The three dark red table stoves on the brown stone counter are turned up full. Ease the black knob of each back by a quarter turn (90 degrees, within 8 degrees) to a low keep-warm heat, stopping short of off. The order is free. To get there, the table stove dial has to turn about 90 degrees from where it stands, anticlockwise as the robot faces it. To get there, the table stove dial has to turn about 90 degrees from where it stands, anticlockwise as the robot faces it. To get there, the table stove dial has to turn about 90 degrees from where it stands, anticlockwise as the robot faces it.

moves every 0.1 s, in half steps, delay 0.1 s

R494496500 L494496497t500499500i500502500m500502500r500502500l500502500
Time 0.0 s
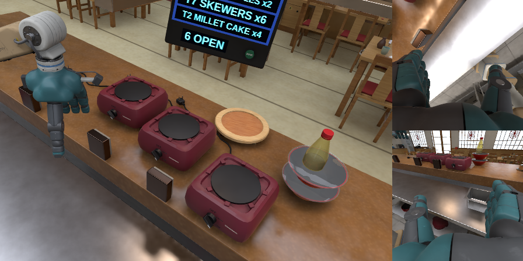C538 R511675235520517597598501480157t500404681i543593684m514593684r486593684l457593684e420638185 L422632411500600500518500402157t500597680i543407683m514407683r486407683l457407683e346597423

Lt500506496i500499499m500499499r500499499l500499499
Lt500505497i500514505m500514505r500514505l500514505
Lt500502498i500514505m500514505r500514505l500514505
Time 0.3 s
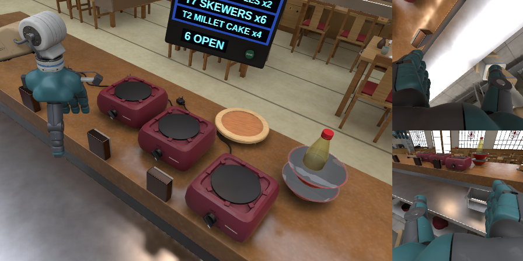C538 R511676235520517597598501480157t500404681i543593684m514593684r486593684l457593684e420638185 L422632411500600500518500402157t500597680i543408683m514408683r486408683l457408683e346597423

Lt500498499i500514504m500514504r500514504l500514504
Lt500497500i500514503m500514503r500514503l500514503
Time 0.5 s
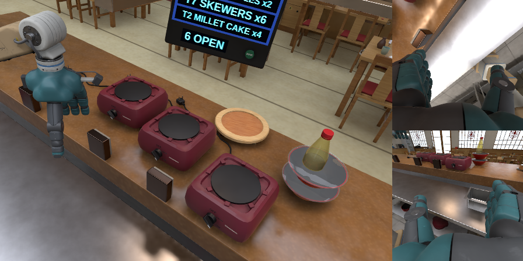C538 R511676235520517597598501480157t500404681i543593684m514593684r486593684l457593684e420638186 L422632411500600500518500402155t500599678i543419687m514419687r486419687l457419687e346597423

Lt500494501i500514503m500514503r500514503l500514503
Lt500492502i500514502m500514502r500514502l500514502
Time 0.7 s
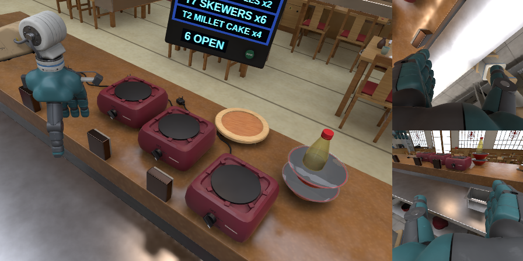C538 R511676235520517597598501480157t500404681i543593684m514593684r486593684l457593684e420638186 L422632411500600500518500402145t500597678i543426689m514426689r486426689l457426689e346597423

Lt500491502i500514502m500514502r500514502l500514502
Lt500491502i500514501m500514501r500514501l500514501
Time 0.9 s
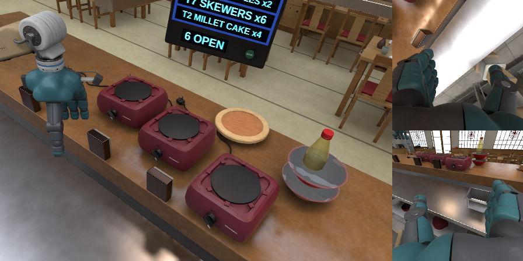C538 R511676235520517597598501480157t500404681i543593684m514593684r486593684l457593684e420638186 L422632411500600500518500402132t500593679i543435690m514435690r486435690l457435690e346597423

Lt500491502i500514501m500514501r500514501l500514501
Lt500491501i500514500m500514500r500514500l500514500
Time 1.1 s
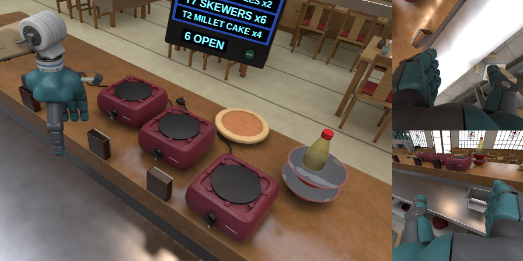C538 R511676235520517597598501480157t500404681i543593684m514593684r486593684l457593684e420638186 L422632411500600500518500402119t500588680i543443691m514443691r486443691l457443691e346597423

Lt500491501i500514500m500514500r500514500l500514500
Lt500491500i500514499m500514499r500514499l500514499
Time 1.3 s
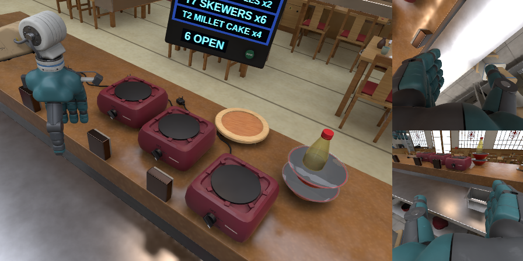C538 R511676235520517597598501480157t500404681i543593684m514593684r486593684l457593684e420638186 L422632411500600500518500402109t500584681i543449691m514449691r486449691l457449691e346597423

Lt500491500i500514499m500514499r500514499l500514499
Lt500491500i500514498m500514498r500514498l500514498
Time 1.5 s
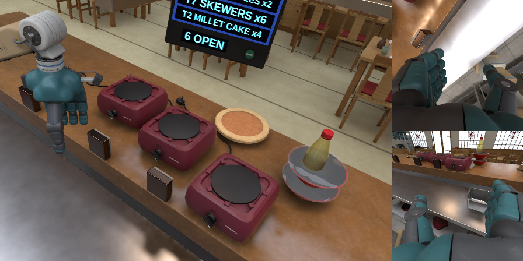C538 R511676235520517597598501480157t500404681i543593684m514593684r486593684l457593684e420638185 L422632411500600500518500402092t500578681i543460691m514460691r486460691l457460691e346597423

L493494496t500491500i500514498m500514498r500514498l500514498
L492494497t500491499i500514497m500514497r500514497l500514497
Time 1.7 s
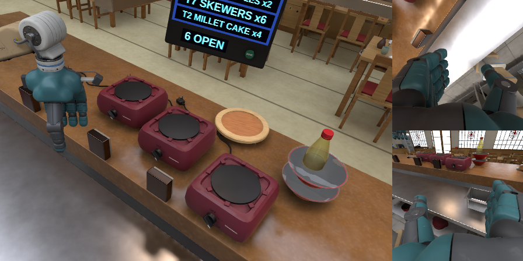C538 R511676235520517597598501480157t500404681i543593684m514593684r486593684l457593684e420638185 L422632411500600500518500402079t500573681i543468690m514468690r486468690l457468690e346597423

R494494497 L492494497t500492499i500514497m500514497r500514497l500514497
Lt500494499i500514496m500514496r500514496l500514496
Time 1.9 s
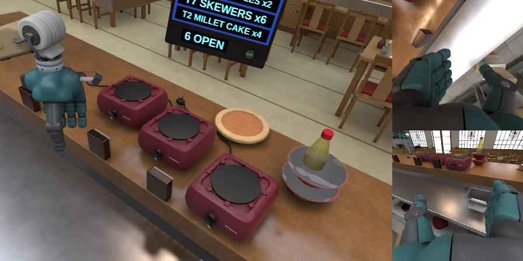C538 R511676235520517597598501480157t500404681i543593684m514593684r486593684l457593684e420638185 L421632411500600500518500402066t500568681i543477688m514477688r486477688l457477688e345596424

Li500513496m500513496r500513496l500513496
Li500511496m500511496r500511496l500511496
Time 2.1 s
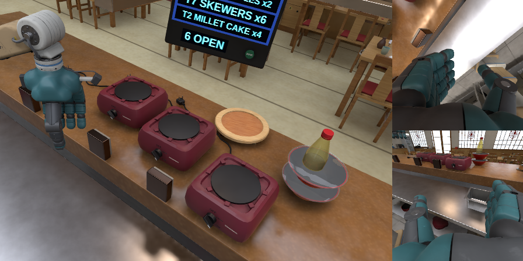C538 R511675235520517597598501480157t500404681i543593684m514593684r486593684l457593684e420638185 L421632411500600500518500402054t500565681i543485686m514485686r486485686l457485686e345596424

L503500494496494498500i500509496m500509496r500509496l500509496
L513504488485484495500i500506497m500506497r500506497l500506497
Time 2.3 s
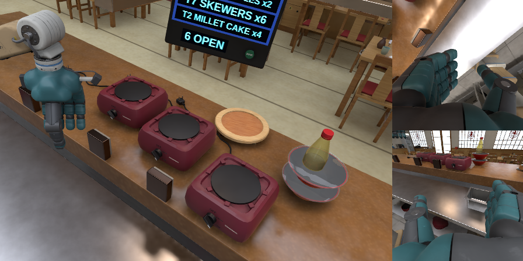C538 R511675235520517597598501480157t500404681i543593684m514593684r486593684l457593684e420637185 L421632411500600499518499402046t500564680i543492684m514492684r486492684l457492684e346597423

L526510478473472492500i500505497m500505497r500505497l500505497
L538514470466460491500i500504497m500504497r500504497l500504497
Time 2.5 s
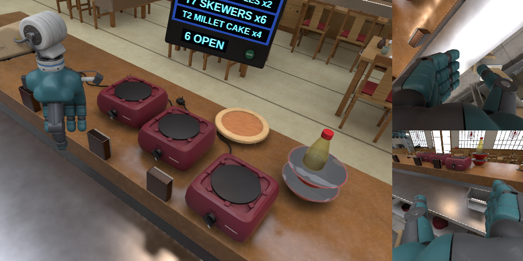C538 R511675235520517597598501480157t500404681i543593684m514593684r486593684l457593684e420637185 L424633409502600492526492404042t500564680i543496682m514496682r486496682l457496682e346598423

L545516466461454491500i500503497m500503497r500503497l500503497
L548516466458454490500i500503497m500503497r500503497l500503497
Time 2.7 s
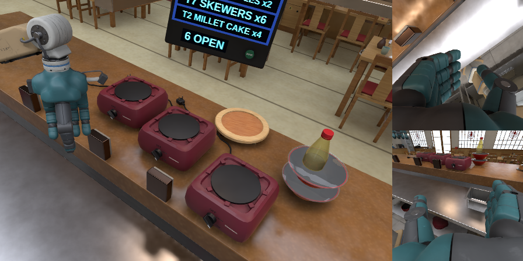C538 R511675235520517597598501480157t500404681i543593684m514593684r486593684l457593684e420638185 L429635406508598480540478411040t500564680i543498680m514498680r486498680l457498680e346601423

L548514466456454492500i500503497m500503497r500503497l500503497
L548512466455452493500i500503497m500503497r500503497l500503497
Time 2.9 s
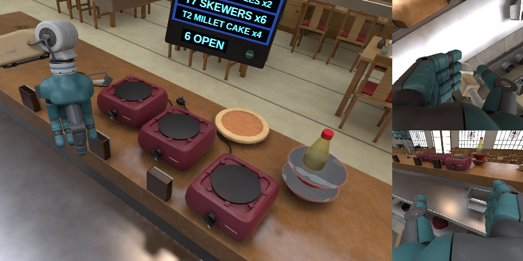C538 R511675235520517597598501480157t500404681i543593684m514593684r486593684l457593684e420638185 L435637402515593466554464424038t500564680i543500678m514500678r486500678l457500678e346603422

L549512467456454495500i500503497m500503497r500503497l500503497
L550512469456454495500i500503497m500503497r500503497l500503497
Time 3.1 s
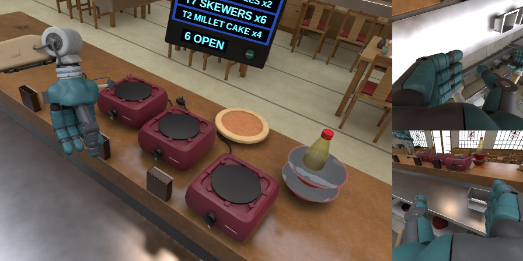C538 R511675235520517597598501480157t500404681i543593684m514593684r486593684l457593684e420638185 L441639399524586455565451442036t500564680i543502676m514502676r486502676l457502676e345606421

L550512469455456496500i500503497m500503497r500503497l500503497
L549512470453456497500i500503497m500503497r500503497l500503497
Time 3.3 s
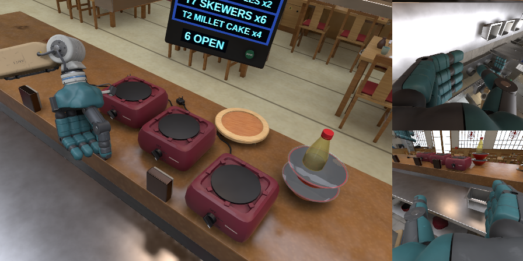C538 R511675235520517597598501480157t500404681i543593684m514593684r486593684l457593684e420638185 L445640396531580448571444457035t500564680i543503675m514503675r486503675l457503675e345608421

L549512473451456497500i500503497m500503497r500503497l500503497
L550510474451458497500i500503497m500503497r500503497l500503497
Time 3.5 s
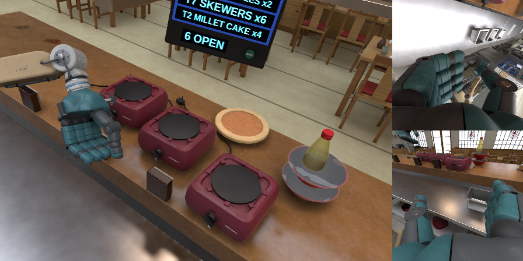C538 R511675235520517597598501480157t500404681i543593684m514593684r486593684l457593684e420638185 L453642392543567440577438486033t500564680i543505673m514505673r486505673l457505673e343615419

L549510476449460499500i500502497m500502497r500502497l500502497
L549510476449460499500i500502497m500502497r500502497l500502497
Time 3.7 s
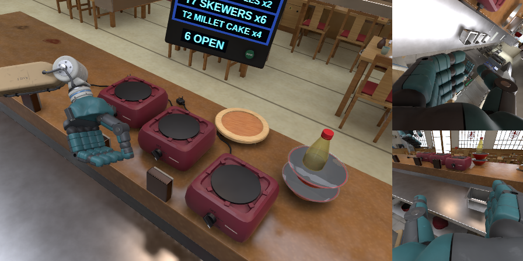C538 R511675235520517597598501480157t500404681i543593684m514593684r486593684l457593684e420638185 L459643390553555436577437509031t500564680i543507671m514507671r486507671l457507671e343621416

L549512479450462500500
L547510480448462500500
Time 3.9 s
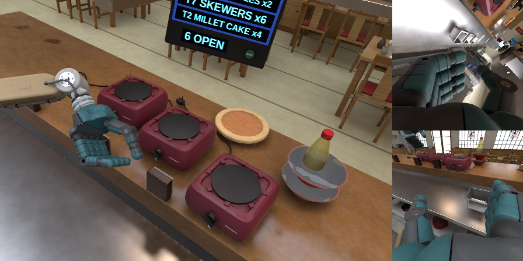C538 R511675235520517597598501480157t500404681i543593684m514593684r486593684l457593684e420638185 L463644388560545435575439527030t500564680i543508669m514508669r486508669l457508669e342624415

L547510483446462502500
L546510484448464500500
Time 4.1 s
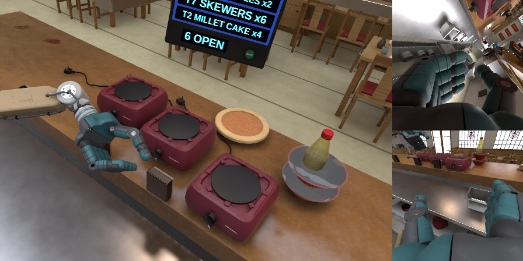C538 R511675235520517597598501480157t500404681i543593684m514593684r486593684l457593684e420638185 L470646386571530437568450553029t500564680i543509669m514509669r486509669l457509669e342634409

L544510486448464500500
L543510487445464500500
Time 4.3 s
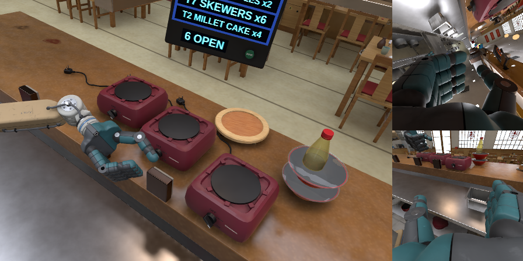C538 R511675235520517597598501480157t500404681i543593684m514593684r486593684l457593684e420638185 L476647385579518442560462570029t500564680i543509668m514509668r486509668l457509668e342641404

L543508487445466500500
L543508490445466500500
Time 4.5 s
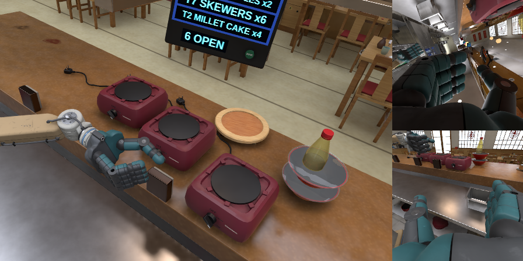C538 R511675235520517597598501480157t500404681i543593684m514593684r486593684l457593684e420638185 L481648384586507450550479584029t500564680i543509668m514509668r486509668l457509668e343647398

L541508491445466500500
L540510490445468500500
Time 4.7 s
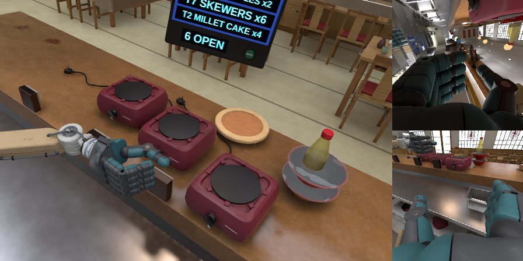C538 R511675235520517597598501480157t500404681i543593684m514593684r486593684l457593684e420638185 L486649384592498461539497592029t500564680i543509668m514509668r486509668l457509668e344653390

L538508491446468502500
L536508494449470502500
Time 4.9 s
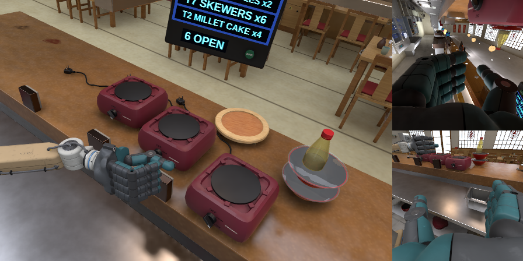C538 R511676235520517597598501480157t500404681i543593684m514593684r486593684l457593684e420638185 L491651383596491473528516595029t500564680i543509668m514509668r486509668l457509668e347659383

L530506494452472499500
L527506494456474500500
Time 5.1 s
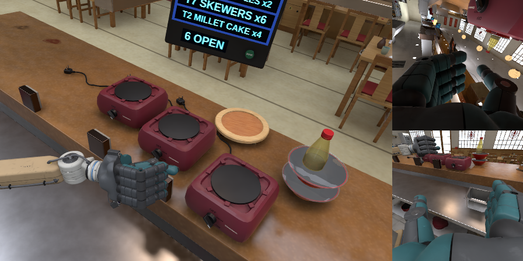C538 R511676235520517597598501480157t500404681i543593684m514593684r486593684l457593684e420638185 L495652383598487486518534592029t500564680i543509668m514509668r486509668l457509668e349662375

L526504495459476500500
L523502495462480500500
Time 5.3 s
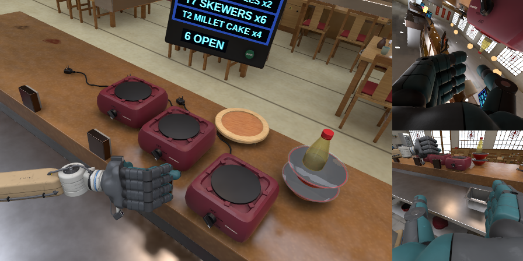C538 R511676235520517597598501480157t500404681i543593684m514593684r486593684l457593684e420638185 L498653382599486497510549587029t500564680i543509668m514509668r486509668l457509668e352665369

L518506496465482501500
L516504496467482501500
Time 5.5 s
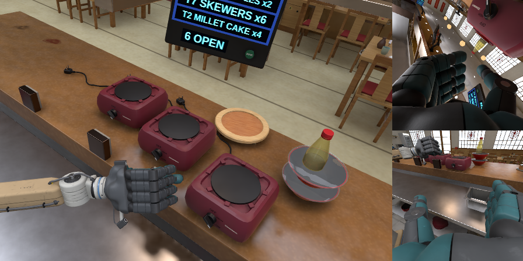C538 R511676235520517597598501480157t500404681i543593684m514593684r486593684l457593684e420638185 L501654382599486506504560580029t500564680i543509668m514509668r486509668l457509668e354666364

L516504496467482501500
R494494503 L516504496467482501500
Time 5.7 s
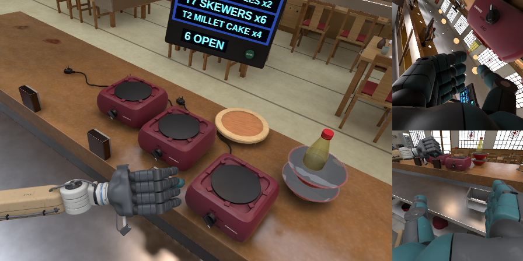C538 R511676235520517597598501480157t500404681i543593684m514593684r486593684l457593684e420638185 L503655382598487515499570572029t500564680i543509668m514509668r486509668l457509668e357667359

L516504496467482501500
L514504495467482501500
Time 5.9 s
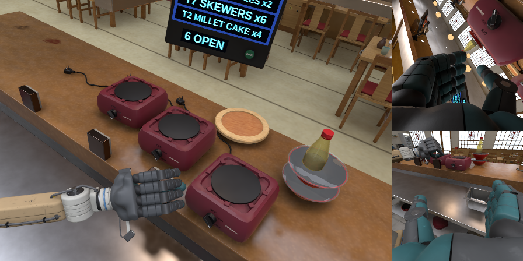C538 R511676235520517597598501480157t500404681i543593684m514593684r486593684l457593684e420638185 L505656382597489523494578562029t500564680i543509668m514509668r486509668l457509668e360667354

L514504495467482501500
L513506496467482501500
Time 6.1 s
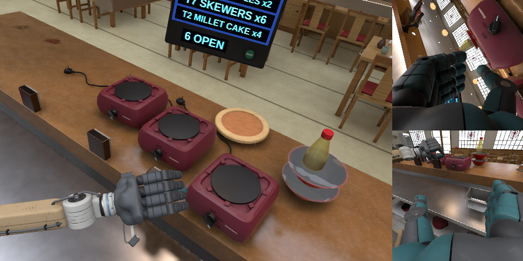C538 R511676235520517597598501480157t500404681i543593684m514593684r486593684l457593684e420638185 L507657381595493530490585551029t500564680i543509668m514509668r486509668l457509668e363667350

L511504495467482501500
L511508495466482502500
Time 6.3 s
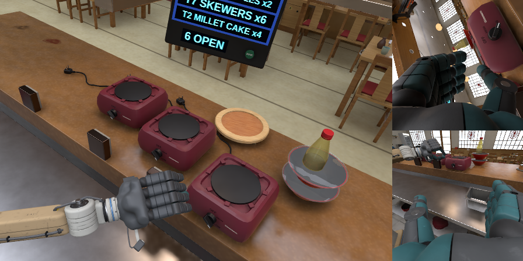C538 R511676235520517597598501480157t500404681i543593684m514593684r486593684l457593684e420638185 L509658381593497537487591540029t500564680i543509668m514509668r486509668l457509668e366667346

L513508493467482503500
L512510492469482502500
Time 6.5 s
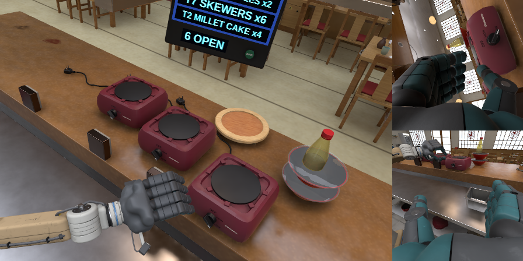C538 R511676235520517597598501480157t500404681i543593684m514593684r486593684l457593684e420638185 L511660380590502543484595527029t500564680i543509668m514509668r486509668l457509668e370666343

L512508489467482501500
L512510492466482502500
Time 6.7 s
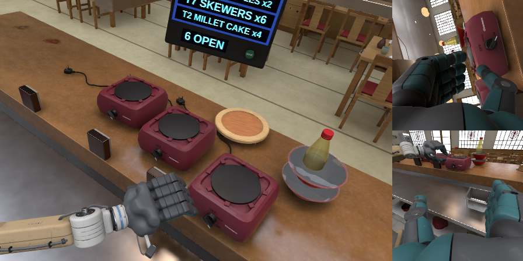C538 R511676235520517597598501480157t500404681i543593684m514593684r486593684l457593684e420638185 L512661379587508549483597514029t500564680i543509668m514509668r486509668l457509668e373664340

L512510492467482503500
L510512490469480502500
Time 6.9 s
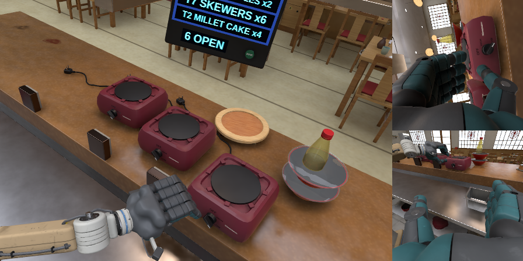C538 R511676235520517597598501480157t500404681i543593684m514593684r486593684l457593684e420638185 L514663378583515553482598501029t500564680i543509668m514509668r486509668l457509668e377662338

L510510488469480502500
L509512489467480503500
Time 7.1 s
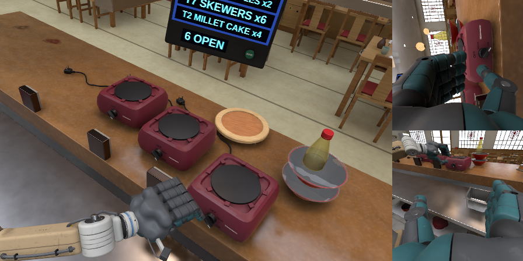C538 R511676235520517597598501480157t500404681i543593684m514593684r486593684l457593684e420638185 L515665377579522557482598488029t500564680i543509668m514509668r486509668l457509668e381660336

L510510490467480503500
L509512492470480504500
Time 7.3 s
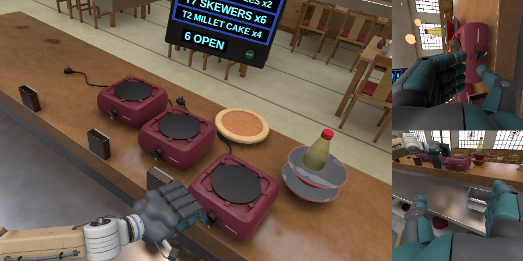C538 R511676235520517597598501480157t500404681i543593684m514593684r486593684l457593684e420638185 L517666375574530560482595474029t500564680i543509668m514509668r486509668l457509668e386657335

L506510492473482504500
L503506494479486504500
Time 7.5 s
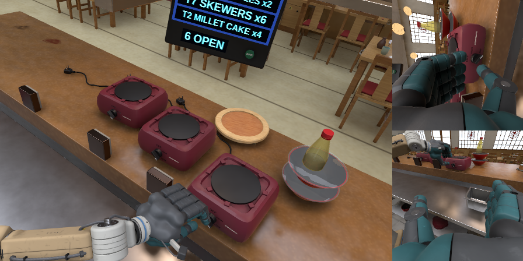C538 R511676235520517597598501480157t500404681i543593684m514593684r486593684l457593684e420638185 L518668374569537562484592463029t500564680i543509668m514509668r486509668l457509668e390654335

L502502496486492502500
hold
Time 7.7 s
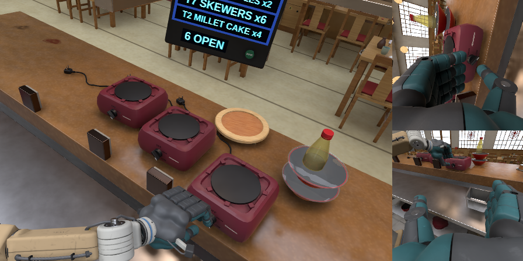C538 R511676235520517597598501480157t500404681i543593684m514593684r486593684l457593684e420638185 L519669374566542562485589456029t500564680i543509668m514509668r486509668l457509668e392653335

hold
hold
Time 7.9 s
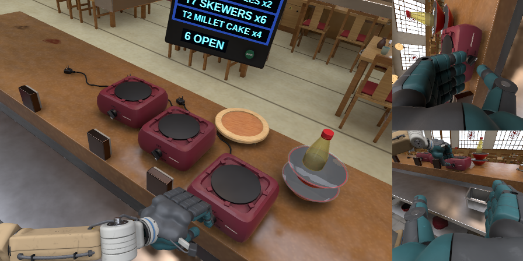C538 R511676235520517597598501480157t500404681i543593684m514593684r486593684l457593684e420638185 L519669373566543562485588455029t500564680i543509668m514509668r486509668l457509668e393652335

hold
hold
L498496504
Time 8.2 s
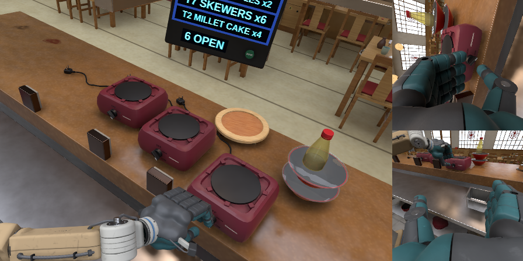C538 R511676235520517597598501480157t500404681i543593684m514593684r486593684l457593684e420638185 L519669373566543562485588455029t500564680i543509668m514509668r486509668l457509668e393652335

hold
L497496506
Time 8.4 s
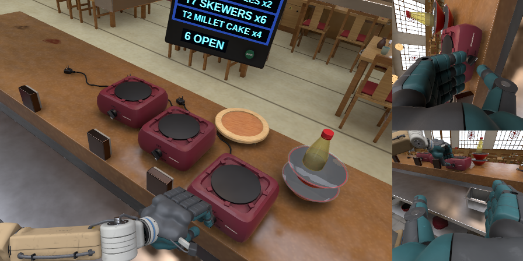C538 R511676235520517597598501480157t500404681i543593684m514593684r486593684l457593684e420638185 L519669374566543562485588455029t500564680i543509668m514509668r486509668l457509668e393652335

hold
hold
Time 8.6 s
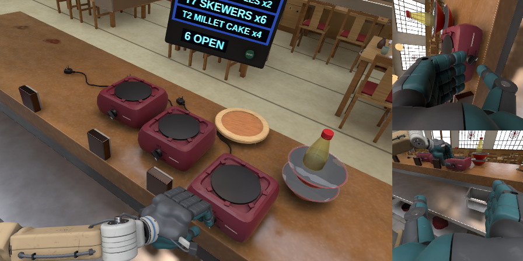C538 R511676235520517597598501480157t500404681i543593684m514593684r486593684l457593684e420638185 L519669374566543562485588455029t500564680i543509668m514509668r486509668l457509668e393652335

hold
L504510502
L514522506
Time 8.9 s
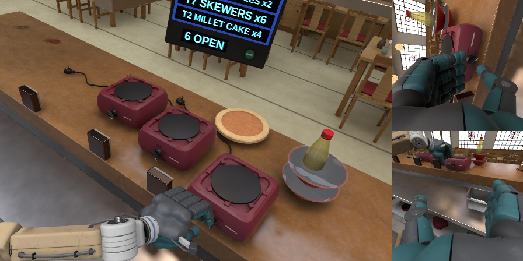C538 R511676235520517597598501480157t500404681i543593684m514593684r486593684l457593684e420638185 L519669374566543562485588455029t500564680i543509668m514509668r486509668l457509668e393652335

L524532510
L528536515
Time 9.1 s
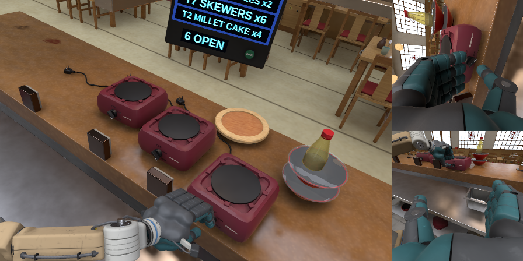C538 R511676234520517597598501480157t500404681i543593684m514593684r486593684l457593684e420638185 L522673375566543562485588455029t500564680i543509668m514509668r486509668l457509668e396650337

L528530518
L525520520
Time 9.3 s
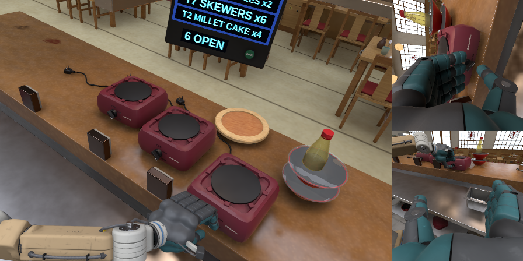C538 R511676235520517597598501480157t500404681i543593684m514593684r486593684l457593684e420638185 L525678376565543562485588455029t500564680i543509668m514509668r486509668l457509668e399647338

L518512519
L511510514497500497500
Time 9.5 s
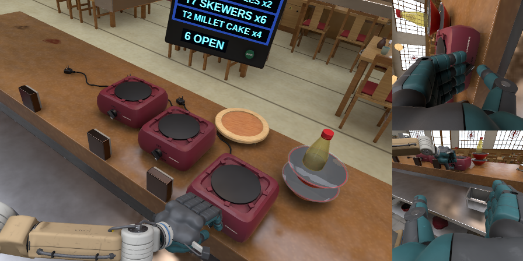C538 R511676235520517597598501480157t500404681i543593684m514593684r486593684l457593684e420638185 L529680379566543562485588455029t500564680i543509668m514509668r486509668l457509668e402644339

L503512509494498494500
L493516507489496491500
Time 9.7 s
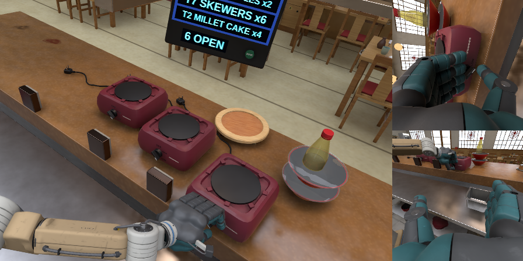C538 R511676235520517597598501480157t500404681i543593684m514593684r486593684l457593684e420638185 L530681380566542562487588454029t500564680i543509668m514509668r486509668l457509668e403642340

L484514510483496485500
L480514514482494481500i500501499m500501499r500501499l500501499
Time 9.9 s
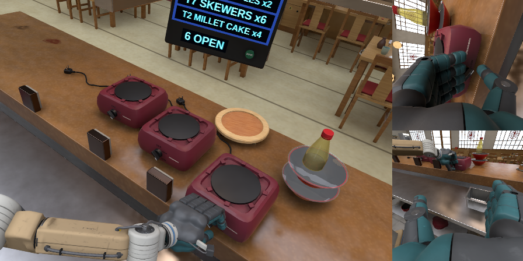C538 R511676234520517597598501480157t500404681i543593684m514593684r486593684l457593684e420638185 L530683380567542561491586450030t500564680i543508669m514508669r486508669l457508669e402644341

L480510514485494484500i500501498m500501498r500501498l500501498
L483504511490496490500
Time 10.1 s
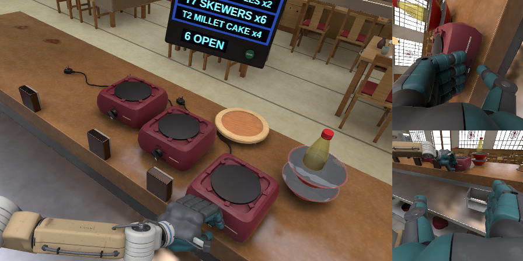C538 R511676235520517597598501480157t500404681i543593684m514593684r486593684l457593684e420638185 L528684381568541560499583445029t500564680i543508668m514508668r486508668l457508668e400646341

Li500501498m500501498r500501498l500501498
L493498501499498499500i500501500m500501500r500501500l500501500
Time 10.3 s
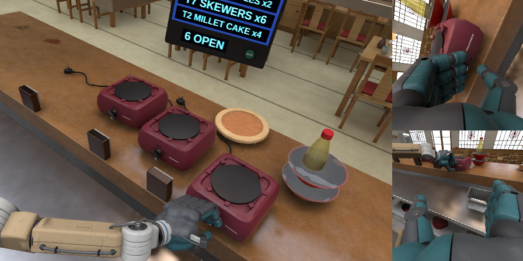C538 R511676235520517597598501480157t500404681i543593684m514593684r486593684l457593684e420638185 L527685382568541560501582442029t500564680i543509667m514509667r486509667l457509667e399647342

Li500500501m500500501r500500501l500500501
L496496501i500500502m500500502r500500502l500500502
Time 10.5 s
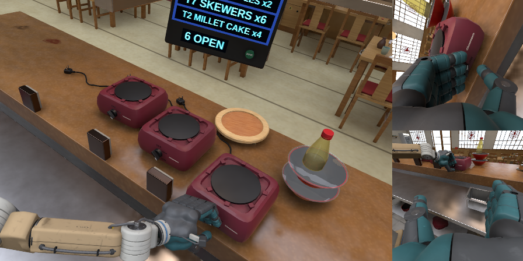C538 R511676235520517597598501480157t500404681i543593684m514593684r486593684l457593684e420638185 L527685382568541560502582442029t500564680i543509667m514509667r486509667l457509667e399647342

Lt500488500i500499503m500499503r500500503l500499503
Lt500480500i500500501m500500501r500500501l500500501
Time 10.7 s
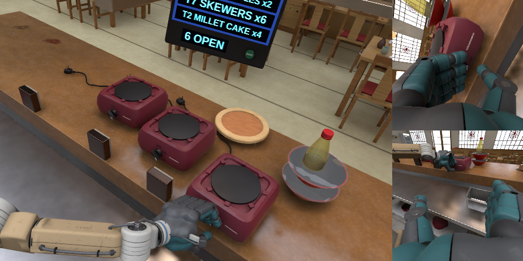C538 R511676235520516597598501480157t500404681i543593684m514593684r486593684l457593684e420638185 L527685382568541560502581442029t500563680i543509668m514509668r486509668l457509668e399647342

hold
Lt500483501i500500499m500500499r500500499l500500499
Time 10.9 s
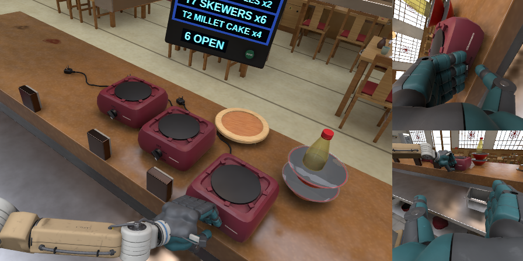C538 R511676234520517597598501480157t500404681i543593684m514593684r486593684l457593684e420638185 L527685382568541560502581442019t500553681i543508669m514508669r486508669l457508669e399647342

Lt500485501i500500498m500500498r500500498l500500498
Lt500485500i500499498m500499498r500499498l500499498
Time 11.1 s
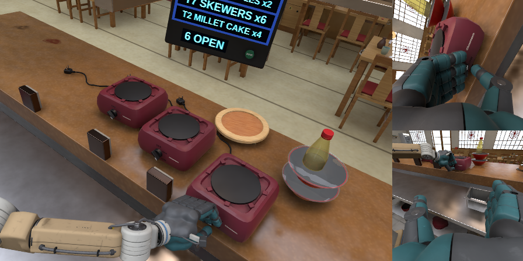C538 R511676235520517597598501480157t500404681i543593684m514593684r486593684l457593684e420638185 L527685382568541560502581442010t500544681i543509669m514509669r486509669l457509669e399647342

Lt500485499i500499498m500499498r500499498l500499498
Lt500485499
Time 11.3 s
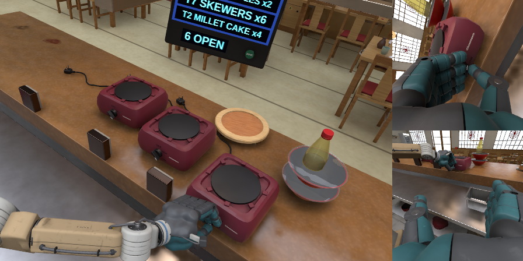C538 R511676235520517597598501480157t500404681i543593684m514593684r486593684l457593684e420638185 L527685382568541560502581442004t500537681i543508667m514508667r486508667l457508667e399647342

Lt500484498i500501500m500501500r500501500l500501500
Lt500483498i500503501m500503501r500503501l500503501
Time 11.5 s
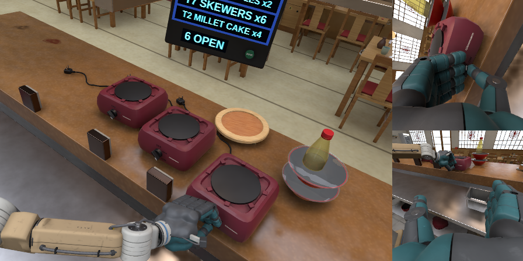C538 R511676235520517597598501480157t500404681i543593684m514593684r486593684l457593684e420638185 L527686382568542560502581442002t500535682i543507667m514507667r486507667l457507667e399647341

Lt500484497i500505500m500505500r500505500l500505500
Li500505500m500505500r500505500l500505500
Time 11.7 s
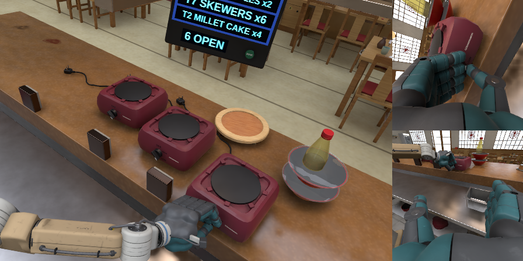C538 R511676234520516597598501480157t500404681i543593684m514593684r486593684l457593684e420638185 L527686382568542560502581442001t500534682i543507669m514507669r486507669l457507669e399647341

Li500506499m500506499r500506499l500506499
R493494504 L497494506499500499500
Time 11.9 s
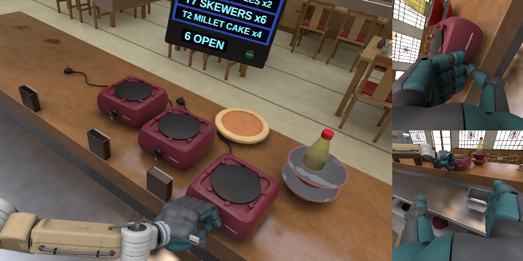C538 R511676234520517597598501480157t500404681i543593684m514593684r486593684l457593684e420638185 L527686382568542560502581442001t500535683i543508670m514508670r486508670l457508670e399647341

L496496507496500493500
L496498507489500486500
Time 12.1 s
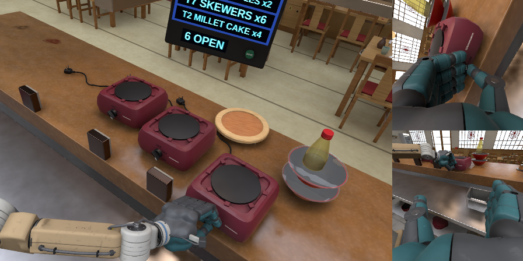C538 R511676235520517597598501480157t500404681i543593684m514593684r486593684l457593684e420638185 L527685382568541560503581441001t500536683i543509670m514509670r486509670l457509670e398648342

L494500508482500478500
L491500508479500473500
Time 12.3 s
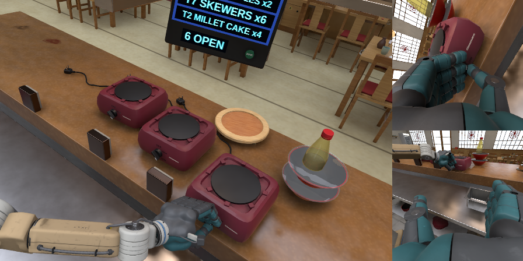C538 R511676235520517597598501480157t500404681i543593684m514593684r486593684l457593684e420638185 L526685382571540558508578437001t500536683i543509670m514509670r486509670l457509670e396650343

L491502508478500468500
L493502510478500471500
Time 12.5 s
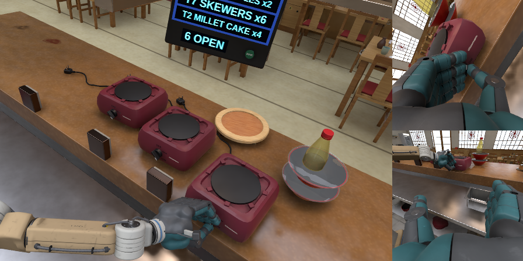C538 R511676235520517597598501480157t500404681i543593684m514593684r486593684l457593684e420638185 L526686382575536555516571431001t500536683i543509670m514509670r486509670l457509670e392652344

L494500508481500477500
L496500507486500483500
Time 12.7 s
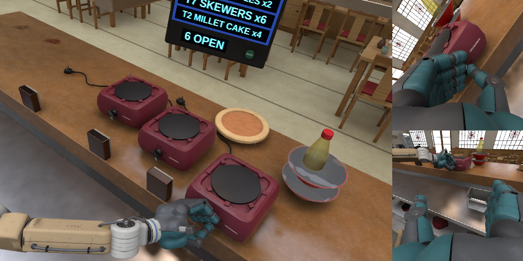C538 R511676235520517597598501480157t500404681i543593684m514593684r486593684l457593684e420638185 L525686383579533552523563426001t500536683i543509670m514509670r486509670l457509670e390654345

L497498506493500490500
hold
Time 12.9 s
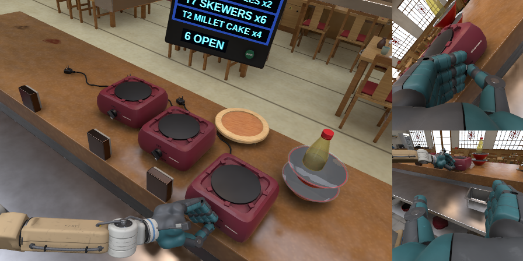C538 R511676235520517597598501480157t500404681i543593684m514593684r486593684l457593684e420638185 L525687383581530551526559423001t500536683i543509670m514509670r486509670l457509670e389654345

hold
Lt500507499i500498498m500498498r500498498l500498498
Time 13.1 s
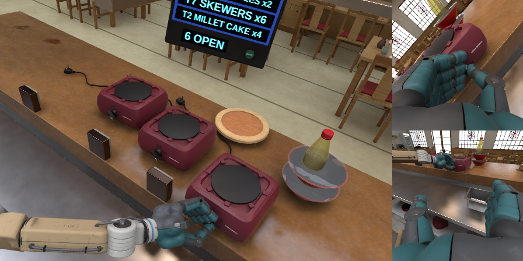C538 R511676235520517597598501480157t500404681i543593684m514593684r486593684l457593684e420638185 L525687383581530551526558423001t500536683i543509670m514509670r486509670l457509670e389654345

Lt500522501i500495499m500495499r500495499l500495499
Lt500523501i500495500l500495500
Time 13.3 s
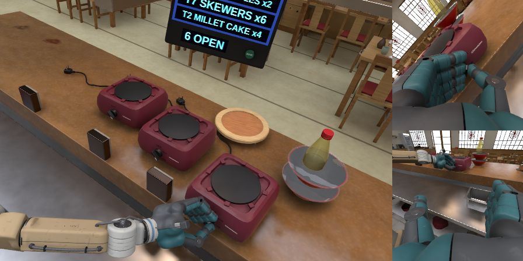C538 R511676235520517597598501480157t500404681i543593684m514593684r486593684l457593684e420638185 L525687383581530551526559423008t500541683i543507669m514507669r486507669l457507669e389654345

L496496501t500523500i500497499m500497499r500497499l500497499
Lt500517498i500501499m500501499r500501499l500501499
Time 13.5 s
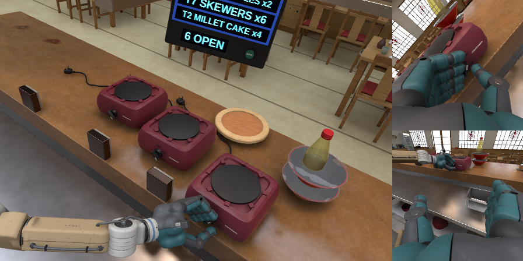C538 R511676235520517597598501480157t500404681i543593684m514593684r486593684l457593684e420638185 L526687383581530551526559423025t500555684i543505669m514505669r486505669l457505669e389654345

Lt500513497i500504499m500504499r500504499l500504499
Lt500506497
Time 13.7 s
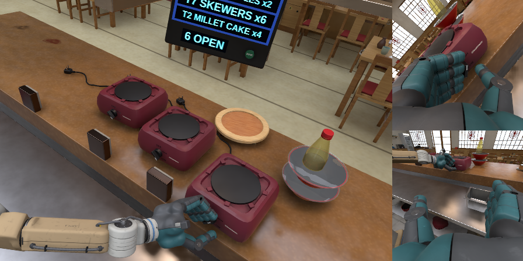C538 R511676235520517597598501480157t500404681i543593684m514593684r486593684l457593684e420638185 L526687383581530551526559423031t500563683i543506668m514506668r486506668l457506668e389654345

Lt500502498i500502500m500502500r500502500l500502500
Lt500499498i500501500m500501500r500501500l500501500
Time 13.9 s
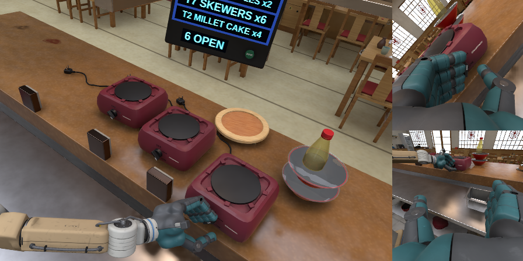C538 R511676235520517597598501480157t500404681i543593684m514593684r486593684l457593684e420638185 L525687383581530551526559423031t500565681i543508668m514508668r486508668l457508668e389654345

Lt500499499i500501500m500501500r500501500l500501500
Li500502500m500502500r500502500l500502500
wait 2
L487494498
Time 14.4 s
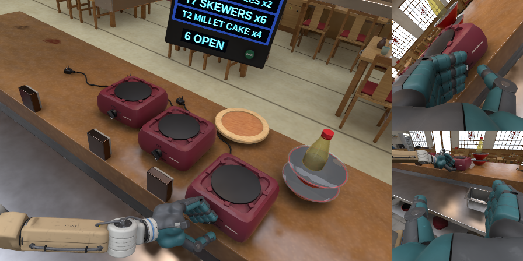C538 R511676235520517597598501480157t500404681i543593684m514593684r486593684l457593684e420638185 L525687383581530551526559423029t500564681i543509669m514509669r486509669l457509669e389654345

L478488494i500500499m500500499r500500499l500500499
L456478489
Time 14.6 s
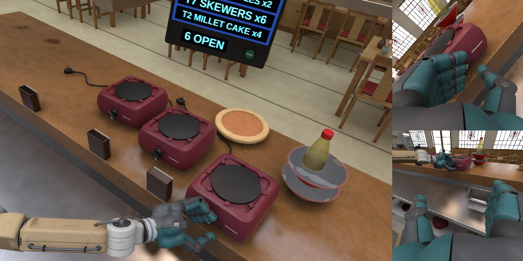C538 R511676235520517597598501480157t500404681i543593684m514593684r486593684l457593684e420638185 L524686382581530550526559423029t500564681i543510668m514510668r486510668l457510668e387656344

L437464491501498499500i500499500m500499500r500499500l500499500
L422456514506496500500
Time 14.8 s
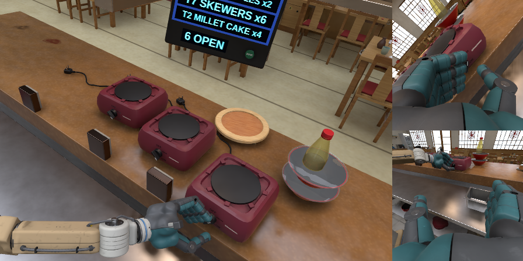C538 R511676235520516597598501480157t500404681i543593684m514593684r486593684l457593684e420638185 L517683381581530551526559423029t500564681i543509668m514509668r486509668l457509668e380660343

L418448539510494504500
L421446559508498509500
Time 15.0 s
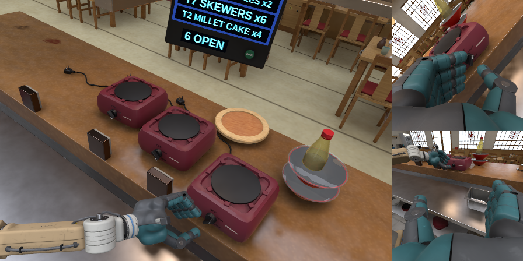C538 R511676234520516597598501480157t500404681i543593684m514593684r486593684l457593684e420638185 L508678384579530553527562426029t500564681i543509668m514509668r486509668l457509668e373664343

L426446568508502512500
L429448573508504512500t500499500
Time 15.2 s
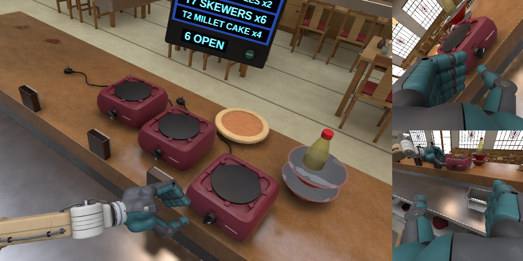C538 R511676235520516597598501480157t500404681i543593684m514593684r486593684l457593684e420638185 L500672391578532553523564427030t500564681i543509668m514509668r486509668l457509668e367666348

L430450575508506509500
L430450578507506507500
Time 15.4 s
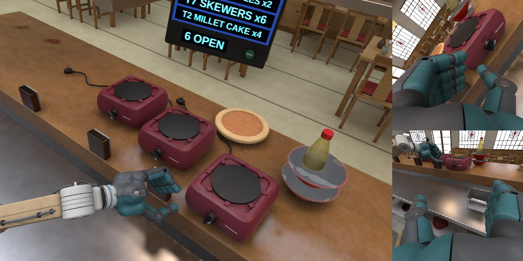C538 R511676235519517597598501480157t500404681i543593684m514593684r486593684l457593684e420638185 L495668396578533552520566428029t500564681i543509668m514509668r486509668l457509668e364666352

L432452579508504506500
L433456583508502506500
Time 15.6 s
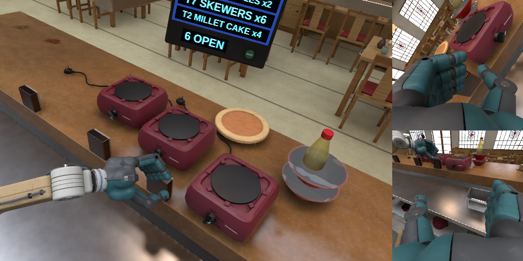C538 R511675235520516597598501480157t500404681i543593684m514593684r486593684l457593684e420638185 L486662406579534551516569430029t500564681i543509668m514509668r486509668l457509668e355665367

L436462586510500507500
L441472589515498513500
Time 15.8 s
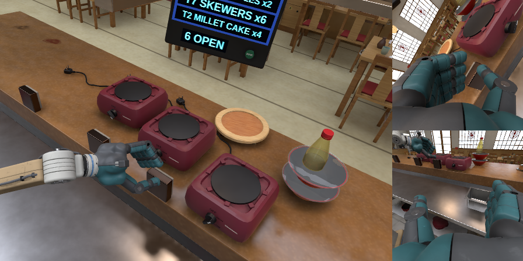C538 R511675235520517597598501480157t500404681i543593684m514593684r486593684l457593684e420638185 L479658415578534552513572432029t500564681i543509668m514509668r486509668l457509668e348661378

L447484592521498519500
L461502584522500523500
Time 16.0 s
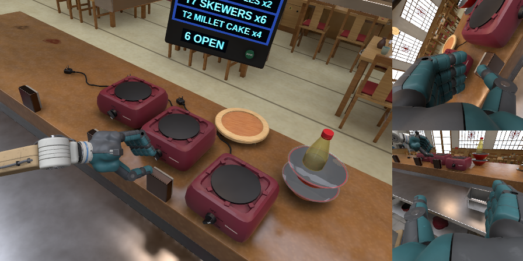C538 R511675235520517597598501480157t500404681i543593684m514593684r486593684l457593684e420638185 L473657424576536555508578437029t500564681i543509668m514509668r486509668l457509668e343656388

L474520572523502527500
L489538555520504530500
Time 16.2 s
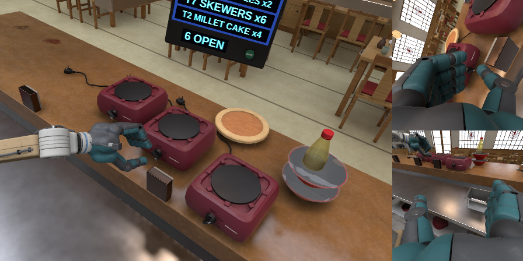C538 R511675235520517597598501480157t500404681i543593684m514593684r486593684l457593684e420638185 L470659433572539557499583444029t500564681i543509668m514509668r486509668l457509668e342652393

L500548541516506532500
L508546528511504526500
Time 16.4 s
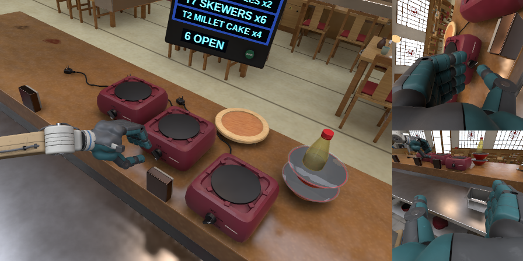C538 R511675235520517597598501480157t500404681i543593684m514593684r486593684l457593684e420638185 L470664437570543558491585448029t500564681i543509668m514509668r486509668l457509668e342651393

L511538517504502518500
L507520507500502508500
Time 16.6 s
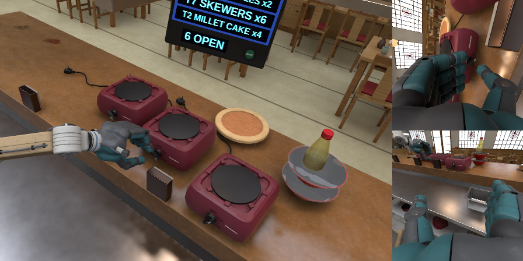C538 R511676235520517597598501480157t500404681i543593684m514593684r486593684l457593684e420638185 L472670440566548558481585451029t500564681i543509668m514509668r486509668l457509668e346651393

hold
hold
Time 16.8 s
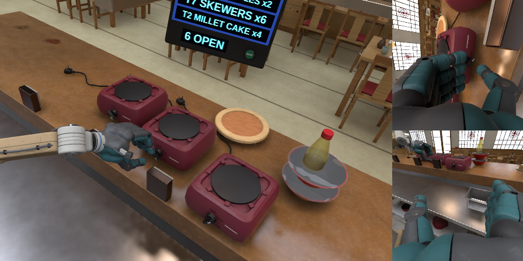C538 R511676235520517597598501480157t500404681i543593684m514593684r486593684l457593684e420638185 L472671440566549557480585451029t500564681i543509668m514509668r486509668l457509668e347651393

hold
L497496500
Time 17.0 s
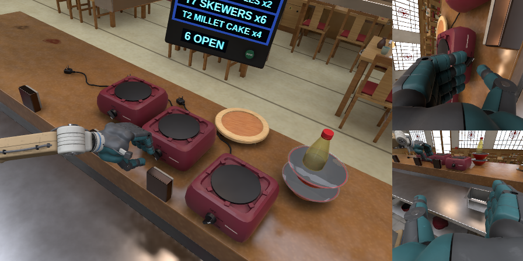C538 R511675235520517597598501480157t500404681i543593684m514593684r486593684l457593684e420638185 L472671440566549557480585451029t500564681i543509668m514509668r486509668l457509668e347651393

hold
L499496499
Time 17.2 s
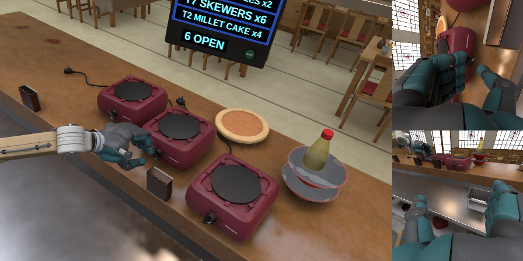C538 R511675235520517597598501480157t500404681i543593684m514593684r486593684l457593684e420638185 L472671440566549557480585451029t500564681i543509668m514509668r486509668l457509668e347651393

hold
hold
hold
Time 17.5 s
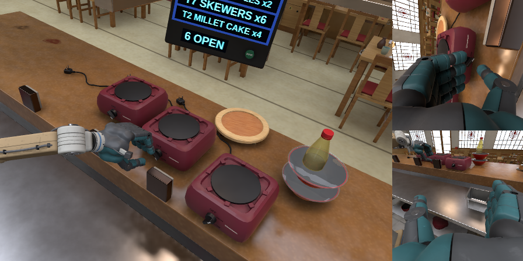C538 R511675235520517597598501480157t500404681i543593684m514593684r486593684l457593684e420638185 L472671440566549557480585451029t500564681i543509668m514509668r486509668l457509668e347651393

L507508502
L518520505
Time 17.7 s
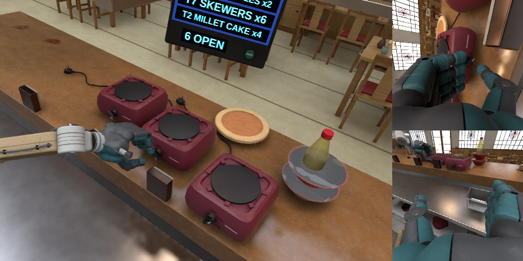C538 R511675235520517597598501480157t500404681i543593684m514593684r486593684l457593684e420638185 L473672441566549557480585451029t500564681i543509668m514509668r486509668l457509668e348651392

L527528508501500501500
L529528513
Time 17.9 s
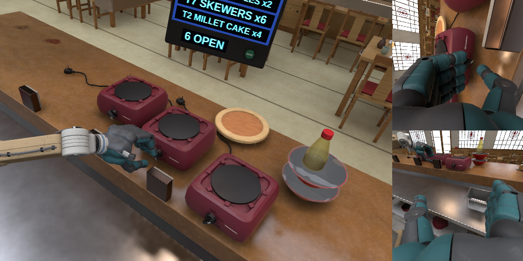C538 R511675235520517597598501480157t500404681i543593684m514593684r486593684l457593684e420638185 L476675442566549557480585451029t500564681i543509668m514509668r486509668l457509668e351652390

L529522519
L526514522
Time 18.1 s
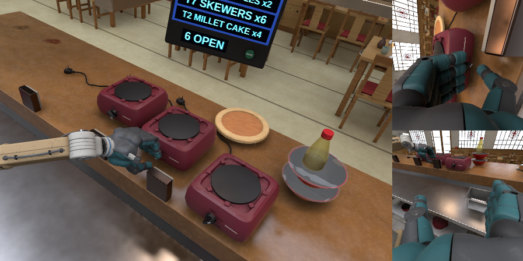C538 R511676235520517597598501480157t500404681i543593684m514593684r486593684l457593684e420638185 L479679444565549558479585451029t500564681i543509668m514509668r486509668l457509668e355652389

L518510519499500499500
L508510512
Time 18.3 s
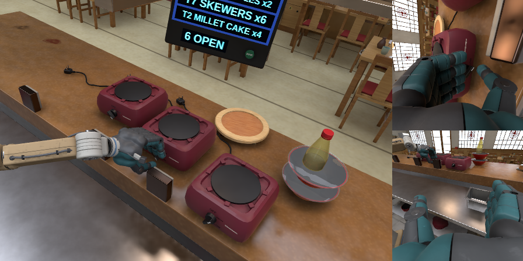C538 R511676235520517597598501480157t500404681i543593684m514593684r486593684l457593684e420638185 L482680446565549557479585451029t500564681i543509668m514509668r486509668l457509668e358651389

R494494500 L500512506494494494500
L494516503489488488500
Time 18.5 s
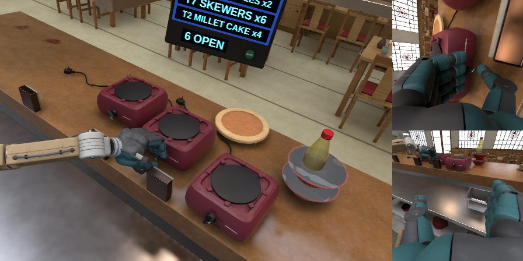C538 R511675235520517597598501480157t500404681i543593684m514593684r486593684l457593684e420638185 L483682447566549558482584449029t500564681i543509668m514509668r486509668l457509668e358651389

L487516507483484485500
L481514509482484484500
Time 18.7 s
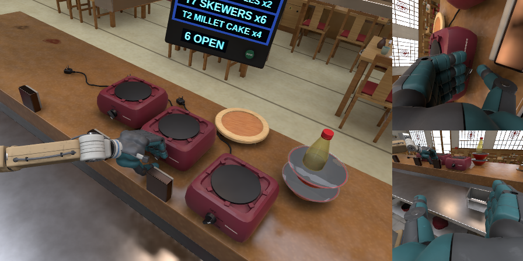C538 R511675235520517597598501480157t500404681i543593684m514593684r486593684l457593684e420638185 L482683447565548558487583446030t500564681i543508668m514508668r486508668l457508668e359652388

L481508509485486487500
L484504510489490491500
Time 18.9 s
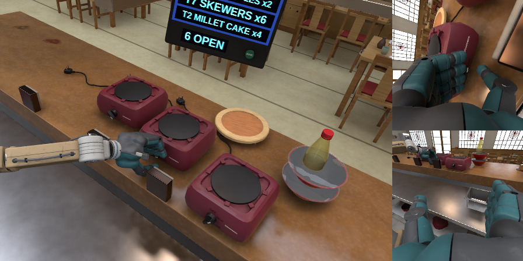C538 R511675235520517597598501480157t500404681i543593684m514593684r486593684l457593684e420638185 L480685448564549559497579439030t500564681i543508668m514508668r486508668l457508668e357652388

L490500504
Li500501499m500501499r500501499l500501499
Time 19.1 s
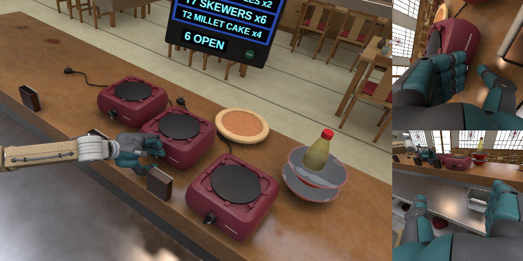C538 R511675235520517597598501480157t500404681i543593684m514593684r486593684l457593684e420638185 L479685449564549559499578437030t500564681i543508668m514508668r486508668l457508668e356652389

hold
hold
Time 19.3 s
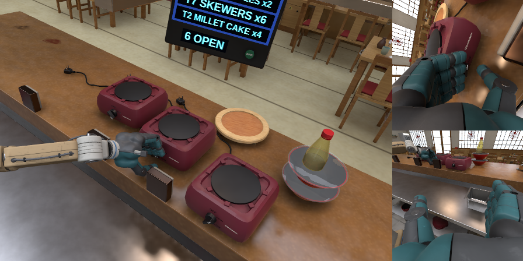C538 R511675235520517597598501480157t500404681i543593684m514593684r486593684l457593684e420638185 L479685449564549559499578437029t500564681i543509668m514509668r486509668l457509668e356652389

hold
Lt500488500
Lt500479500
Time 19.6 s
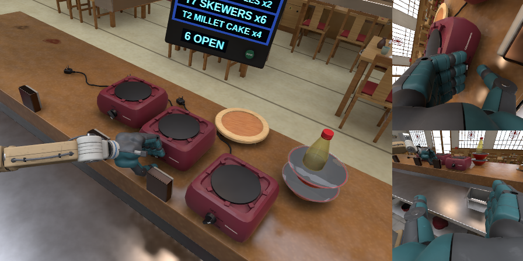C538 R511675235520517597598501480157t500404681i543593684m514593684r486593684l457593684e420638185 L479685449564549559499578437029t500563681i543509668m514509668r486509668l457509668e356652389

Li500500501m500500501r500500501l500500501
Lt500483500
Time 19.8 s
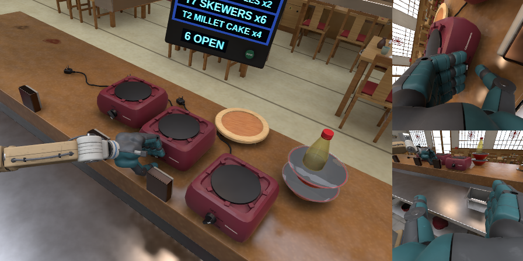C538 R511675235520517597598501480157t500404681i543593684m514593684r486593684l457593684e420638185 L479685449564549559499578437022t500556681i543509668m514509668r486509668l457509668e356652389

Lt500484500
Lt500485500
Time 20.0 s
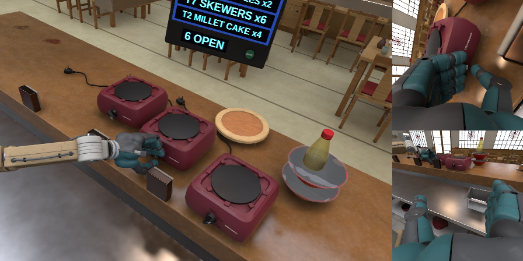C538 R511675235520517597598501480157t500404681i543593684m514593684r486593684l457593684e420638185 L479685449564549559499578437010t500544681i543508669m514508669r486508669l457508669e356652389

Lt500485499i500500499m500500499r500500499l500500499
L499496501t500485499
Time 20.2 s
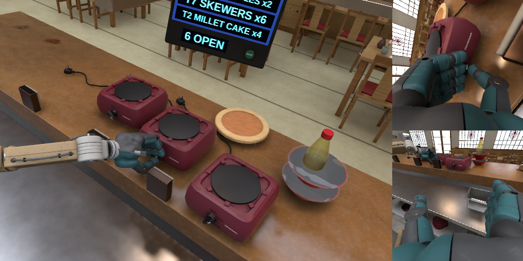C538 R511675235520517597598501480157t500404681i543593684m514593684r486593684l457593684e420638185 L479685449564549559499577437004t500538681i543508669m514508669r486508669l457508669e356652389

Lt500485499i500501498m500501498r500501498l500501498
Lt500486498i500502497m500502497r500502497l500502497
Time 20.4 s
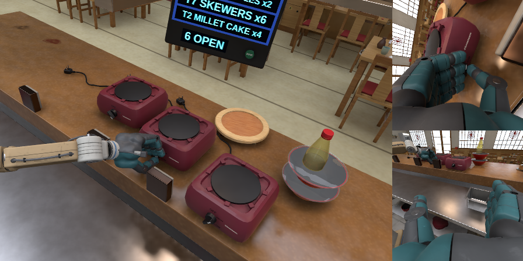C538 R511675235520517597598501480157t500404681i543593684m514593684r486593684l457593684e420638185 L479685449564549559499577437003t500535682i543507669m514507669r486507669l457507669e356652389

Li500504497m500504497r500504497l500504497
Li500505497m500505497r500505497l500505497
L498494504500500497500i500506497m500506497r500506497l500506497
L497494506496500490500
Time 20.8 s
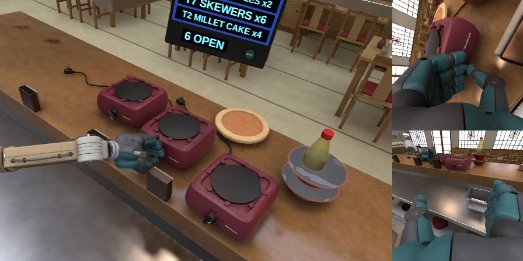C538 R511675235520517597598501480157t500404681i543593684m514593684r486593684l457593684e420638185 L479685449564549559499577437002t500535682i543508668m514508668r486508668l457508668e356652389

L497496506490500484500
L494498506486498477500
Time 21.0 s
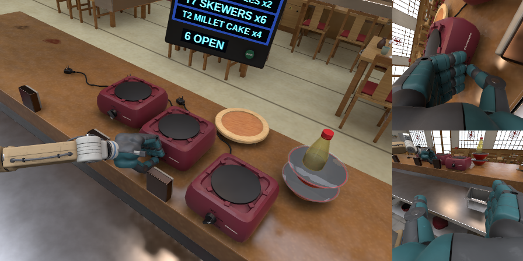C538 R511675235520517597598501480157t500404681i543593684m514593684r486593684l457593684e420638185 L479685449566548558502576435001t500536682i543509668m514509668r486509668l457509668e354652389

L493500507481498471500
L494500508480500470500
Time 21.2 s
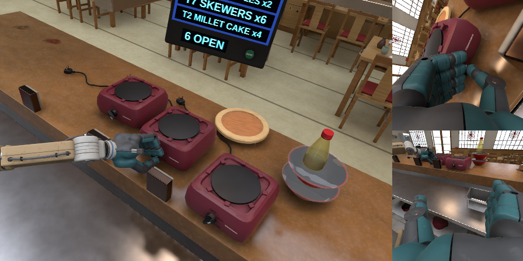C538 R511675235520517597598501480157t500404681i543593684m514593684r486593684l457593684e420638185 L478686449570545555510571430001t500536683i543509668m514509668r486509668l457509668e351652390

L494500508480500470500
L496500507484500474500
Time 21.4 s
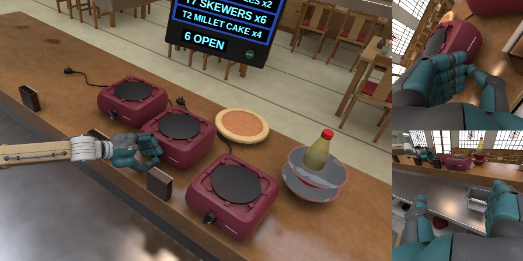C538 R511675235520517597598501480157t500404681i543593684m514593684r486593684l457593684e420638185 L478686449575541552517564425001t500536683i543509668m514509668r486509668l457509667e348652391

L497498506489498483500
L498498504496498490500
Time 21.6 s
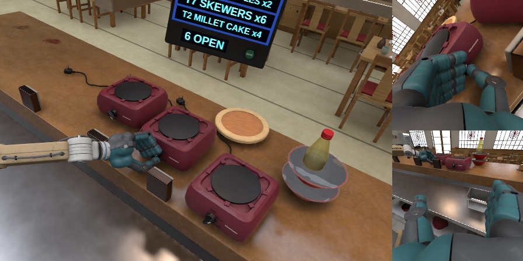C538 R511675235520517597598501480157t500404681i543593684m514593684r486593684l457593684e420637185 L478686450579537549522557421001t500536683i543509668m514509668r486509668l457509667e347652391

hold
L500496503500500500500
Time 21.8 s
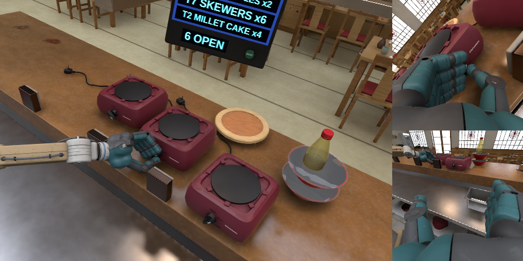C538 R511675235520517597598501480157t500404681i543593684m514593684r486593684l457593684e420637185 L478687450580535549524556421001t500536683i543509667m514509667r486509667l457509667e347653391

hold
Li500499501m500499501r500499501l500499501
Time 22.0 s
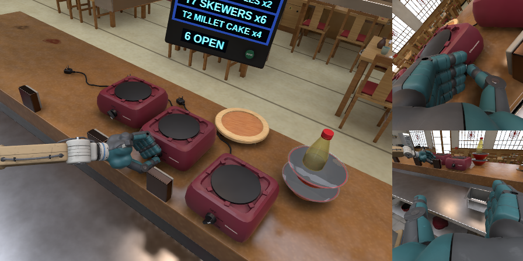C538 R511675235520517597598501480157t500404681i543593684m514593684r486593684l457593684e420637186 L478687450580536549524556421001t500536683i543509667m514509667r486509667l457509667e347653391

Lt500510499
Lt500522501i500498502m500498502r500498502l500498502
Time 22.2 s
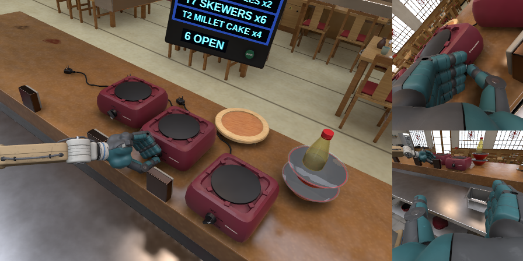C538 R511675235520517597598501480157t500404681i543593684m514593684r486593684l457593684e420637185 L477687449580536549524556420002t500536683i543509668m514509668r486509668l457509668e347653391

Lt500523502
L499496501t500523500
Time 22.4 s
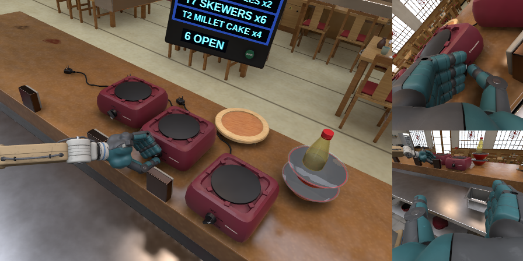C538 R511675235520517597598501480157t500404681i543593684m514593684r486593684l457593684e420637185 L478687450580536549524556421013t500546683i543508669m514508669r486508669l457508669e347652391

Lt500519498i500500501m500500501r500500501
Lt500515497i500501499m500501499r500501499l500501499
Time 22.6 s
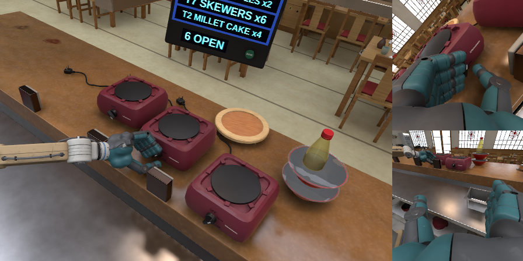C538 R511675235520517597598501480157t500404681i543593684m514593684r486593684l457593684e420638185 L478687450580536549524556421025t500558684i543507669m514507669r486507669l457507669e347652391

Lt500509497i500502498m500502498r500502498l500502498
Li500503497m500503497r500503497l500503497
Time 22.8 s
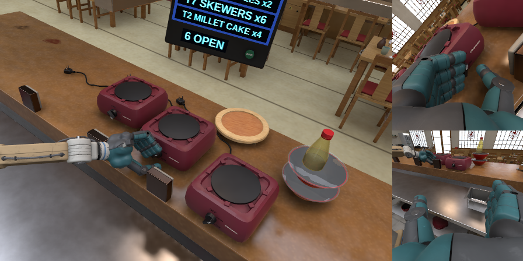C538 R511675235520517597598501480157t500404681i543593684m514593684r486593684l457593684e420638185 L478687450580536549524556421033t500566682i543508669m514508669r486508669l457508669e347652391

Lt500502499i500503496m500503496r500503496l500503496
Li500503497m500503497r500503497
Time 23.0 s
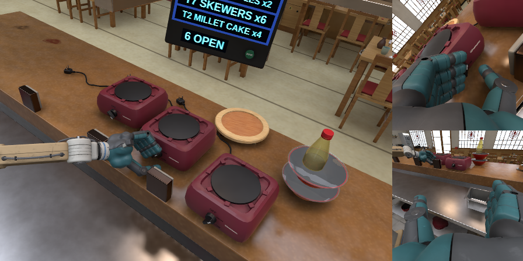C538 R511675235520517597598501480157t500404681i543593684m514593684r486593684l457593684e420638185 L478687450580536549524556421033t500569681i543510666m514510666r486510666l457510666e347652391

Li500501499m500502499r500502499l500501499
Li500500502m500500502r500500502l500499502
Li500498504m500498504r500498504l500498504
L497496497i500497504m500497504r500497504l500497504
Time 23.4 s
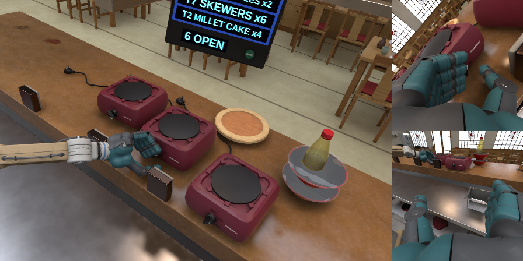C538 R511675235520517597598501480157t500404681i543593684m514593684r486593684l457593684e420638185 L478687450580535549524556421033t500569681i543510667m514510667r486510667l457510667e347652391

L490492496i500496504m500496504r500496504l500496504
L480486491i500496502m500496502r500496502l500496502
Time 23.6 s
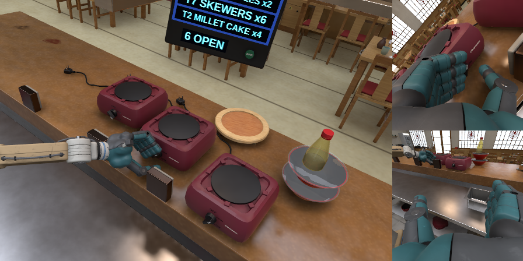C538 R511675235520517597598501480157t500404681i543593684m514593684r486593684l457593684e420638185 L477686450580535549524556421035t500569681i543508670m514508670r486508670l457508670e346652391

L461474485503500500500t500499500i500499500m500499500r500499500l500499500
L445458483507500502500t500497500i500501498m500501498r500501498l500501498
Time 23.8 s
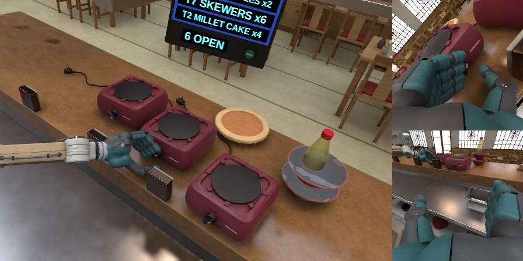C538 R511676235520517597598501480157t500404681i543593684m514593684r486593684l457593684e420638185 L476686449579536549524556421037t500569681i543506671m514506671r486506671l457506671e344652392

L436440503513500505500t500496500i500502498m500502498r500502498l500502498
L438426528518502508500t500496500i500502498m500502498r500502498l500502498
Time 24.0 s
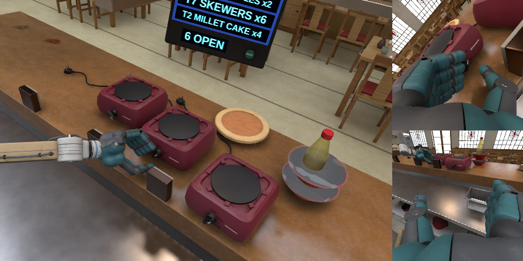C538 R511675235520517597598501480157t500404681i543593684m514593684r486593684l457593684e420638185 L469680447579535550523559423036t500568681i543507670m514507670r486507670l457507670e334650395

L439426547520504509500
L438430556520504512500t500497500
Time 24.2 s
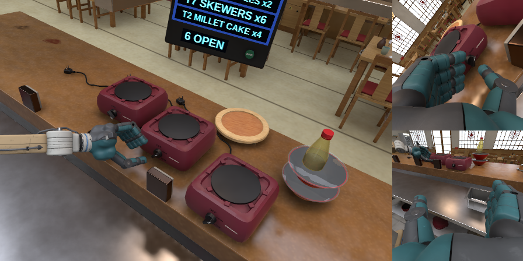C538 R511675235520517597598501480157t500404681i543593684m514593684r486593684l457593684e420637185 L462672451578534552521565427033t500566681i543508669m514508669r486508669l457508669e327643402

L440438568521504513500
L443446576522504515500
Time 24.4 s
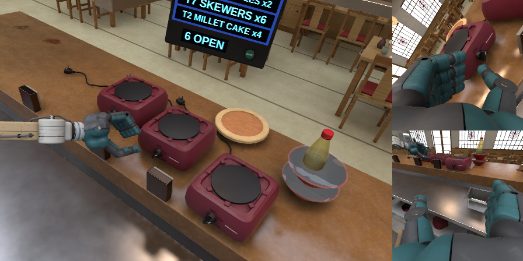C538 R511675235520517597598501480157t500404681i543593684m514593684r486593684l457593684e421637186 L455665458578534553516571431031t500565681i543508668m514508668r486508668l457508668e321633409

L446454582522502515500
L446460585525502515500
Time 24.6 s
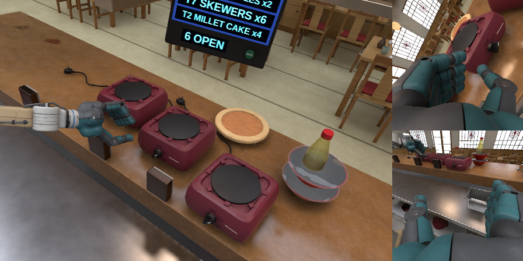C538 R511675235520517597598501480157t500404681i543593684m514593684r486593684l457593684e421637186 L450661466576534554510577437031t500564681i543508668m514508668r486508668l457508668e318623414

L446472585524500516500
L441484586522498518500
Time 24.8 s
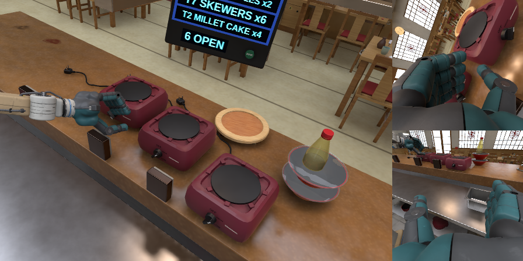C538 R511675235520517597598501480157t500404681i543593684m514593684r486593684l457593684e421637186 L444657476575534557505583444030t500564681i543508668m514508668r486508668l457508668e315615417

L434502579519498517500
L426522568517498517500
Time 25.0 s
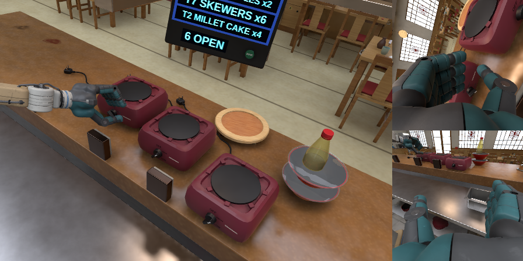C538 R511675235520517597598501480157t500404681i543593684m514593684r486593684l457593684e421637186 L438657485572535560499587450030t500564681i543508668m514508668r486508668l457508668e314610418

L421542548511498517500
L424554531507496516500
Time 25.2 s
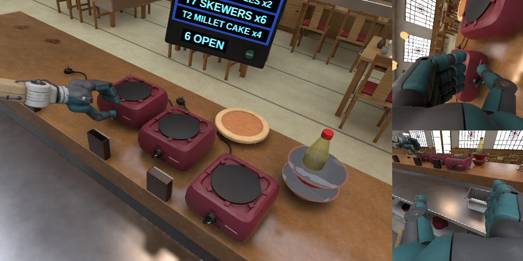C538 R511675235520517597598501480157t500404681i543593684m514593684r486593684l457593684e421637186 L430660492570537561493589455030t500564681i543508668m514508668r486508668l457508668e311609418

L439550514502494514500
L456536503501494510500
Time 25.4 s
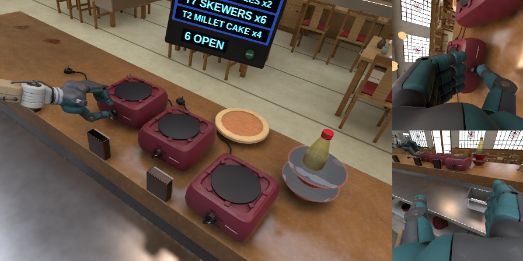C538 R511675235520517597598501480157t500404681i543593684m514593684r486593684l457593684e421637186 L422667496567540563489589456030t500564681i543508668m514508668r486508668l457508668e309611417

L476518498
hold
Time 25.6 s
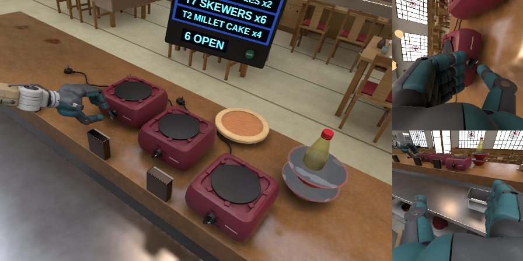C538 R511675235520517597598501480157t500404681i543593684m514593684r486593684l457593684e421637186 L418671496565542564487589456030t500564681i543508668m514508668r486508668l457508668e308612416

hold
hold
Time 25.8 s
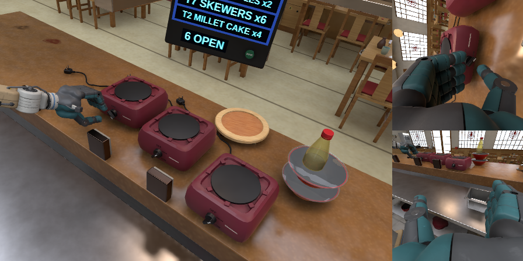C538 R511675235520517597598501480157t500404681i543593684m514593684r486593684l457593684e421637186 L418671496564542564487589456030t500564681i543508668m514508668r486508668l457508668e308612416

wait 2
L494494494
L495492491
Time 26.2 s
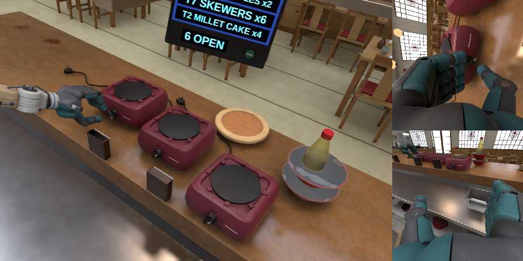C538 R511675235520517597598501480157t500404681i543593684m514593684r486593684l457593684e421637186 L418671496564542564487589456030t500564681i543508668m514508668r486508668l457508668e308612416

L493492493
L494494494
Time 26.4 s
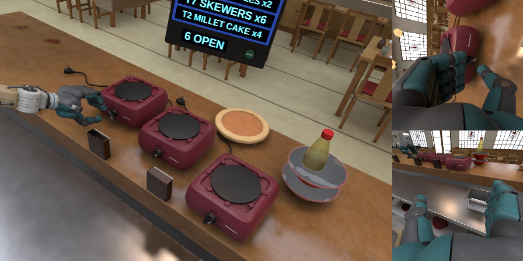C538 R511675235520517597598501480157t500404681i543593684m514593684r486593684l457593684e421637186 L418671496564542564487589456030t500564681i543508668m514508668r486508668l457508668e308611416

hold
hold
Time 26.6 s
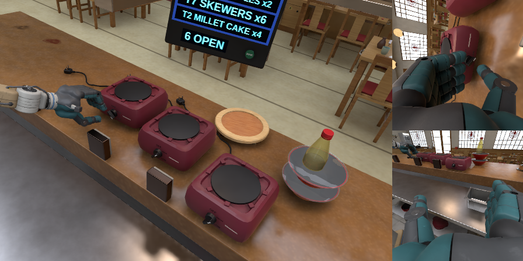C538 R511675235520517597598501480157t500404681i543593684m514593684r486593684l457593684e421637186 L418671495564542564487589456030t500564681i543508668m514508668r486508668l457508668e308611416

L506506500
L515516505500502500500
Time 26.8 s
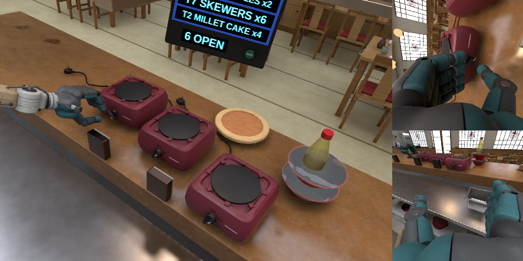C538 R511675235520517597598501480157t500404681i543593684m514593684r486593684l457593684e421637186 L418671495564542564487589456030t500564681i543508668m514508668r486508668l457508668e308611416

L525526509
L529526513499502499500
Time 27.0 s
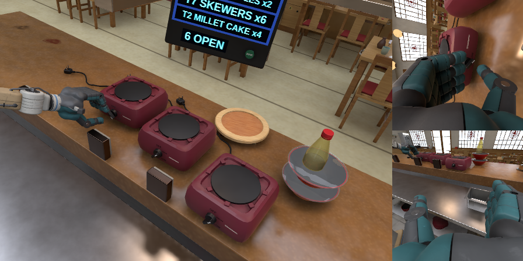C538 R511675235520517597598501480157t500404681i543593684m514593684r486593684l457593684e421637186 L422675497565542564486589456030t500564681i543508668m514508668r486508668l457508668e312618415

L529522516
L525514518501502499500
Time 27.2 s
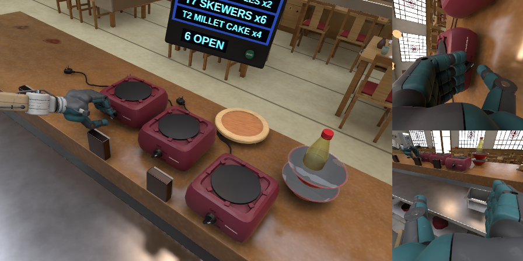C538 R511675235520517597598501480157t500404681i543593684m514593684r486593684l457593684e421637186 L425678500565542563487588455030t500564681i543508668m514508668r486508668l457508668e317623414

L518510513
L510508510499498499500
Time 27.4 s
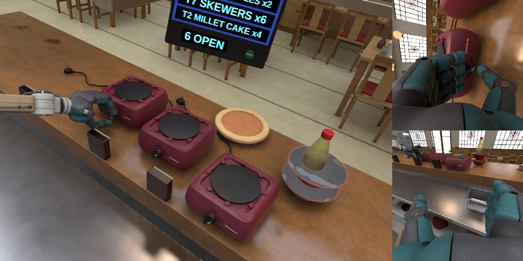C538 R511675235520517597598501480157t500404681i543593684m514593684r486593684l457593684e421637185 L428680502566541563486589456030t500564681i543508668m514508668r486508668l457508668e321626413

L501510504494496494500
L494514500492494488500
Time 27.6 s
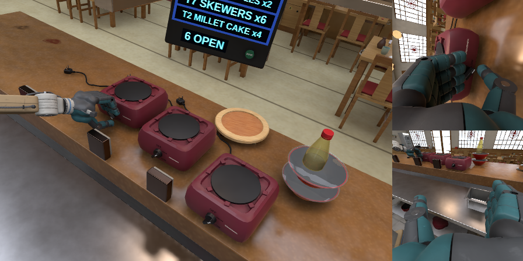C538 R511675235520517597598501480157t500404681i543593684m514593684r486593684l457593684e420637185 L429681503566541563488588454030t500564681i543508668m514508668r486508668l457508668e323627412

R496496498 L486514500488492484500
L480512505485490481500i500501500m500501500r500501500l500501500
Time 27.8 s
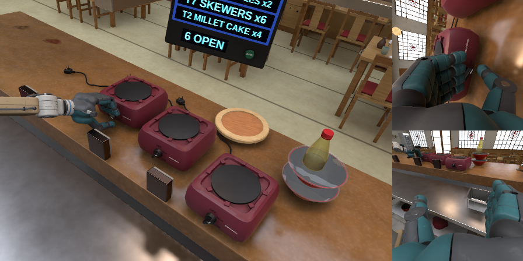C538 R511675235520517597598501480157t500404681i543593684m514593684r486593684l457593684e421637185 L428683503567540563495586450030t500564681i543508668m514508668r486508668l457508668e323629412

L481508507486490483500i500502499m500502499r500502499l500502499
L483504502492494488500
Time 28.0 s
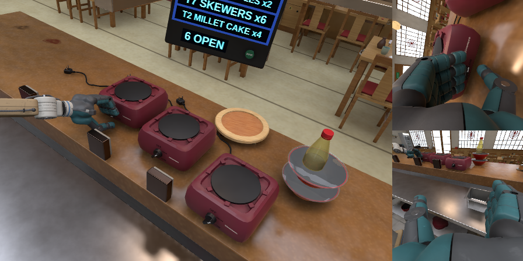C538 R511675235520517597598501480157t500404681i543593684m514593684r486593684l457593684e421637186 L426684504567539563502584445030t500564681i543509668m514509668r486509668l457509668e323629411

L489500497496496496500i500502499m500502499r500502499l500502499
L493498496499498499500
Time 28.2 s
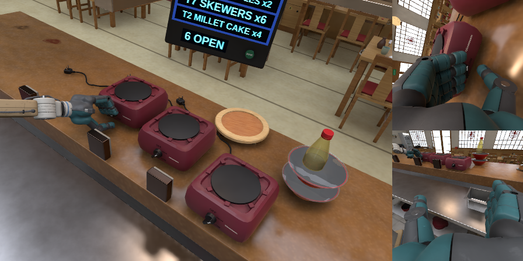C538 R511675235520517597598501480157t500404681i543593684m514593684r486593684l457593684e421637186 L426685505567539563505583444029t500564681i543509668m514509668r486509668l457509668e323629411

Li500501499m500501499r500501499l500501499
L494498494i500500499m500500499r500500499l500500499
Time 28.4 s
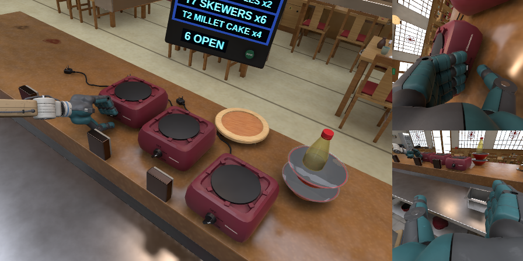C538 R511675235520517597598501480157t500404681i543593684m514593684r486593684l457593684e421637186 L426685505567539563505583444029t500564681i543510668m514510668r486510668l457510668e323629411

Lt500489500i500499500m500499500r500499500l500499500
Lt500479500i500498501m500498501r500498501l500498501
Lt500480500i500498501m500498501r500498501l500498501
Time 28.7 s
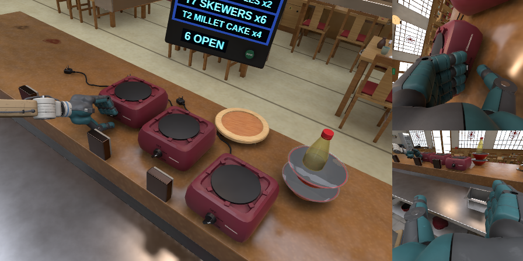C538 R511675235520517597598501480157t500404681i543593684m514593684r486593684l457593684e421637186 L426685505567539563505583444026t500560681i543509668m514509668r486509668l457509668e323629411

Lt500482500i500498501m500498501l500498501
Lt500484500i500499501m500499501r500499501l500499501
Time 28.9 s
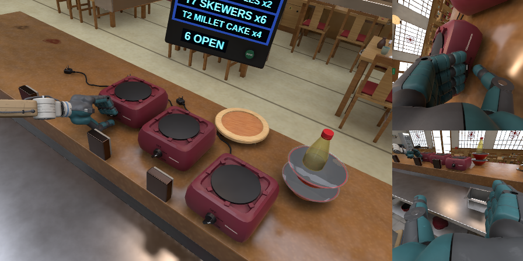C538 R511675235520517597598501480157t500404681i543593684m514593684r486593684l457593684e421637186 L425685505567539563505583444015t500548681i543508668m514508668r486508668l457508668e323629411

Lt500485500i500501501m500501501r500501501l500501501
Lt500485499i500502500m500502500r500502500l500502500
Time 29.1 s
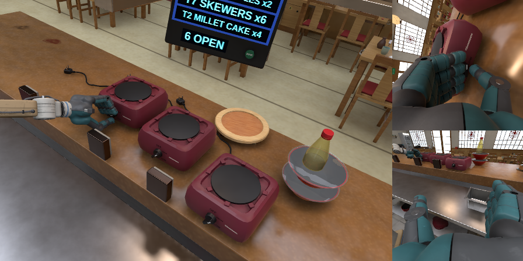C538 R511675235520517597598501480157t500404681i543593684m514593684r486593684l457593684e421637186 L425685505567539563505583444007t500540681i543507669m514507669r486507669l457507669e323629411

Lt500485499i500503499m500503499r500504499l500503499
Lt500484498i500504498m500504498r500504498l500504498
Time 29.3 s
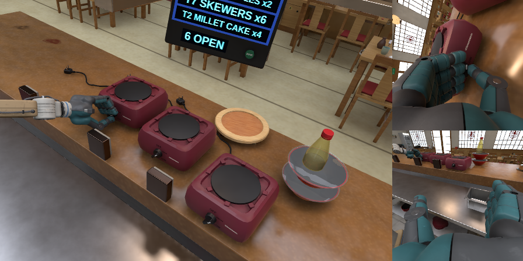C538 R511675235520517597598501480157t500404681i543593684m514593684r486593684l457593684e421637186 L425685505567539563505582444002t500536682i543508669m514508669r486508669l457508669e323630411

Li500505497m500505497r500505497l500505497
Li500506496m500506496r500506496l500506496
Li500506494m500506494r500506494l500506494
Ll500506495
hold
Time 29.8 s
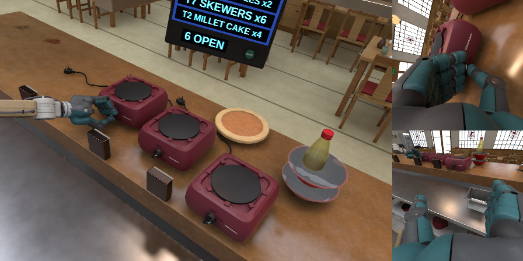C538 R511675235520517597598501480157t500404681i543593684m514593684r486593684l457593684e421637186 L425685505567539563505582444001t500536682i543509667m514509667r486509667l457509667e323629411

L496494496497500491500
L494496497492500483500
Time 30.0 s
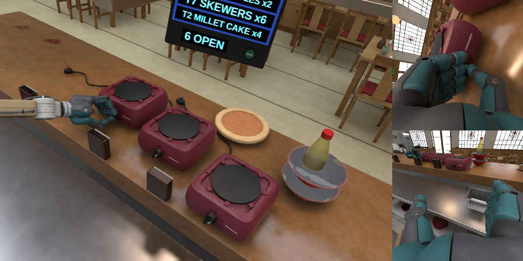C538 R511675235520517597598501480157t500404681i543593684m514593684r486593684l457593684e421637186 L425685505568538562507582443001t500536683i543510667m514510667r486510667l457510667e323630411

L493498498486498477500
L493498498482498470500
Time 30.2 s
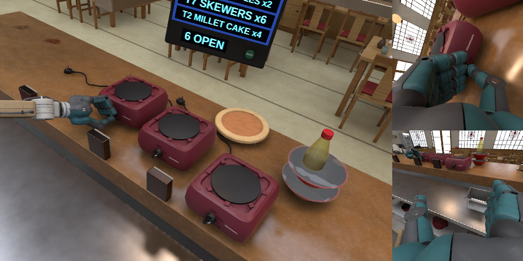C538 R511675235520517597598501480157t500404681i543593684m514593684r486593684l457593684e421637186 L425685505571536561513578439000t500536683i543510667m514510667r486510667l457510667e323630411

L492498500481500468500
L493500498481500468500
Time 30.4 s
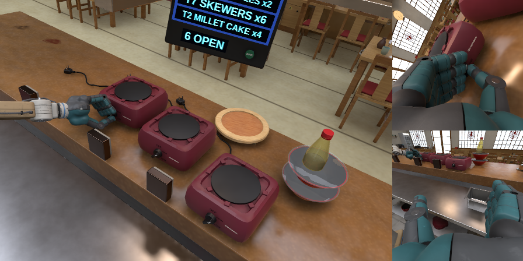C538 R511675235520517597598501480157t500404681i543593684m514593684r486593684l457593684e421637186 L424686505574532559520573435000t500536683i543510667m514510667r486510667l457510667e323631411

L493498498484500474500
L496498498488500481500
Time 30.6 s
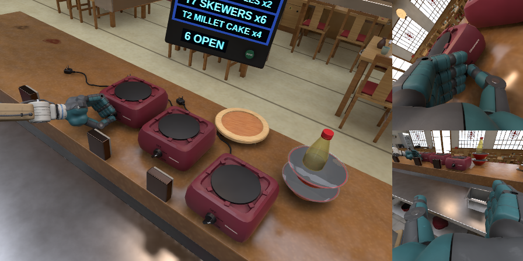C538 R511675235520517597598501480157t500404681i543593684m514593684r486593684l457593684e421637186 L424686506579527556529564429000t500536683i543510666m514510666r486510667l457510666e325633410

L497496497495498491500
hold
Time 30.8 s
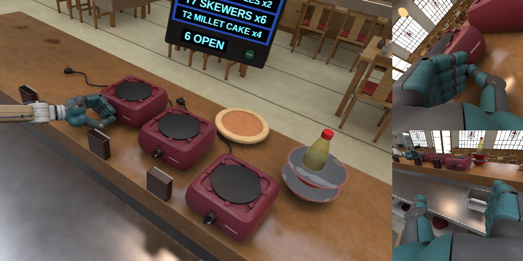C538 R511675235520517597598501480157t500404681i543593684m514593684r486593684l457593684e421637186 L424687506579525555532561427000t500536683i543510666m514510666r486510666l457510666e326633409

hold
hold
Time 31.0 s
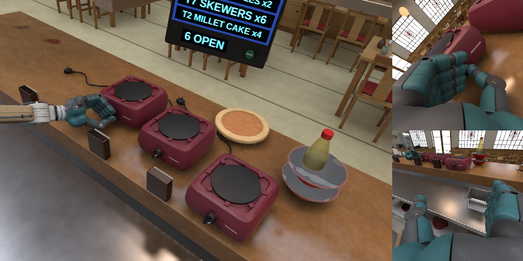C538 R511675235520517597598501480157t500404681i543593684m514593684r486593684l457593684e421637186 L424686506579525556532561427000t500536683i543510666m514510666r486510666l457510666e326633409

Lt500518500i500497503m500497503r500497503l500497503
Lt500522501i500496504m500496504r500496504l500496504
Lt500523501i500496504m500496504r500496504l500496504
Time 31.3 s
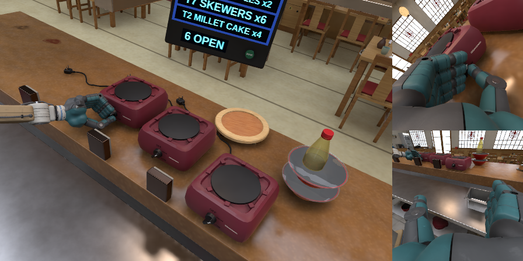C538 R511675235520517597598501480157t500404681i543593684m514593684r486593684l457593684e421637186 L424686506579525556532561427011t500545683i543508668m514508668r486508668l457508668e326633409

Lt500521499i500497503m500497503r500497503l500497503
L497494494t500516497i500500501m500500501r500500501l500500501
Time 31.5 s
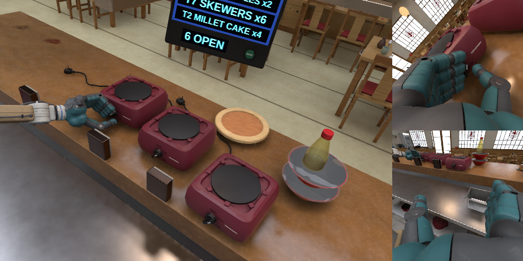C538 R511675235520517597598501480157t500404681i543593684m514593684r486593684l457593684e421637186 L424686506579525556532561427024t500557684i543507670m514507670r486507670l457507670e326633409

Lt500510498i500502499m500502499r500502499l500502499
Lt500504498i500504496m500504496r500503496l500503496
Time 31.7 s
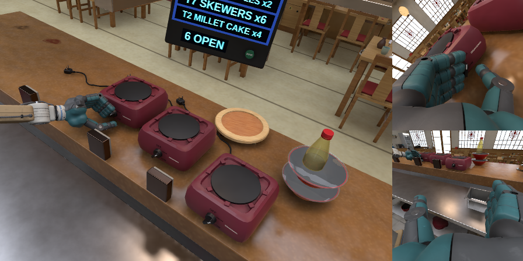C538 R511675235520517597598501480157t500404681i543593684m514593684r486593684l457593684e421637186 L424686506579525556532561427031t500564682i543507670m514507670r486507670l457507670e326633409

Lr500504496l500504496
Li500503496m500503496r500503496l500503496
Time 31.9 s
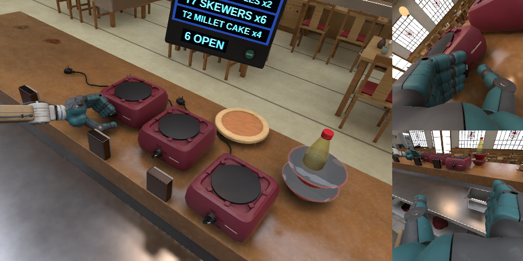C538 R511675235520517597598501480157t500404681i543593684m514593684r486593684l457593684e421637186 L424686506579525556532561427031t500565682i543509668m514509668r486509668l457509668e326633409

Lm500502497
Li500501499m500501499r500501499l500501499
Li500499501m500499501r500499501l500499501
Li500497504m500497504r500497504l500497504
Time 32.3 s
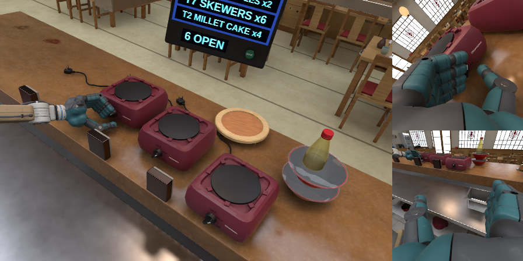C538 R511675235520517597598501480157t500404681i543593684m514593684r486593684l457593684e421637186 L424686506579525556532561427029t500565681i543510666m514510666r486510666l457510666e326633409

L489492491i500496504m500496504r500496504l500496504
L480486488i500496504m500496504r500496504l500496504
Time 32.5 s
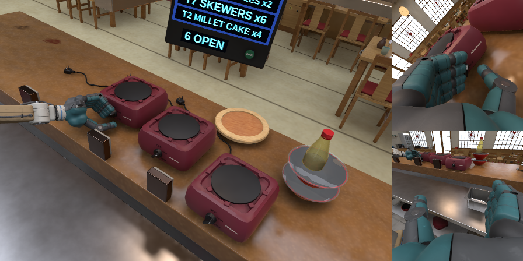C538 R511675235520517597598501480157t500404681i543593684m514593684r486593684l457593684e421637186 L423686505579525556532561427031t500565681i543508669m514508669r486508669l457508669e325633409

L467482479t500499500i500498502m500498502r500498502l500498502
L455474471501502499500t500497500i500501499m500501499r500501499l500501499
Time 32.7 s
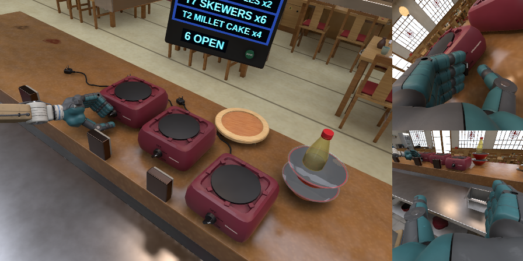C538 R511675235520517597598501480157t500404681i543593684m514593684r486593684l457593684e421637186 L421685504579525556532561427033t500565681i543506670m514506670r486506670l457506670e320631410

L437462466506506492500t500496500i500502498m500502498r500502498l500502498
L429446466512510486500t500496500
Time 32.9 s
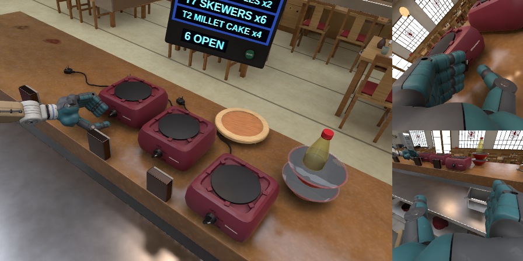C538 R511675235520517597598501480157t500404681i543593684m514593684r486593684l457593684e421637186 L414681501580523555532561428031t500564681i543507669m514507669r486507669l457507669e312627410

L430436473509508489500t500496500
L441430479503502494500
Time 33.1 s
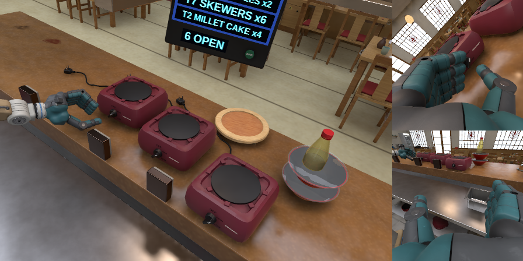C538 R511675235520517597598501480157t500404681i543593684m514593684r486593684l457593684e421637186 L407675498583518553532562429028t500562681i543508669m514508669r486508669l457508669e303621410

L455434482497498503500
L465442484494496508500
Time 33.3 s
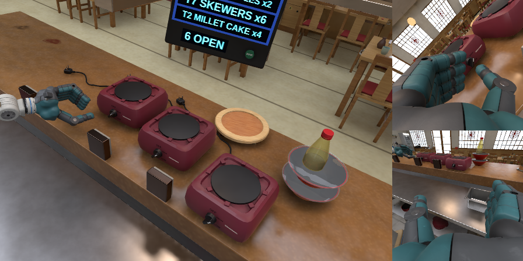C538 R511675235520517597598501480157t500404681i543593684m514593684r486593684l457593684e421637186 L402669497582519554533562428027t500561681i543508669m514508669r486508669l457508669e297610413

L475456488494496508500
L483470491496496507500
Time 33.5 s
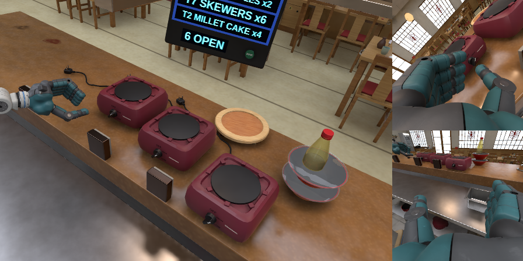C538 R511675235520517597598501480157t500404681i543593684m514593684r486593684l457593684e421637186 L399665495580524555532561427027t500560681i543508669m514508669r486508669l457508669e296599415

hold
hold
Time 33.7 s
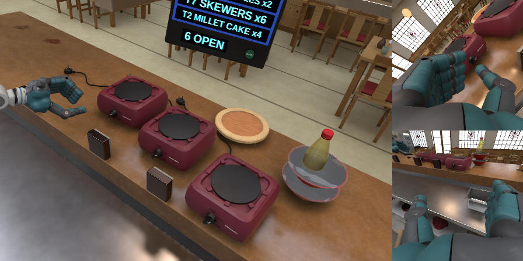C538 R511675235520517597598501480157t500404681i543593684m514593684r486593684l457593684e421637186 L398663495579526555531561427027t500560681i543508669m514508669r486508669l457508669e296595416

hold
hold
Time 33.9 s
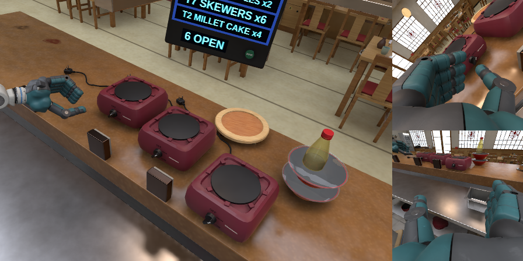C538 R511675235520517597598501480157t500404681i543593684m514593684r486593684l457593684e421637186 L398663495579525555531561427027t500560681i543508669m514508669r486508669l457508669e296595416

hold
hold
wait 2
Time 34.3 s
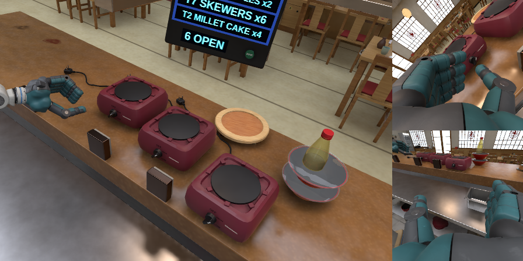C538 R511675235520517597598501480157t500404681i543593684m514593684r486593684l457593684e421637186 L398663495579525555531561427027t500560681i543508669m514508669r486508669l457508669e296595416

Lt500505500i500489507m500489507r500489507l500489507
hold
Lt500505499i500488506m500488506r500488506l500488506
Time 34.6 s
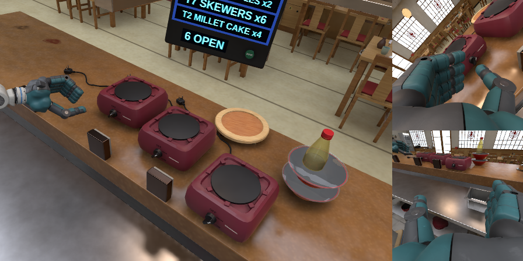C538 R511675235520517597598501480157t500404681i543593684m514593684r486593684l457593684e421637186 L398663495579525555531561427036t500563681i543501674m514501674r486501674l457501674e296595416

Li500488506m500488506r500488506l500488506
Li500488505m500488505r500488505l500488505
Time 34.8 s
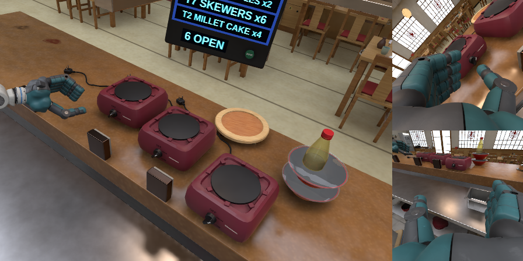C538 R511675235520517597598501480157t500404681i543593684m514593684r486593684l457593684e421637186 L398663495579525555531561427044t500565681i543494676m514494676r486494676l457494676e296595416

Lt500501500i500488505m500488505r500488505l500488505
Li500487504m500487504r500487504l500487504
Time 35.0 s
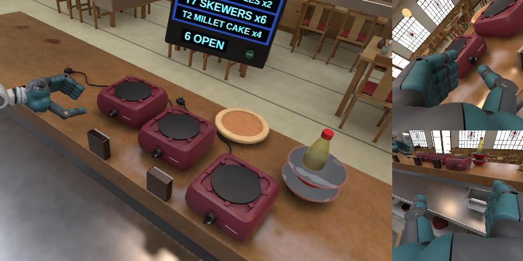C538 R511675235520517597598501480157t500404681i543593684m514593684r486593684l457593684e421637186 L398663495579525555531561427053t500565680i543487680m514487680r486487680l457487680e296595416

Li500487504m500487504r500487504l500487504
Li500488503m500488503r500488503l500488503
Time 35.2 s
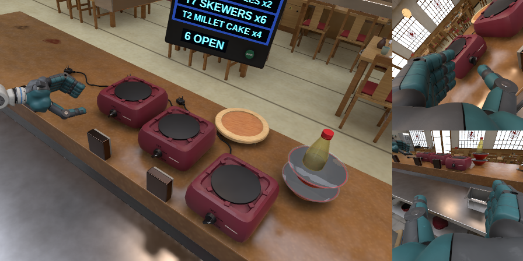C538 R511675235520517597598501480157t500404681i543593684m514593684r486593684l457593684e421637186 L398663495579525555531561427061t500566680i543479682m514479682r486479682l457479682e296595416

Li500489502m500489502r500489502l500489502
Li500490501m500490501r500490501l500490501
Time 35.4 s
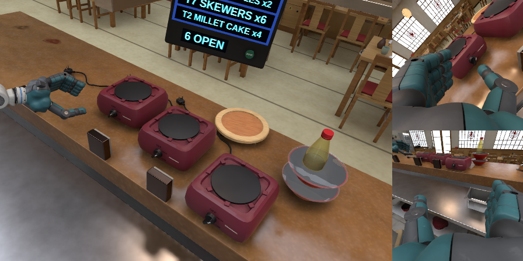C538 R511675235520517597598501480157t500404681i543593684m514593684r486593684l457593684e421637186 L398663495579525555531561427068t500566680i543472684m514472684r486472684l457472684e296595416

Li500490501m500490501r500490501l500490501
Li500490500m500490500r500490500l500490500
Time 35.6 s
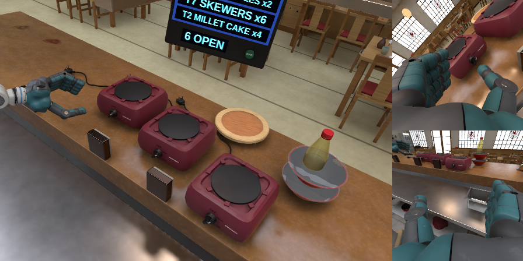C538 R511675235520517597598501480157t500404681i543593684m514593684r486593684l457593684e421637186 L398663495579525555531561427074t500566680i543466684m514466684r486466684l457466684e296595416

Li500491500m500491500r500491500l500491500
Li500491500m500491500r500491500l500491500
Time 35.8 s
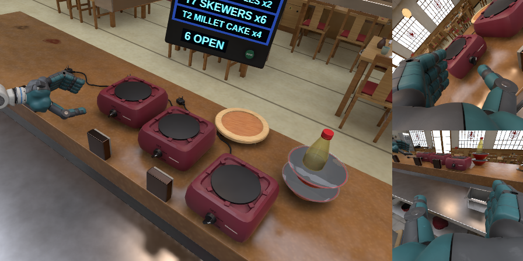C538 R511675235520517597598501480157t500404681i543593684m514593684r486593684l457593684e421637186 L398663495579525555531561427080t500566680i543460684m514460684r486460684l457460684e296595416

Li500491500m500491500r500491500l500491500
Li500491499m500491499r500491499l500491499
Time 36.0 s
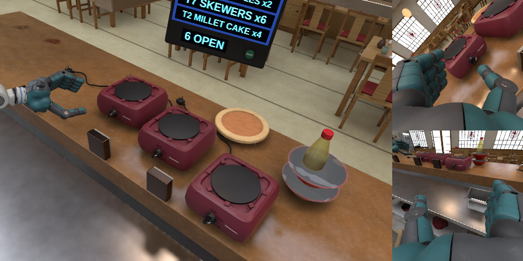C538 R511675235520517597598501480157t500404681i543593684m514593684r486593684l457593684e421637186 L398663495579525555531561427085t500566680i543455684m514455684r486455684l457455684e296595416

Li500492499m500492499r500492499l500492499
hold
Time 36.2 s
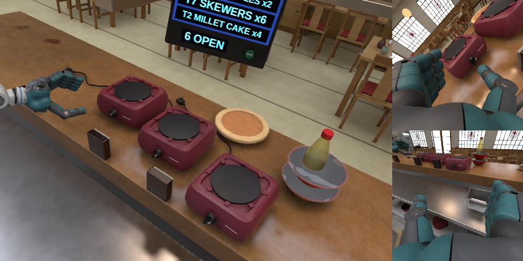C538 R511675235520517597598501480157t500404681i543593684m514593684r486593684l457593684e421637186 L398663495579525555531561427090t500566680i543450684m514450684r486450684l457450684e296595416

hold
hold
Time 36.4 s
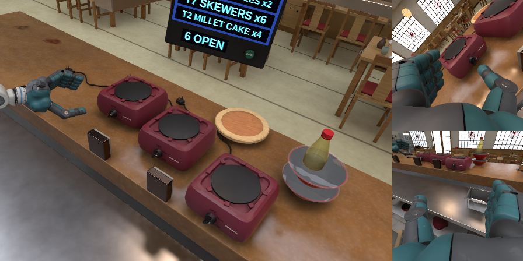C538 R511675235520517597598501480157t500404681i543593684m514593684r486593684l457593684e421637186 L398663495579525555531561427092t500566680i543448683m514448683r486448684l457448684e296595416

hold
hold
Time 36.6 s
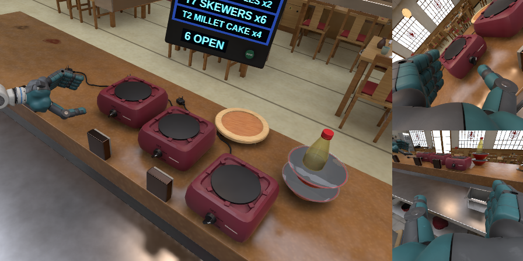C538 R511675235520517597598501480157t500404681i543593684m514593684r486593684l457593684e421637186 L398663495579525555531561427093t500566680i543448683m514448683r486448683l457448683e296595416

hold
hold
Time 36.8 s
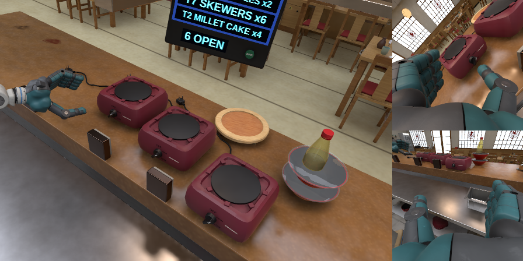C538 R511675235520517597598501480157t500404681i543593684m514593684r486593684l457593684e421637186 L398663495579525555531561427093t500566680i543448683m514448683r486448683l457448683e296595416

done
